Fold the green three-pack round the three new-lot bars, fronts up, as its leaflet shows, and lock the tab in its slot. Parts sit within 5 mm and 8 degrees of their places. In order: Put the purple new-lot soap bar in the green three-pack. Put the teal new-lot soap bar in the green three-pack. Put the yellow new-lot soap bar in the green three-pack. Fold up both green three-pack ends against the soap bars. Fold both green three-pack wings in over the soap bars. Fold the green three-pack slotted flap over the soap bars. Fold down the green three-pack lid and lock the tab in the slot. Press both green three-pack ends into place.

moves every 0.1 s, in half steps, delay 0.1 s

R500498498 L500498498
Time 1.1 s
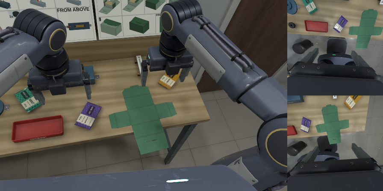C557 R524637351500600500598500520110e565580284 L457637332501600500598499520110e421578263

E510500
E534499
E563497
E579497
E573497
E548498
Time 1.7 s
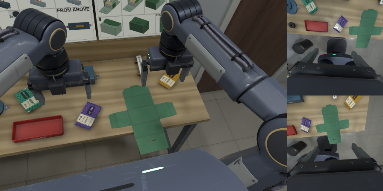C557 R525637351500600500598500520110e565580284 L457637332501600500598499520110e421578263

L499500497
hold
hold
hold
hold
hold
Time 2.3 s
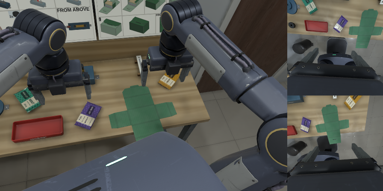C557 R525637351500600500598500520110e565580284 L457637332501600500598499520110e421578263

B500498500
B499490500
B498476500
R505500498 B497461499
B496449499
B495443499
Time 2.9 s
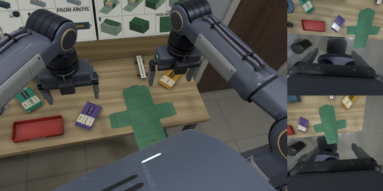C557 R533637352500600500598500520110e574580285 L465637333501600500598499520110e430578264

B494438499
B495441499
B495447499
B497458499
B498470500
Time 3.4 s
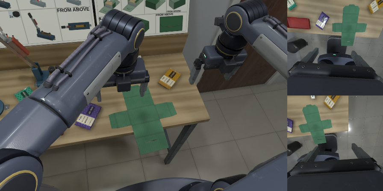C557 R564637356499600500598501520110e603580288 L496637337500600500598500520110e459578267

B499487500
hold
hold
hold
hold
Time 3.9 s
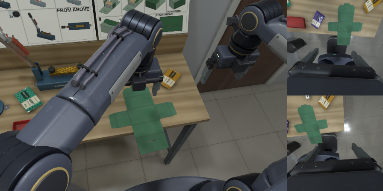C557 R570637356500600500598500520110e611580289 L503637338501600500598499520110e467578268

hold
hold
hold
R513526495500490500500 L483520503500506500480
R528558493500478500500 L465546512500512500500
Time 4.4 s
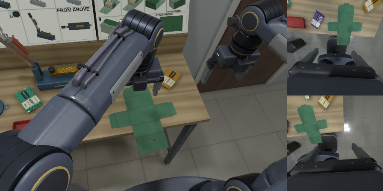C557 R571638356500600500598500520110e611580289 L503637338501600500598499519110e467578268

R541592493500466500500 L443574521500518500500
R551614491500458500500 L428594530500524500500
R556626489500454500500 L423604536500528500500
R552620489502454501500 L424606537502528501500
R540594490502462501500 L427602536503526499500
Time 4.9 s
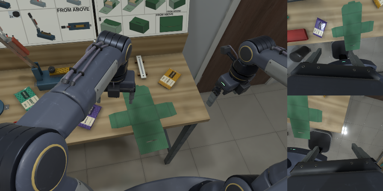C557 R583665355500600500585501552110e612580287 L487659346501600499600499499090e465579273

R529564492503474499500 L424602537503526499500
R513530495501486498500 L427604536500526500500
L430610535500526500500
L436608531502522501500
L440604524502520501500
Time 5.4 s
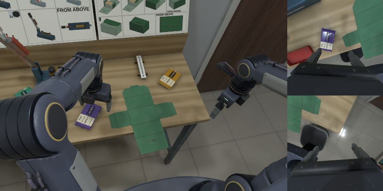C557 R588677354500600500575500566110e613581289 L470684354501600499598499478090e461585288

L459584516502514501500
L476564508502508501500
L491532505
hold
hold
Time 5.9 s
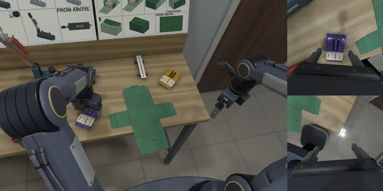C557 R588676354500600500576500565110e613581289 L460705359501600499595499468090e457594300

hold
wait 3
R502498496 L500498496
hold
hold
hold
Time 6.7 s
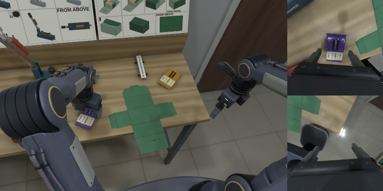C557 R588676354500600500576500565110e613581289 L461704358501600500595499468090e457594300

L502512496
L503524495
L502530496
L501526498500500500460
L501516498501500498460
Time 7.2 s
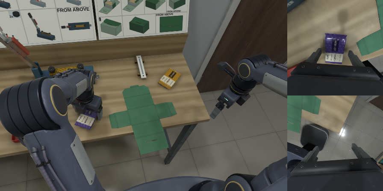C557 R588676354500600500576500565110e613581289 L461708358501600500595499468090e457595302

L501504498501500498460
hold
hold
L501498498500500500460
L501498498500500500490
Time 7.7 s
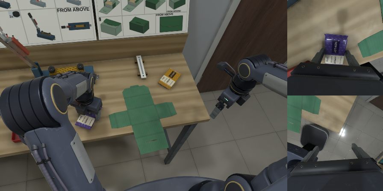C557 R588676353500600500576500565110e613581289 L461711358501600500595499468069e457596303

L499498497500500500490
L499496497500500500490
L499476497
L505452498500496500500
L521432499502476501500
L534430499499460502500
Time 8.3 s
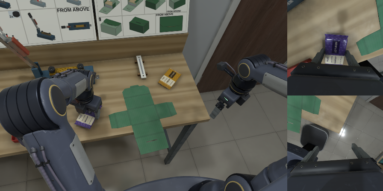C557 R588676354500600500576500565110e613581289 L461706358501600500595499469068e457594300

L529450500500468500500
L511478501500486500500
L501498498
hold
hold
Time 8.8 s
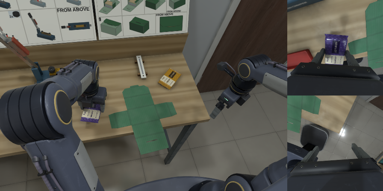C557 R588676354500600500576500565110e613581289 L466696358501600500599499488068e461590296

hold
L530488501500466500500
L562478505500430500500
L579478507500414500500
L577486506500414500500
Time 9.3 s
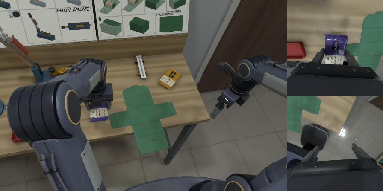C557 R588676354500600500576500565110e613581289 L474694359501600500598499520068e465588296

L573490504500414500500
L574490503500414500500
L578492504500414500500
L583494507501412498500
L579502507501414498500
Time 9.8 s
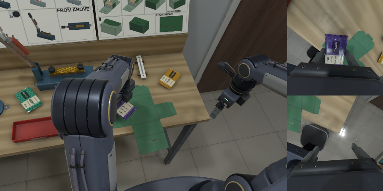C557 R588676354500600500576500565110e613581289 L494692361500600500555500583068e481587298

L575508505500416500500
L575516505500416500500
L573522504500420500500
L557532501501438498500
L536536500501462498500
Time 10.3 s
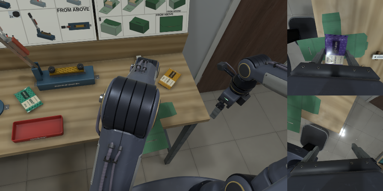C557 R589676354500600500576500565110e613581289 L514696362500600500485500599068e499589301

L512524497500482500500
hold
L499498497
hold
hold
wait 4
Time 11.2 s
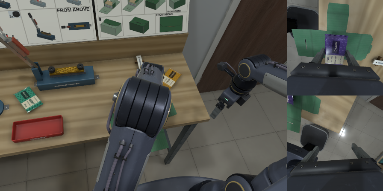C557 R589676354500600500576500565110e613581289 L517700362500600500474500596068e505592303

L496516498
L496532498
L497536496500498500500
L499528497
L499524497
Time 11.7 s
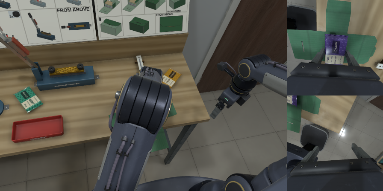C557 R589676354500600500576500565110e613581289 L517706362500600500473500596068e506594305

L498520499500500500520
L498512499
hold
hold
hold
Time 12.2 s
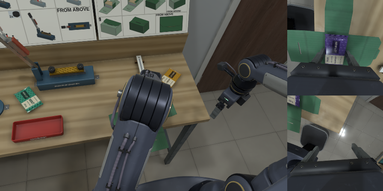C557 R589676354500600500576500565110e613581289 L517710362500600500473500596074e507596307

hold
L499494497
L499470497
L495444496501496498500
L474432499503470499500
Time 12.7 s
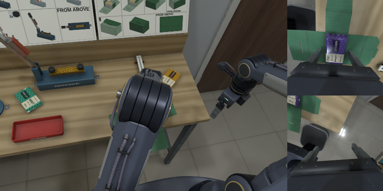C557 R589676354500600500576500565110e613581289 L517706362500600500473500596088e506595306

L448436502502440501505
L434454504500420500500
L428472503500412500500
L423484503502406501500
L427488505502408501497
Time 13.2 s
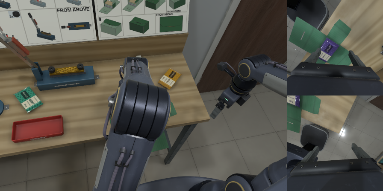C557 R589676354500600500576500565110e613581289 L503694363500600501422499563093e504589299

L426492502502406501500
L427496500502408501500e531516510
L427498500502408501500e556530518
L429496504504408502500e569544527
L432496503504416500500e564552533
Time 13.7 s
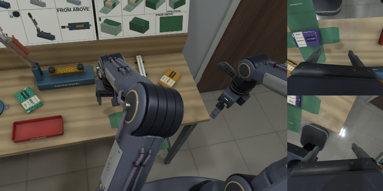C557 R589676354500600500576500565110e613581289 L484693364498600502401498484090e510592301

L436498500503424499500e577582548
L445500500503436499500e587614560
L459498502502452501500e576628559
L468498502502462501500e556640558
L469498500503466499500e539680566
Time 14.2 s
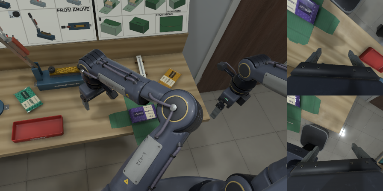C557 R589676354500600500576500565110e613581289 L470692365497600503427500431090e529615313

L475498501503474499500e512714568
L490502502e493658543
Le492568516
hold
hold
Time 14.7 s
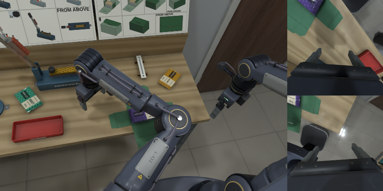C557 R588676354500600500576500566110e613581289 L467692366497600503438501421090e533653325

hold
L491498496498520499500e496474500
L484496492497542501500e495444496
L475494488497564501500e488438497
L469492487497578501500e481458502
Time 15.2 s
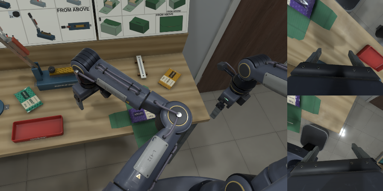C557 R589676354500600500576500565110e613580289 L464692365497600503424500435090e533647325

L466494488497584501500e476476508
L465494490497586501500e477480511
L464494492499588502500e475480510
L462494491499588502500e473480509
L465494490497586501500e471480508
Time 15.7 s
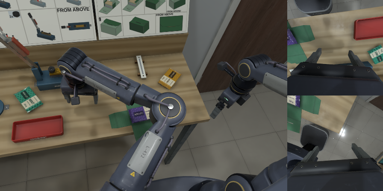C557 R589677354500600500576500565110e613580289 L455691363498600503400498507090e527639326

L464492487497588501500e471478508
L464494487497588501500e472478507
L464494487497590501500e471478506
L466496488497588501500e471478506
L464496487500588500500e469476505
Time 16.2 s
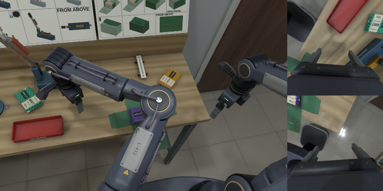C557 R589676354500600500576500565110e613581289 L446690360499600501435498576090e519633328

L464496487500588500500e467476504
L464496487498588499500e465476503
L463494489498588499500e466476501
L466496488498582499500e469478500
L474496490500568500500e476482499
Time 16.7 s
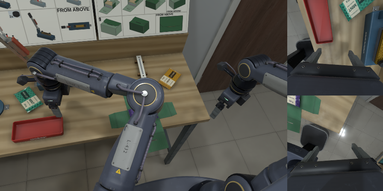C557 R588676354500600500576500565110e613581289 L437689357500600501507499600090e511627329

L481496493500550500500
L491498496500526500500
hold
hold
hold
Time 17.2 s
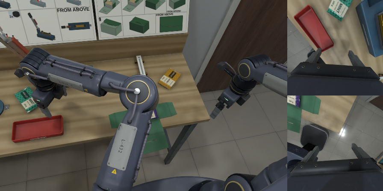C557 R588676354500600500576500565110e613581289 L434688356500600500537499593090e507623329

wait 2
Le491468487
Le477434469
Le466420459
Le461424457
Le454432458
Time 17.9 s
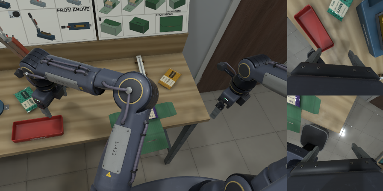C557 R588676353500600500576500565110e613581289 L434689356501600500537499593090e503613324

Le450438456
Le447446459
Le445452458
Le442460459
Le441468461
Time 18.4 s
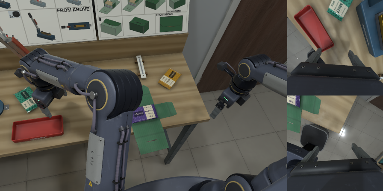C557 R588676354500600500576500565110e613580289 L434688356501600500537499593090e490597312

Le440472462
Le440478464
Le442484468
Le459492478
hold
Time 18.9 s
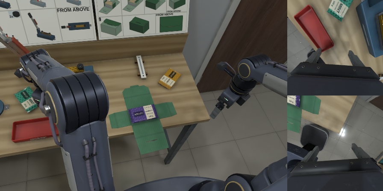C557 R588676354500600500576500565110e613581289 L434688356500600500537500593090e475590302

hold
L497500501500502500500
L475504510501512503500
L447510523505522504500
L409518536505532507500
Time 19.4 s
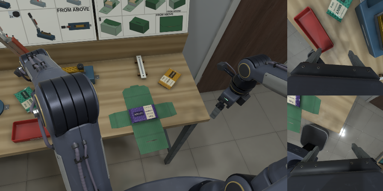C557 R588676353500600500576500565110e613581289 L433688357500600500538499592090e471591302

L384526546507540508500
L376538549508544511500
L388548548508540511500
L426554533505528507500
L458554518503516504500
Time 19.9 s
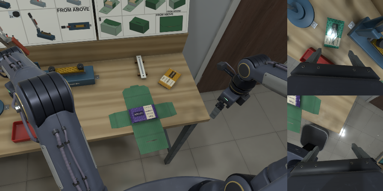C557 R588676354500600500576500565110e613581289 L405697369494600507568499573090e456605312

L486532506503506504500
L496512500
hold
hold
hold
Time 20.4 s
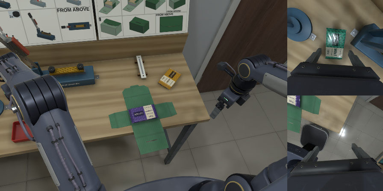C557 R588676353500600500576500565110e613581289 L399705372492599509573500568090e451611315

hold
L503498499
L504496500
hold
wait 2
L498514499
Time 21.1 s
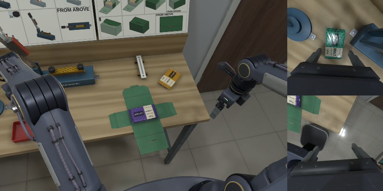C557 R588676354500600500576500565110e613581289 L400704372492599509573500568090e452610315

L498528499
L498536499
L497530501500500500460
L497516501500500500460
L498504499500500500460
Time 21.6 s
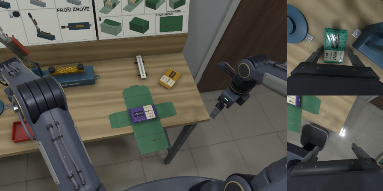C557 R588676354500600500576500565110e613581289 L399711372492599509573500568090e450614317

L501500498
L503500499500500500460
L503500499500500500490
L501496498500500500490
L503474499500500500490
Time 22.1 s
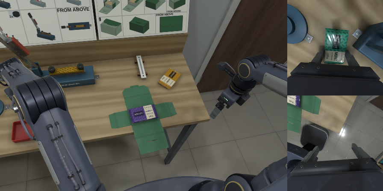C557 R588676354500600500576500565110e613581289 L399711372492599509573499568068e450615317

L508450497501498503500
L529434481502484510500
L550436466502470514500
L541458471501476512500
L515484487500490504500
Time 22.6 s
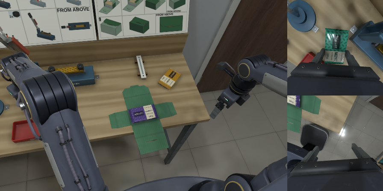C557 R588676353500600500576500565110e613581289 L406699368485598509563503577068e458604313

hold
hold
L550488493503480508500
L600478486504460515500e615466500
L634476489505454518500
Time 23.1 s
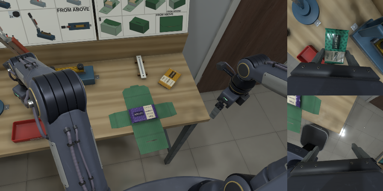C557 R588676354500600500576500565110e613581289 L412698367480598508554505584068e464600312

L634486494504460511500
L632498497503466504500
L627502499501472498500
L631500501500474496500
L635496501501478494500
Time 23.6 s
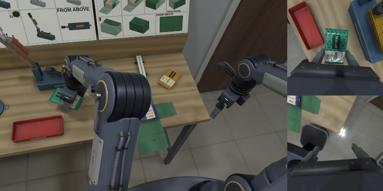C557 R588676354500600500576500565110e613581289 L447696366472596502524505597068e496596310

L636498499502480492500
L638500495501480489500
L638502495502478487500
L635502496502476487500
L632498497502474487500e561514480
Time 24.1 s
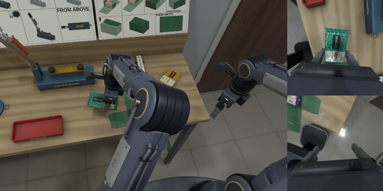C557 R589676354500600500576500565110e613581289 L482696366480598498504503600068e514597304

L631494496503474490500e560516478
L630494494503472493500e559516475
L626498492505468494500
L598504490504474495500
L562508490503482499500
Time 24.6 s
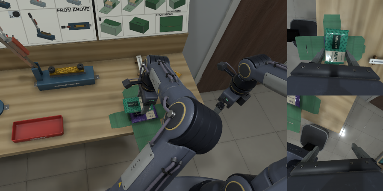C557 R589676354500600500576500565110e613580289 L516695364488599497479500598068e529601298

L530506492
hold
hold
hold
hold
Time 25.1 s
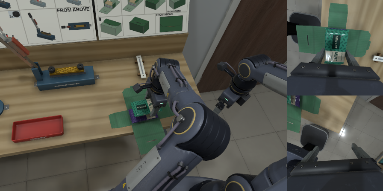C557 R589676354500600500576500565110e613580289 L522697363488599497473500596068e534602296

hold
L496498498
hold
L496498498
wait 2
L497514496
L496530494500498500500
L494536495
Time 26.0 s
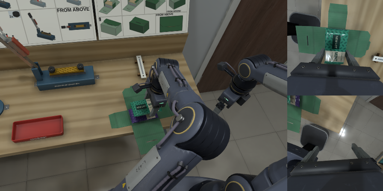C557 R589676354500600500576500565110e613580289 L522698363488599497473500596068e534603296

L493528497
L493524497503500499500
L495520496503500499520
L497512496
L498502499500500500500
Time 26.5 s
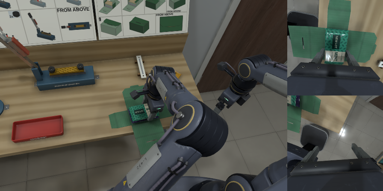C557 R589676354500600500576500565110e613580289 L520706363488599498472499596068e535605299

L498498499
hold
hold
L499494497
L501478498
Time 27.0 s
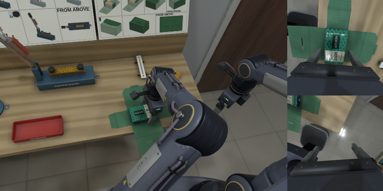C557 R589676354500600500576500565110e613580289 L520706363488599497472499596088e535606299

L499458497
L494442495
L487434494
L487440494
L487456494
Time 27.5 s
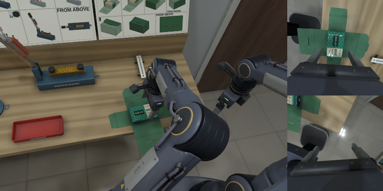C557 R589676354500600500576500565110e613580289 L519694362489599498473499596088e532600295

L491476496
hold
hold
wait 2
L494500495498502499500
L487502494496508498500
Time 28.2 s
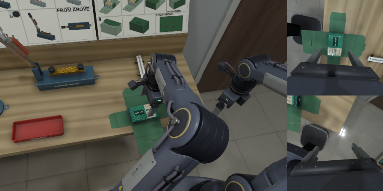C557 R589676354500600500576500565110e613580289 L518690362488599498473499596088e530598293

L478506490493514497500
L471510486491520496500
L464512483489528495500
L459514480488534492500
L454514476487540489500e439482520
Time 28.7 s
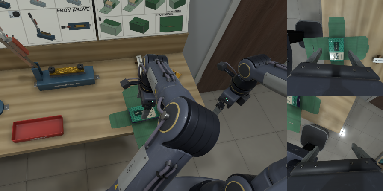C557 R589676354500600500576500565110e613580289 L512692359490599492487506599088e525596296

L450516469486546487500e428478521
L449514467485552484500e422480518
L448512466487556481500e420480515
L449510464490562480500e416482508
L448506461493566479500e411480501
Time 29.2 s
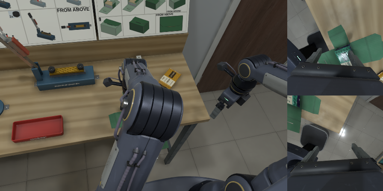C557 R589676354500600500576500565110e613581289 L501696353497599484526516595088e507591300

L450504460496570476500e410482494
L449500462501572476500e410484488
L451498463502574477500e412486480
L453494464507578477500e414488472
L454492467510578480500e422490464
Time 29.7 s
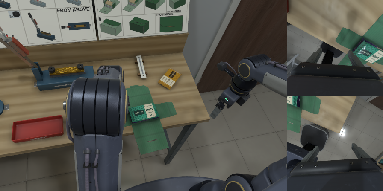C557 R588676354500600500576500565110e613581289 L487697343506598479584507555088e483586298

L455490469513578482500e427490458
L457488470514576485500e435492455
L458486473515574487500e441492452
L459486474515572492500e449492449
L460486476516568494500e458494449
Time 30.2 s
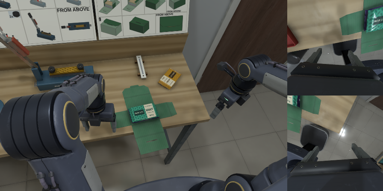C557 R588676354500600500576500565110e613581289 L475695335509598485599489488088e465584287

L466486479516562499500e469494449
L468484480515558501500e476494453
L472486484512550503500e482496458
L476488486509544504500e486498464
L477490487509538504500e491498469
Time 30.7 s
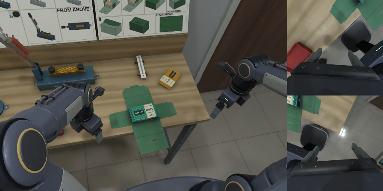C557 R588676353500600500576500565110e613581289 L466691330505600495577493437088e457582274

L483490490507530503500e494496475
L488492492505522504500e495498482
L492496494503514504500
hold
L499498497
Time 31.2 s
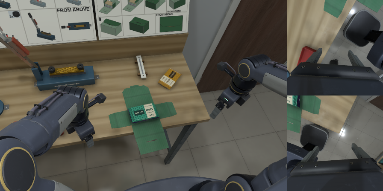C557 R588676353500600500576500565110e613581289 L462689328500600500559499419088e455582268

hold
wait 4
L503500499
hold
hold
R497500501500502500480
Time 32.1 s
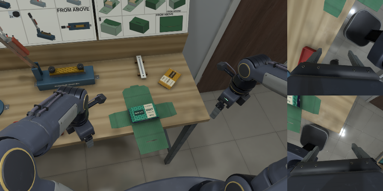C557 R588676354500600500576500565110e613581289 L462689328500600500559500419088e455582268

R487506518502514501500
R472512540502528501500
R456518568500544500500
R443526586500556500500
R438530597500564500500
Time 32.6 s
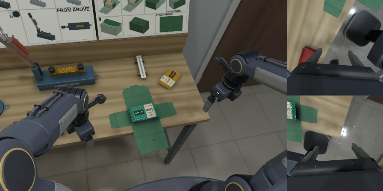C557 R583679362500600500587500550110e611583299 L462689328500600500559500419088e455582268

R436532600502568501500
R435532598502568501500
R433536597502566501500
R432538596502566501500
R433542597503564499500
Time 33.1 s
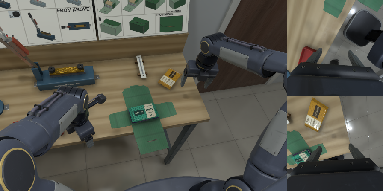C557 R566688388500600500600500493090e597593326 L462689328500600500559500419088e455582267

R438550592503562499500
R445558582502556501500
R462554555502538501500
R479542530502520501500
R493522510504508502500
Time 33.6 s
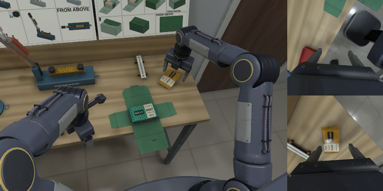C557 R551701409501600499584499446090e580611344 L462689328500600500559500419088e455582267

hold
R503500499
R502498501500500500500
hold
hold
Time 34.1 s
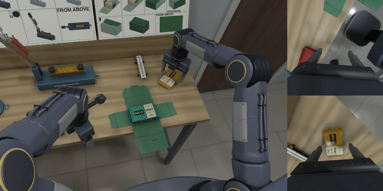C557 R550704411500600501582500443090e579613345 L462689328500600500559500419088e455581267

R499512497
R496526498
R496534498
R499530497500500500460
R501518498500500500460
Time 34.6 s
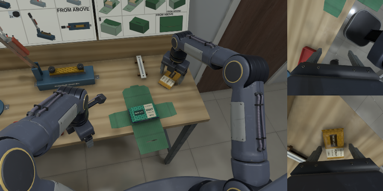C557 R549709411500600500582500443090e578615347 L462689328500600500559500419088e455582267

R501506498500500500460
R501498498
R501498498500500500460
R501498498502500501460
R501498498502500501490
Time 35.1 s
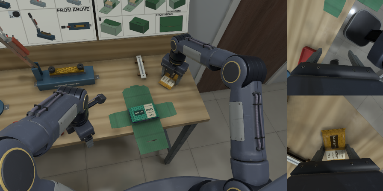C557 R549711411500600500582500443068e578616347 L462689328500600500559500419088e455581267

R501498498500500500490
R501494498500500500490
R500470500
R495444496500494500500
R484424477500470500500
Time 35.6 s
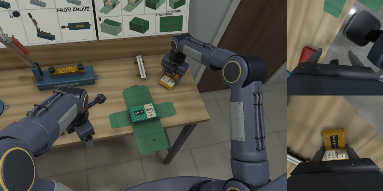C557 R549710411500600500582500443068e578615347 L462689328500600500559500419088e455582267

R475424459500448500500
R480448468500458500500
hold
R501498498
hold
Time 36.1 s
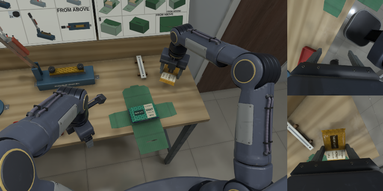C557 R545696406500600500594500467068e579607341 L462689328500600500559500419088e455582267

R499496493500494500500
R483482470500462500500e511486490
R468468447502428501500
R461466433502408501500
R458474431500406500500
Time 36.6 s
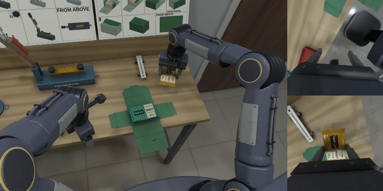C557 R542693400500600501600500492068e582604339 L462689328500600500559500419088e455581267

R459482433498406499500
R458486435498406499500
R457486433500404500500 L501498498
R459486433500406500500
R459490433500408500500
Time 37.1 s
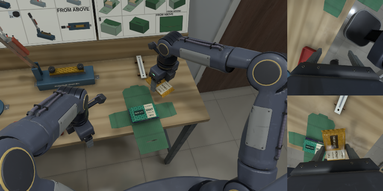C557 R531688383500600500570500571068e584598334 L462689328500600500559500419088e455581267

R456496430500406500500
R456502430500406500500e500504504
R461512434500412500500
R472526451500432500500
R483534467499454502500
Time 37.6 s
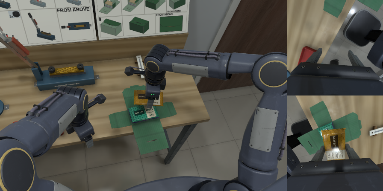C557 R520688366500600500495500600068e584598333 L462689328500600500559500419088e455581267

R493524483499476502500
hold
hold
hold
hold
R500514500
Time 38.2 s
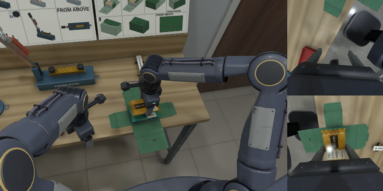C557 R518693362499600500473500596068e583600335 L462689328500600500559500419088e455581267

R503530499
R504536500
R504528500 L504500502500502500504
R503522499 L517502515500506500500
R503518499500500500520 L536506531500512500500
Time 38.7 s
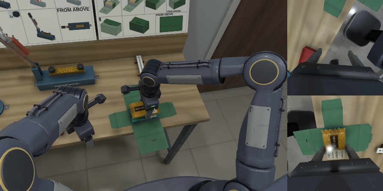C557 R518700362499600500473500596068e581602337 L462689328500600500558500419088e455581268

R502510501 L558510550500518500500
R506502501500500500524 L577512566500524500500
R531494509 L587516573500528500500
R561492516 L589522574500530500500
R589500523 L581534568500528500500
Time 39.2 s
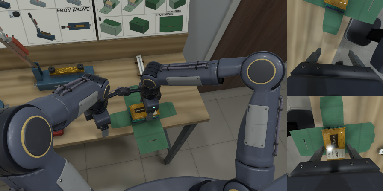C557 R520702363499600500473500596084e582603338 L477692342500600499544499410092e457585284

R601512525 L568546557503524499500
R594516521 L544550537503516499500
R571512514 L521542517
R539506508 L505524504
hold
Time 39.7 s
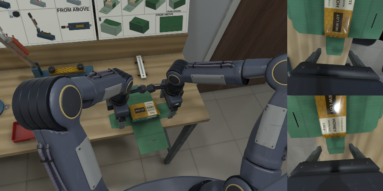C557 R542704369499600500473500596092e597601335 L492703355500600499527499404092e464593303

hold
hold
R500520500501500498496 L498520499500500500496
R499538502 L496538498
R497538501 L496540498
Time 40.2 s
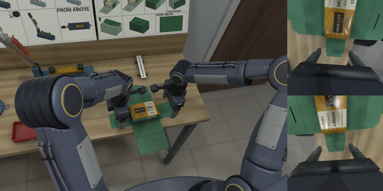C557 R544706369500600500473500596092e597601335 L492706355500600500527499404092e464594304

R496524500500500500506 L497526496500500500506
R499512497 L500512496
L501504498
hold
R501502498500500500480 L501504498500500500480
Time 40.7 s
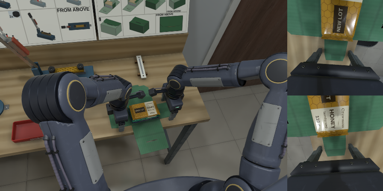C557 R544712370500600500473500596088e595604338 L491712355500600499527499404088e464597308

hold
hold
hold
hold
hold
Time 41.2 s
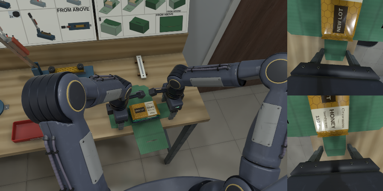C557 R544712370500600500473500596074e595604338 L491712355500600500527499404072e464597308

L499504497500500500496
hold
R501502498500500500496
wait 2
R499492497 L501492498
R497480496 L503482499
R495468496 L506470501
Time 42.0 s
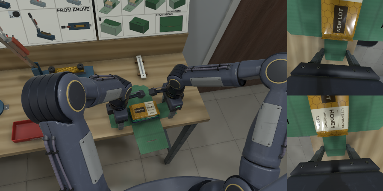C557 R543711370500600500473500596071e596604338 L491711355500600499527499404072e464597307

R491464496 L510466503
R487468494 L514466502
R481470493 L518468500
R475472492 L526470501
R469474490 L530476506
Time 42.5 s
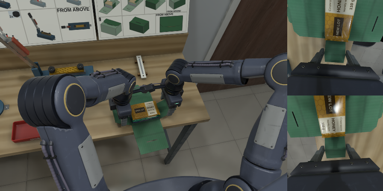C557 R540703369500600500472500596072e595601335 L495703356500600499528499404072e465594304

R467480491 L533482509
R467486491 L533488509
R467490491e488506507 L533492509
R470494492501500503516 L531496509501502498516
R482498496 L520500505
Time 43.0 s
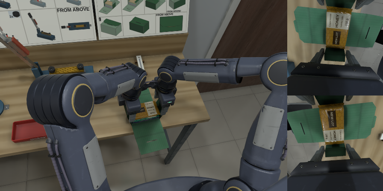C557 R532699366501600500472500596072e591600335 L502699358499600499527499404072e469593305

hold
hold
hold
hold
R504498497 L499496497
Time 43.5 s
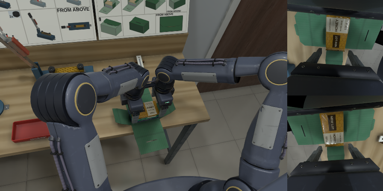C557 R531699366500600500472500596088e591600335 L504699359500600499527499404088e470593306

R517496502497500505500 L494490495502498496500
R532492507497500512500 L484482492503494495500
R549490508496502518500 L476474491502490492503
R558490508494500522500 L473470491502484487500
R565496512494500522500 L473470496498462481500
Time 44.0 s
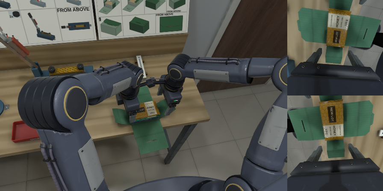C557 R538697368490599497473500596088e598599333 L500695357505600500532499405088e466591302

R562502514495500520500 L477476502491436478500
R555504511495500520500 L480482506484414474503
R546504507494500517460 L481486507479402474495
R530504501498500514460 L486492502473402478500
R515502496500500513460 L488498501469410481500
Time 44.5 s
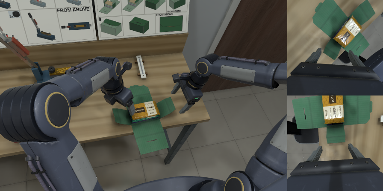C557 R552698371473596493473500596088e615601328 L495690358525597499582478447091e460590296

R508502493505500513500 L491502500469418481500
R506500492507500512460 L491502500469422481500
R504500491506500510460 L492502498477436484500
R503502493505500509460 L495504497486454489500
R501510494505500509470 L497514496496472494500
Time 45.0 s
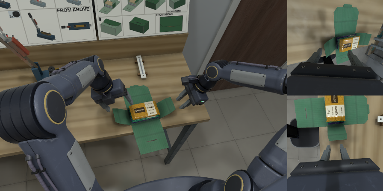C557 R554699369463593497473493596023e622601324 L493690359541591498590459516086e458591297

R501518494503500508500 L501524498504484500500
R499528493502498505500 L505540498512490503500
R498532495500498504500 L507548499517494506500
R498524495 L504534497513496506500
R499508497 L501510498
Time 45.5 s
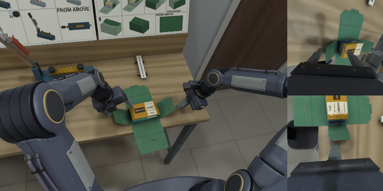C557 R554705368458591498472490596000e625605326 L493700359540591510588459525086e457592297

L499498497502500501500
hold
R495496497 L504496500
R475480492 L528488507
R456464485 L551478514
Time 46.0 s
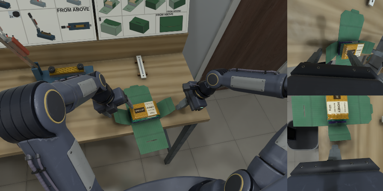C557 R553705368458591498473490596000e625605326 L494699359539591511588459525086e457592297

R452458484502500501500 L556476514
R460466487504500502500 L547480509
R463474489505500503500 L540486508499500502500
R461478488506500501500 L542488509
R461484488504500500500 L536492508498500504500
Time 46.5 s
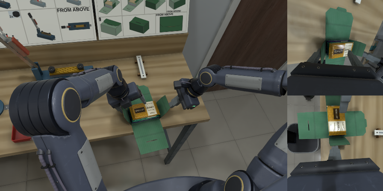C557 R542697365457590500473487595000e620600325 L507695362538592511588460525086e464590299

R461488488504500502500 L530494508500500504500
R464494487504500502500 L517496506
R468500489505500503500
R471506491505500503500 L500496500
R479512492504500502500 L501494498498500499500
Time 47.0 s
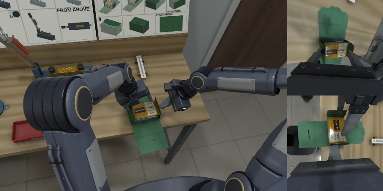C557 R533695362456590504473483595000e614598325 L512694364536593510589462525086e469590301

R489508495 L503486499488500501500
R495502496502500501500 L504478500479500503500
L512482503469502505500
L515496505462502506500
L516510508451506510500
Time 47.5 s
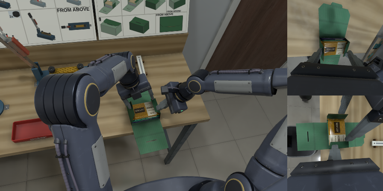C557 R531696362456589505473481594000e612598327 L513691365534594494590469530086e472592304

L514516507445510513500
R500500500 L512518503446512516500
L507518499455512516500
L504514497466512510500
R501496498501500498520 L502510496479510507500
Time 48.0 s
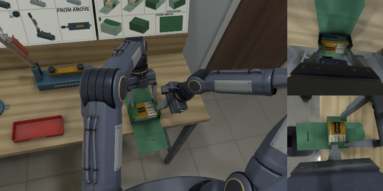C557 R531697362455589505473481594000e612598327 L516694366520585452595495531086e484610324

R508486493502500496500 L500506496489506504500
R516474485504500495500
R524468474505502494500
R525468461505504489500
R521486437503504484500
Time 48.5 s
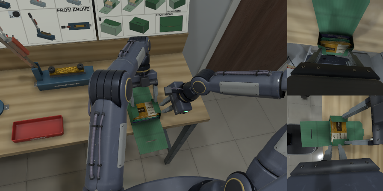C557 R535692358459591508473479594020e613594321 L517695366516582445596499527086e488617328

R520506412503504479500
R519522396502504477500
R518526393501504474500
R513530404501504476500
R505530420501504479500
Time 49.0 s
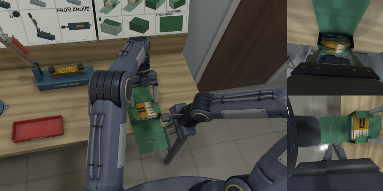C557 R540695335478597512473482595020e606584308 L516695366516582445596499527086e488617328

R500534431500502482500e452500521
R496536434502502483500e441504529
R492540443501502485500
R489542453500502487500
R492530471500502491500
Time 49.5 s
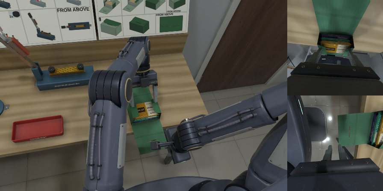C557 R540704319494599513472485595020e592584312 L516695366516582445596499527086e488617328

hold
hold
R501498498
hold
R500504500502500501500
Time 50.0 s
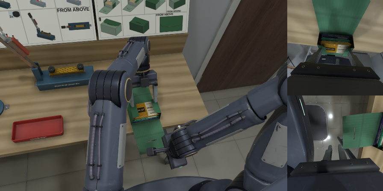C557 R539707316496599513473486595020e585585315 L516695366516582445596499527086e488617328

R495532506511504501500
R491562514520506501500e380514500
R491554514520504501500e384512488
R496524513515500501500
R498494513510500503500
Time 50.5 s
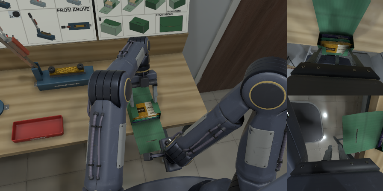C557 R537717319496597525475475594020e568587315 L516695366516582445596499527086e488617328

R502480510504500500500
R502466505
R500454504500500500530
R498446508502500501500
R498442514504500502500
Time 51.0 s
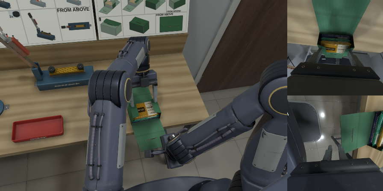C557 R538709322496596527475473593020e573583311 L516695366516582445596499527086e488617328

R494440526508500502500
R492440536513500502500
R489446541514500502500
R488452543514500502500
R485464549517502502500
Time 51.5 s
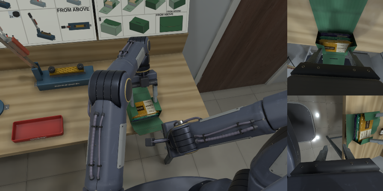C557 R536694330494593536476464590050e588579303 L516695366516582445596499527086e488617328

R486476553519502502500
R479486566519500502500
R479494576519500502500
R478504574519502502500
R480510555516502503500
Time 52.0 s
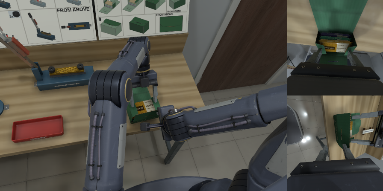C557 R531690347493586550477450583050e586580304 L516695366516582445596499527086e488617328

R483516540512500503500
R488522534508500502500
R493518523
hold
R500500500
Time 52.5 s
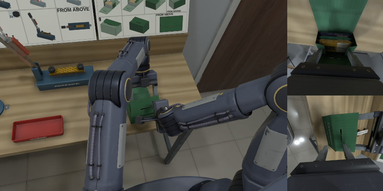C557 R528694356492582557479443579050e577583311 L516695366516582445596499527086e488617328

hold
hold
R496508509500496500500 L495498506500498500500
R494516517500492500470 L491498514500496500494
R494514513 L492498512
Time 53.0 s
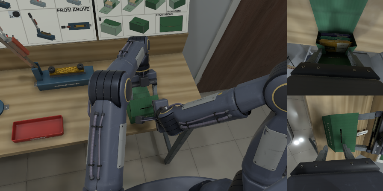C557 R527696358491582557477443579050e577583312 L516695367517582445596499528086e488618329

hold
L499498497502500501504
L499498497500500500514
L501498498500500500500
L499498502
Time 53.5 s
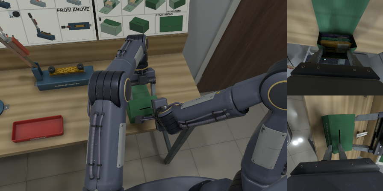C557 R527696359490582557476443578020e576584313 L515695368517582445596499529090e487619329

R501508498 L493488519504500502485
R500510500 L483480540511502501460
R500512500 L474490567533516500460
R501510498 L469508587552536498460
L468522593558562495460
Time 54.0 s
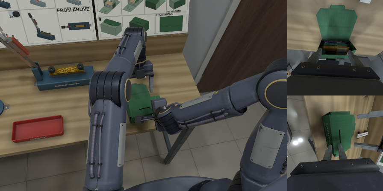C557 R527698359490582557476443578020e575585314 L511693379513590457598496521080e488620330

L469530587555580491460
L472532576546596491460
R501502498 L475530566539606492460
L483530554527604495460
L487530545517600497463
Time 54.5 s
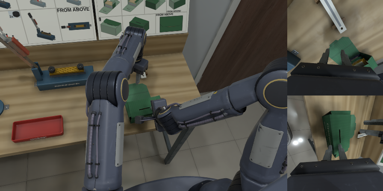C557 R527698359490582556476443578020e575585314 L504701399503600492582493444030e486621330

L492532534512594499500
L493530523511584501500
L497518512506554501500
L499506502
hold
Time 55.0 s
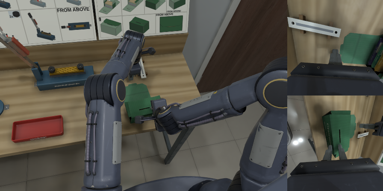C557 R527698359490582556476443579020e575585314 L502708406500600499530499405000e484627333

hold
L513476486496500498500
L526456473491500496500
L539452465487500496500
L546464464487500496500
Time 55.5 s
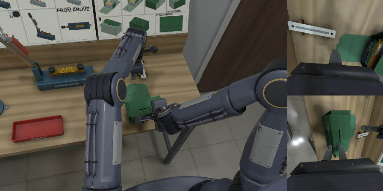C557 R527698359490582556476443579020e575585314 L506702403502600495529494404000e484625332

L566472465485500495500
L583478467485500495500
L597486465482500496500
L599494461482500496500
L589508450480500495500
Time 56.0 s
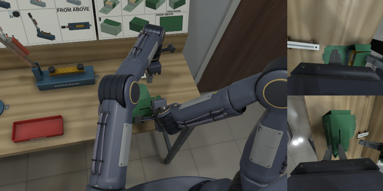C557 R527698359490582556476443579020e575585314 L523697395505598482528482406000e493626332

L571518436481500493500
L546520429487500494500
L526516428495500497500
L503510448
L488506470
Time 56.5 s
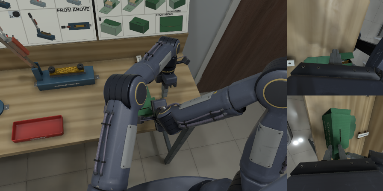C557 R527698359489582556476443579020e575585314 L539700380509595470527469409000e497623331

R503500504503500499500 L484504483
L483502490
L485496495
L483498494
L481500493
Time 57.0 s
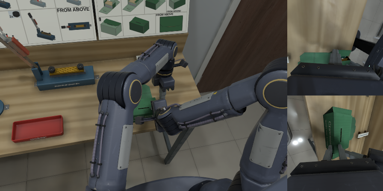C557 R527698359489582557476443578020e574585314 L536700376510595470527469409000e494619329

R500500500 L478502491
L478504491
L481506493
R496502503 L490506497
R496502505 L498506508
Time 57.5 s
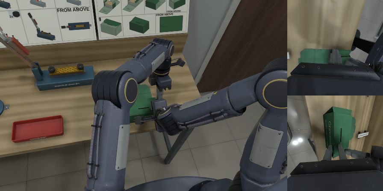C557 R527698359490582557476443578020e574585314 L533698375510595471527469409000e491617328

L493500537505500504500
L480492564511500505500
L453490566515500505500
L428496556517500506500
L411500546520500505500
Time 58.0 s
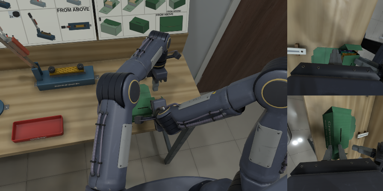C557 R526699360490582557476442578020e574585315 L527698387507597477528476407000e493622330

L407502542520500505500
L418510545519500507500
R498502499 L435524551519500507500
L449546555517500506500
L461556552515500505500
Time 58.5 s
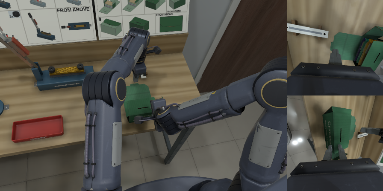C557 R526699360490582557476442578020e574585315 L506702400502600494529493404000e484621330

L476542535
hold
hold
hold
hold
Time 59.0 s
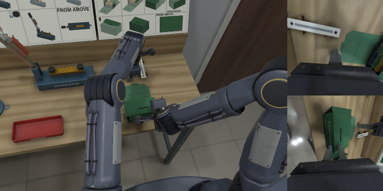C557 R526699360490581557476442578020e574585315 L502708406500600499529499404000e484628333

L488480474500484496520
L475462450498466490500
L467452435498454486500
L467460431495448482500
L460464425494438475500
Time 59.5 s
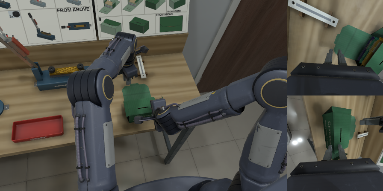C557 R526699360490581557476442578020e574585315 L498701396508600499551495414020e476616327

L457470419493428468500
L465474416492422461500
L478480416490418457500
L500492413481414456500
L518502416473416456500
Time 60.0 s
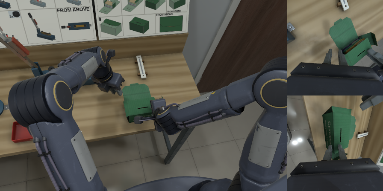C557 R526699360490581557476442578020e574585315 L489695375538592508588467466020e458600308

L529506425470430461500
L533508440474446467500
L536506466485472481500
L536502486
L535500497498500499500
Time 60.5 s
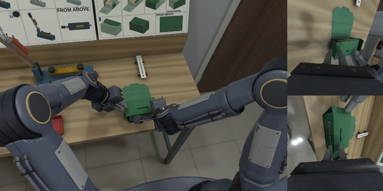C557 R526699360490581557476442578020e574585315 L497697361556582513580442518020e450595298

L530502497
L519506498
R499498497 L512510499
R500486491
R504470487496500503497
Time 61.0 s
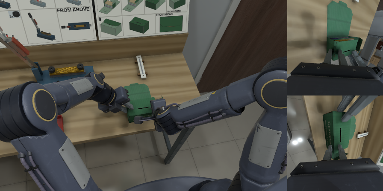C557 R526698359490582557476443578020e574585315 L502698361556582512580442518020e452596299

R518460491483506512500
R531460500467514522500
R539466508455520529500 L502502501
R540474510450522534500
R538484514447526537500
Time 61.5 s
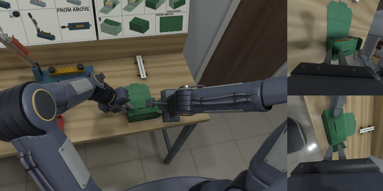C557 R533690359481591537493461592017e591582309 L502698361557581512579442518020e452596300

R538494523444536537500
R538504532438546537500
R535512539436552536500
R529514541434556535500
R524516534435556533500
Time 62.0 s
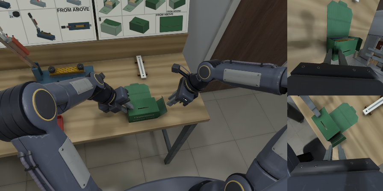C557 R542690367457590500535517592017e610591318 L502698361557581512579442518020e452596300

R516516523439552530500
R508518511443548530500
R502518501446544529500
R497518496449540527500
R495520496449538527500
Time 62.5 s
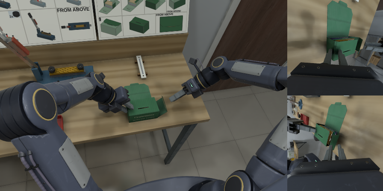C557 R545694371430569482555568548017e620605329 L502698361557581512579442518020e452596300

R493522492452536526500
R493518492464528520500
R496510494481514511500
hold
R499498497500500500500
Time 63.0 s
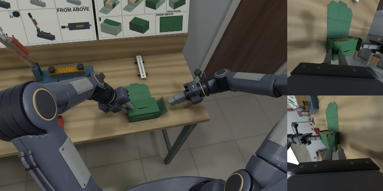C557 R543698370415550482549587511017e627616334 L502698361557581512579442518020e452596300

hold
R493502497
R477508493
R465510490
R467506491
R475504492
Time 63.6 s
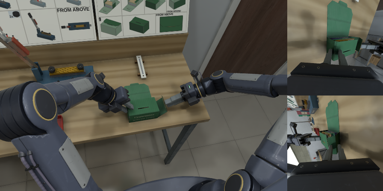C557 R539700369415550481549587511017e625617336 L502698361557581512579442518020e452596300

R480502495
R487502496
hold
hold
hold
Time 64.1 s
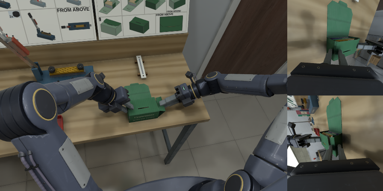C557 R534701368415550482549587511017e624618337 L502698361557581512579442518020e452596300

R496496498
R492496498
R492496498
hold
hold
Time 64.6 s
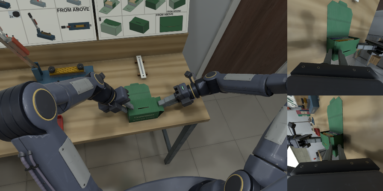C557 R533700368415550481549587511017e623618338 L502698361557581512579442518020e452596300

hold
R499498497
R499494497
R497492496
R497492496
R497492496
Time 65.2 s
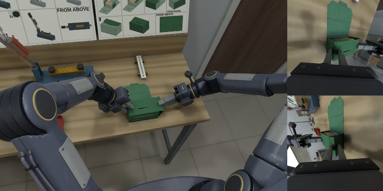C557 R533699368415550482549587511017e623617337 L502698361557581512579442518020e452596300

R496492498
R495490497
R493490497
R491494496
R487498496
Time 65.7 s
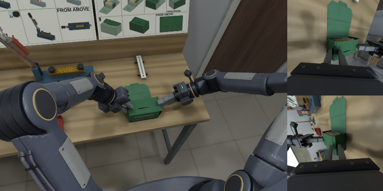C557 R532697367415550481549587511017e622616337 L502698361557581512579442518020e452596300

R487498496
hold
R509494500
R520490501504498500503
R519484498524488492500
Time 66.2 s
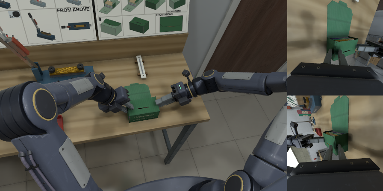C557 R530697367415550482549587511017e622615337 L502698361557581512579442518020e452596300

R509480491546478482500
R500480487559470475500
R499484484561470474500
R500486482561470474500
R500488482560468471500
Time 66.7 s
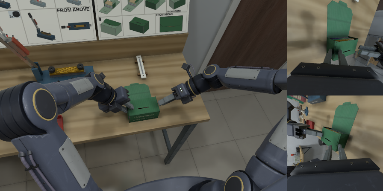C557 R533693365428568489555566552020e618603329 L502698361557581512579442518020e452596300

R499490484557468470500
R499494484551470472500
R499494484550470471500
R499494484549472468500
R495498482547470463500e438460459
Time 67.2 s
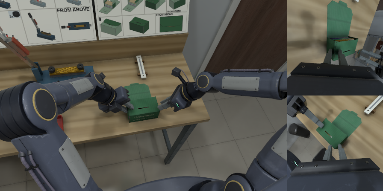C557 R533691361448585511545517588020e609590317 L502698361557581512579442518020e452596300

R490502480544470459500e430468466
R486506482543470456500e421474471
R486508482542470454500e408478469
R486512482541470451500e399482469
R486512482540470453500
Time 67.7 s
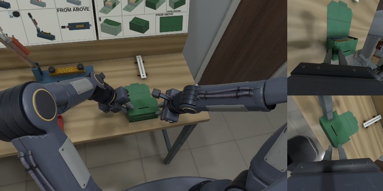C557 R530692357475590535516468593020e590582308 L502698361557581512579442518020e452596300

R487514485538472458500
R487514489532478466500
R487514509519488480500
R489514528
R493512528
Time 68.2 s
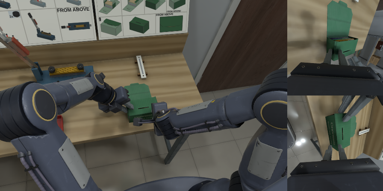C557 R526696355494582557482443580020e567582303 L502698361557581512579442518020e452596300

R498510514
hold
hold
R506500501
R510500503
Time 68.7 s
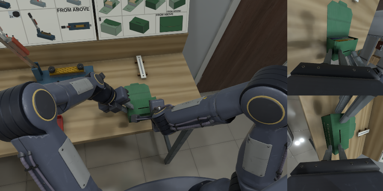C557 R525698359494582557482443580020e564583306 L502698361557581512579442518020e452596300

R509500504
R507500503 L499500497
L494494499
L488486503503502504500
L477480520509516513500
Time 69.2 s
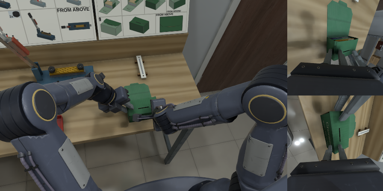C557 R527698360494582557482443580020e565583306 L501698361557581512579442518020e452596299

L470480539516534523500
L467484560523554535500
L470490572527570542480
L484500583523586544500
L500512587517592544500
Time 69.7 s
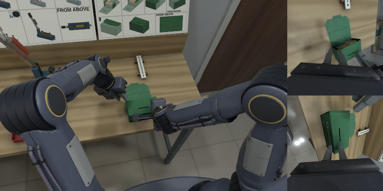C557 R527698360494582557482443580020e565583306 L494694373541591508590462478020e457597304

L520524592511594541500
L530530590509590536500
L531532575507574528500
L525528559507560519500
L526526552506548514500
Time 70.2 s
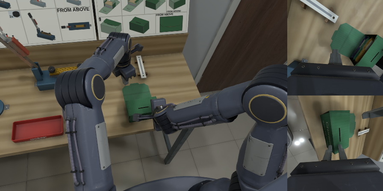C557 R527698360494582557482443580020e565583306 L498700395511599498554492416000e473614325

L528526549506540512500
L530528539505530509500
L526528528502520505500
L516516517501510503500
L506506505
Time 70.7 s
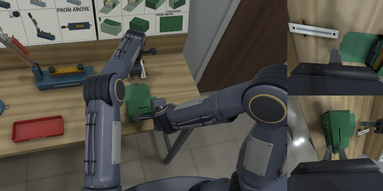C557 R527698360494582557482443580020e565583306 L505707407501600499523499403000e484629334

hold
hold
L499510493
L498520490
L499520488502498501500
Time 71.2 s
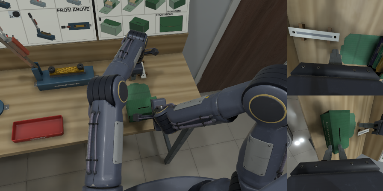C557 R527698360494582557482443580020e565583306 L505709407500600499522499402000e485630334

L501512489
L502504486
L503500484
L503488488498500499500
L502476492
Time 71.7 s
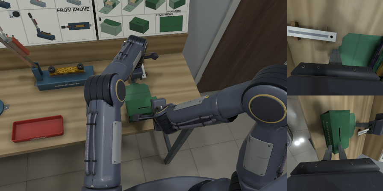C557 R527698360494582557482443580020e565583306 L505712405500600500523500403000e484628333

L504462491
L504456487
L507460481494500499500
L508468475488500497500
L510478469480502495500
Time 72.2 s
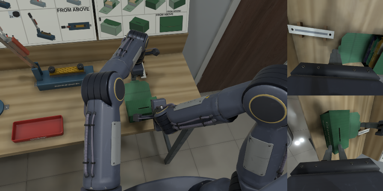C557 R527699360494582557482443580020e565583306 L506703403500600499523499403000e483623331

L509488469478502494500
L509504469480500495500
L509514469487500496500
L508518470492500498500
L506514474
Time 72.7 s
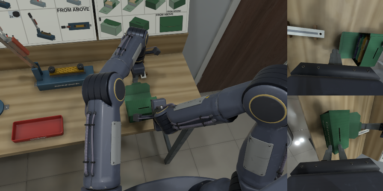C557 R527699360494582557482443580020e565583306 L508702396504599484522483404000e483625332

L506498478
L506480478
L506466474502500501500
L509460469504500500500
L509462462506500501500
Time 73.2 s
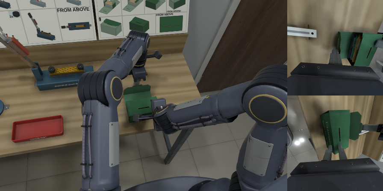C557 R527699360494582557482443580020e565583306 L509700390504598483523482404000e481619329

L510470456508500502500
L508484451510500503500
L507494452508500502540
L504500469504500502540
L502500487502500501540
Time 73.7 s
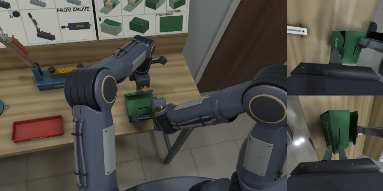C557 R527698360494582557482443580020e565583306 L511694379503599490523490403000e478605319

L498500499500500500540
L498500499500500500540
L499500497499500502539
hold
hold
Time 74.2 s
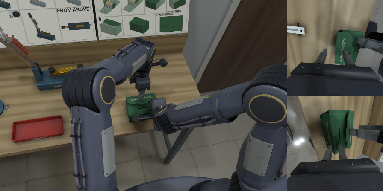C557 R527698360494582557482443580020e565583306 L511695378502600491523491403059e478604319

hold
hold
Le514494498
Le532488493
Le545486490
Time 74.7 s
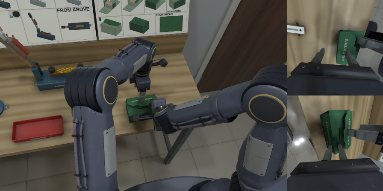C557 R527698360494582557482443580020e565583306 L511695378502600491523490403070e479604318

Le547488489
Le547490489
Le549492490
Le549496490
Le550498493
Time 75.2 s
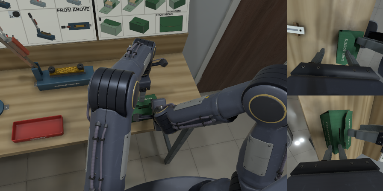C557 R527698360494582557482443580020e565583306 L511695378502600491523490403070e491600316

Le550502493
L501504498488500497500e531520513
L501510498472500493500e506548543
L499516497456500490500e490578566
L501518494448500488500
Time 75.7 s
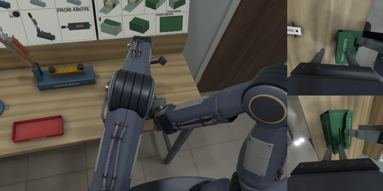C557 R527698360494582557482443580020e565583306 L511696378505597478523477405070e500604318

L503512490451500487500
L504504487457500488500
L503494484462500491500
L502484481468500493500
L502482481476500495500e466546519
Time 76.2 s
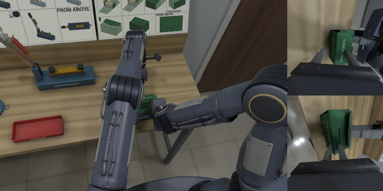C557 R527698360494582557482443580020e565583306 L512697376514581442518441422070e496628333

L502482483488500497500e446520512
L501484485495498497500e443506503
L502486486496498498500e454506502
L504490482495500497500e478500500
L505498476492502498500e501494498
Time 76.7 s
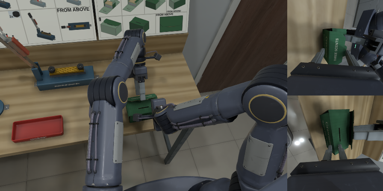C557 R527698360494582557482443580020e565583306 L513693372516574435517433428070e485633335

L505500480494500499500e512494499
Le509498500
hold
hold
hold
L499498497500500500486
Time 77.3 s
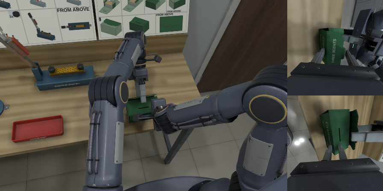C557 R527698360494582557482443580020e565583306 L513693369516572432516430430070e486631335

hold
hold
L502500496
L502508496
L501510498
L500506500
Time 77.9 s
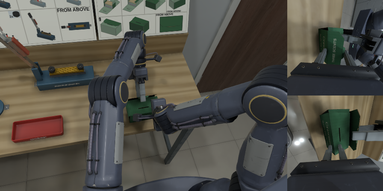C557 R527698360494582557482443580020e565583306 L513693369516572433517431430056e486631335

L500502500
hold
hold
L501504503504500500500
L503508508508502502490
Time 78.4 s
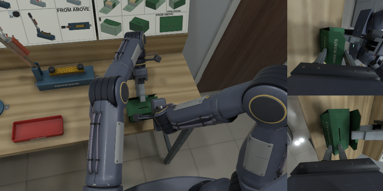C557 R527698360494582557482443580020e565583306 L513693370516572432517430430056e486632335

L502506505507502503490
L503502499504500502487
L502500496
hold
hold
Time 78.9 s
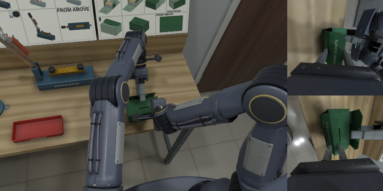C557 R527698360494582557482443580020e565583306 L513694371515575436517434427049e486631335

L502508496500502500512
L500514504511500501500
L498518514522500504500
L494512530530500506500
L491494542532502507500
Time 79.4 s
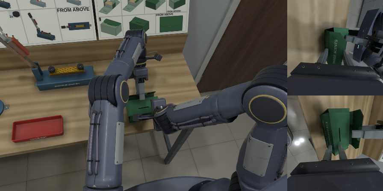C557 R527698360494582557482443580020e565583306 L513695373514580442518440422051e486628333

L491466538532500507500
L493452519528500507468
L498458495522500506500
L502476477513500504500
L510494465506500501500
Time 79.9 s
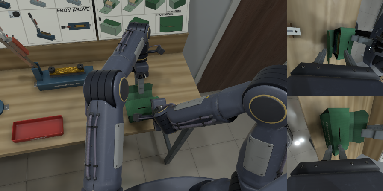C557 R527698360494582557482443580020e565583306 L511689380508593464521463410058e485615327

L513502460
L510506460498500499500
L508508466496500500500
L507512468496500500500
L506514470496500498500
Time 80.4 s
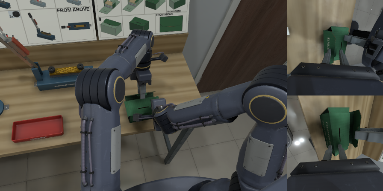C557 R527698360494582557482443580020e565583306 L513689371508593465521464409026e483607322

L506514474
L504514482498500499500
hold
L502502496
hold
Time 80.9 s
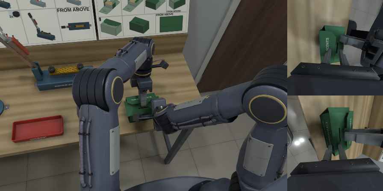C557 R527698360494582557482443580020e565583306 L515692366509593463521462410026e483606320

hold
L503504495500498500500
L505510489
L504508487500498500500
L503504488
L503504490
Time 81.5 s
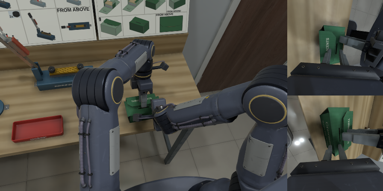C557 R527699360494582557482443580020e565583306 L515694365509593464522463410026e482606320

L503504490
L503506490
L503508490
L502510492
L501512494
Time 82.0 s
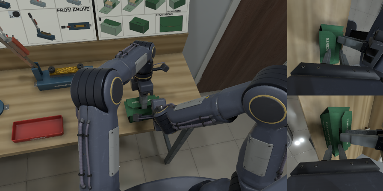C557 R527699360494582557482443580020e565583306 L515694363509593464522463410026e482604319

hold
hold
L501500498
L500490500
L498480504
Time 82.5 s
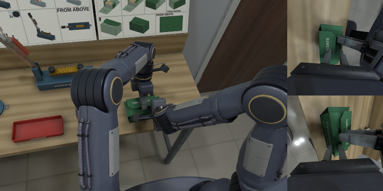C557 R527699360494582557482443580020e565583306 L515694363509593464522463410026e482604319

L497474505
L498482504
hold
hold
hold
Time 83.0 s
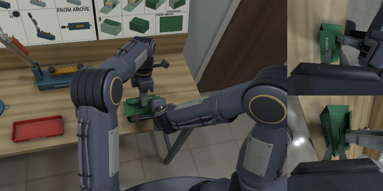C557 R527698360494582557482443580020e565583306 L515690364509593464522462410026e482604319

hold
L499506497
L499514497
L501514498
L501510498
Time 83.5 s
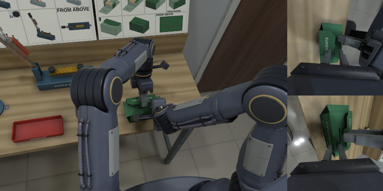C557 R527698360494582557482443580020e565583306 L515691364509593463522462410026e482604319

hold
L501504498
hold
L501500498
hold
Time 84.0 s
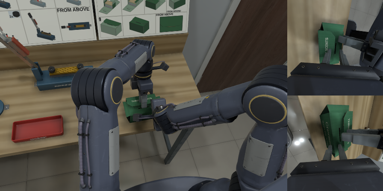C557 R527698360494582557482443580020e565583306 L515693364509593463522462410026e482605320

hold
hold
L502500496494498499500
L501500494488498497500
L501500494487500496500
L501500494487500496500
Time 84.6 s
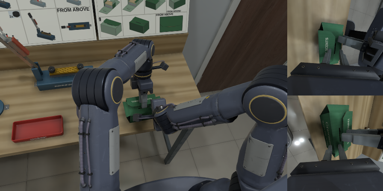C557 R527698360494582557482443580020e565583306 L515693364510592461523460411026e482607321

L502502492488500497500
L502502492490500497500
L502502492492500498500
L501502494494500499500
L501504494
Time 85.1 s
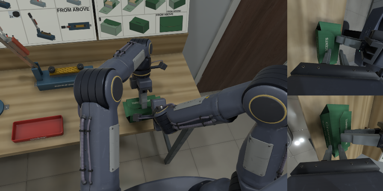C557 R527698360494582557482443580020e565583306 L515693362513586451521450416026e482611324

L502506492
hold
hold
hold
L503500495
L502496496
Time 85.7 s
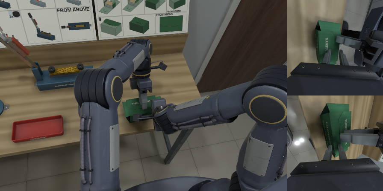C557 R527698360494582557482443580020e565583306 L516694362513586450521449417026e482611324

L501490498500498500500
L499484502502498501500
L499486502
L500494500502500501500
hold
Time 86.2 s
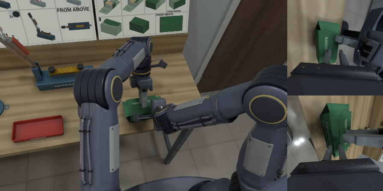C557 R527698360494582557482443580020e566583306 L515691362513586451522449417026e482610323

hold
R502482492 L484488523523500502474
R502466486498498499480 L468480544545498504500
R507458490490494502500 L457480528547496500500
R513464500480490504500 L455492496533496496500
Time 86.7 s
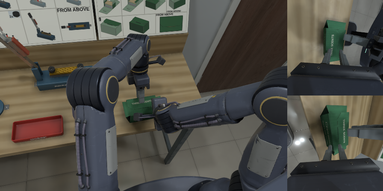C557 R527694358493583556481444581020e569582304 L511689368512594469523467408022e480605319

R524474510470488508500 L453496477524496492500
R535484515462486510500 L448498470520496492500
R541494522459488511500 L448502470521498493500
R542502529460490510500 L447508472525498494500
R543514539458494509500 L449514473526500497500
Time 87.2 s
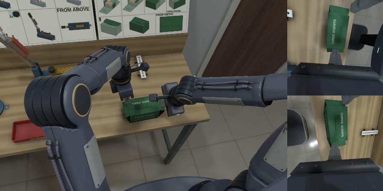C557 R535690362482594528476468592000e592582309 L498689362519598491524487404000e468593304

R545522544458496509500 L451518472523500498500
R532518531472496507500 L469514481516500499500
R514508513 L486504491
hold
R499500497500500500500
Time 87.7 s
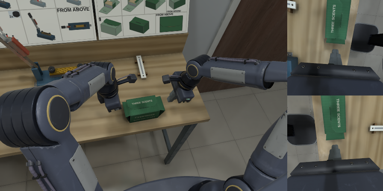C557 R543693370477597504474489596000e601591321 L490692358520598505525500403000e460589294

hold
R501502498 L501502498
R500516500490502506500 L503518499502500492500
R496534503481502513500 L504534500504500482500
R494540504480500519500 L505540503507502477500
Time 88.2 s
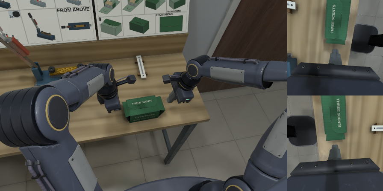C557 R542695370474597500475493597000e601592323 L490695358524597506525500403000e460589294

R492534498485500522500 L510532503507502477500
R487524494490500522500 L518522500507500477500
R481516493492500521500 L521514501506500478500
R480506495496500513500 L517506502502500486500
R485498495500500504500 L513502502500500496500
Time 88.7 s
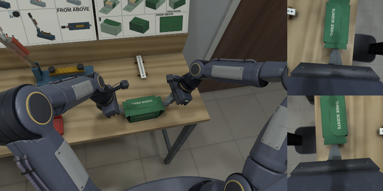C557 R539703370457590489476500597000e607601332 L494702359543590510524500403000e451596298

R485494495502500496500 L511498501499500502500
R487494496503500495500 L511498501499500506500
R487496496502500492500 L513496502498500508500
R487496494503500490500 L514496502499500511500
R489496495503500488500 L513496502498500513500
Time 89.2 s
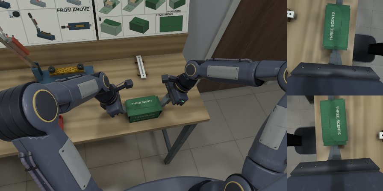C557 R535702369460591490476500597000e604601332 L497701360540591509524500403000e453596299

R493494497503500488500 L508494502498500513500
R508490502503500488500 L491490496497500510500
R526484506503500490540 L474486490497500510540
R539476506503500490540 L462476486497500510540
R544468501503500490540 L461466484497500510540
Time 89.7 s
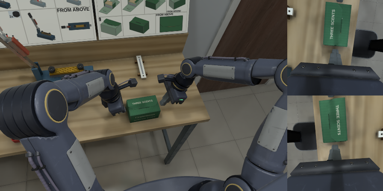C557 R537700370470595492475500597000e600597330 L495699359530595508524500403000e458593299

R546456493503500490540 L462454477497500510540
R547446489503500490540 L462444468497500510540
R549432486503500490540 L461430461497500510532
R546426482502500492537 L462426459498500508500
R531448486 L475448470497500505500
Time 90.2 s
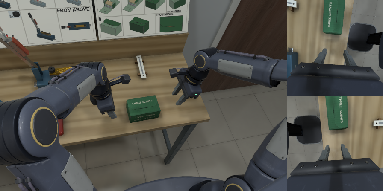C557 R549686368478597495476500597045e604590319 L485685352522597506524500403060e458586286

R512480494
R500498500 L498498499
hold
R499498497501500498500
hold
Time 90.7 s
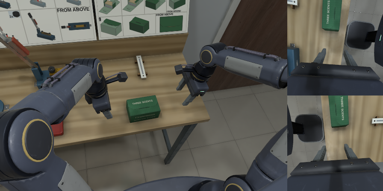C557 R552681367479598495476500597060e606588314 L482681350521598505524500403060e457584280

hold
R501500498 L502498496
hold
hold
hold
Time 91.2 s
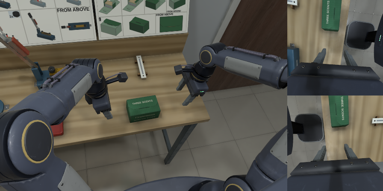C557 R552681367480598495476500597060e606588314 L482680350521598505524500403060e457584280

hold
hold
hold
hold
hold
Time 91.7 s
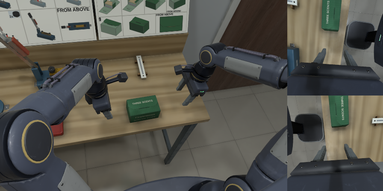C557 R552681367480598495476500597060e606588314 L482680350521598505524500403060e457584280

hold
hold
hold
hold
hold
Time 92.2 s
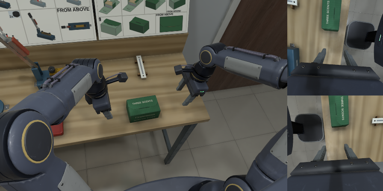C557 R552681367480598495476500597060e606588314 L482680350521598505524500403060e457584280

done
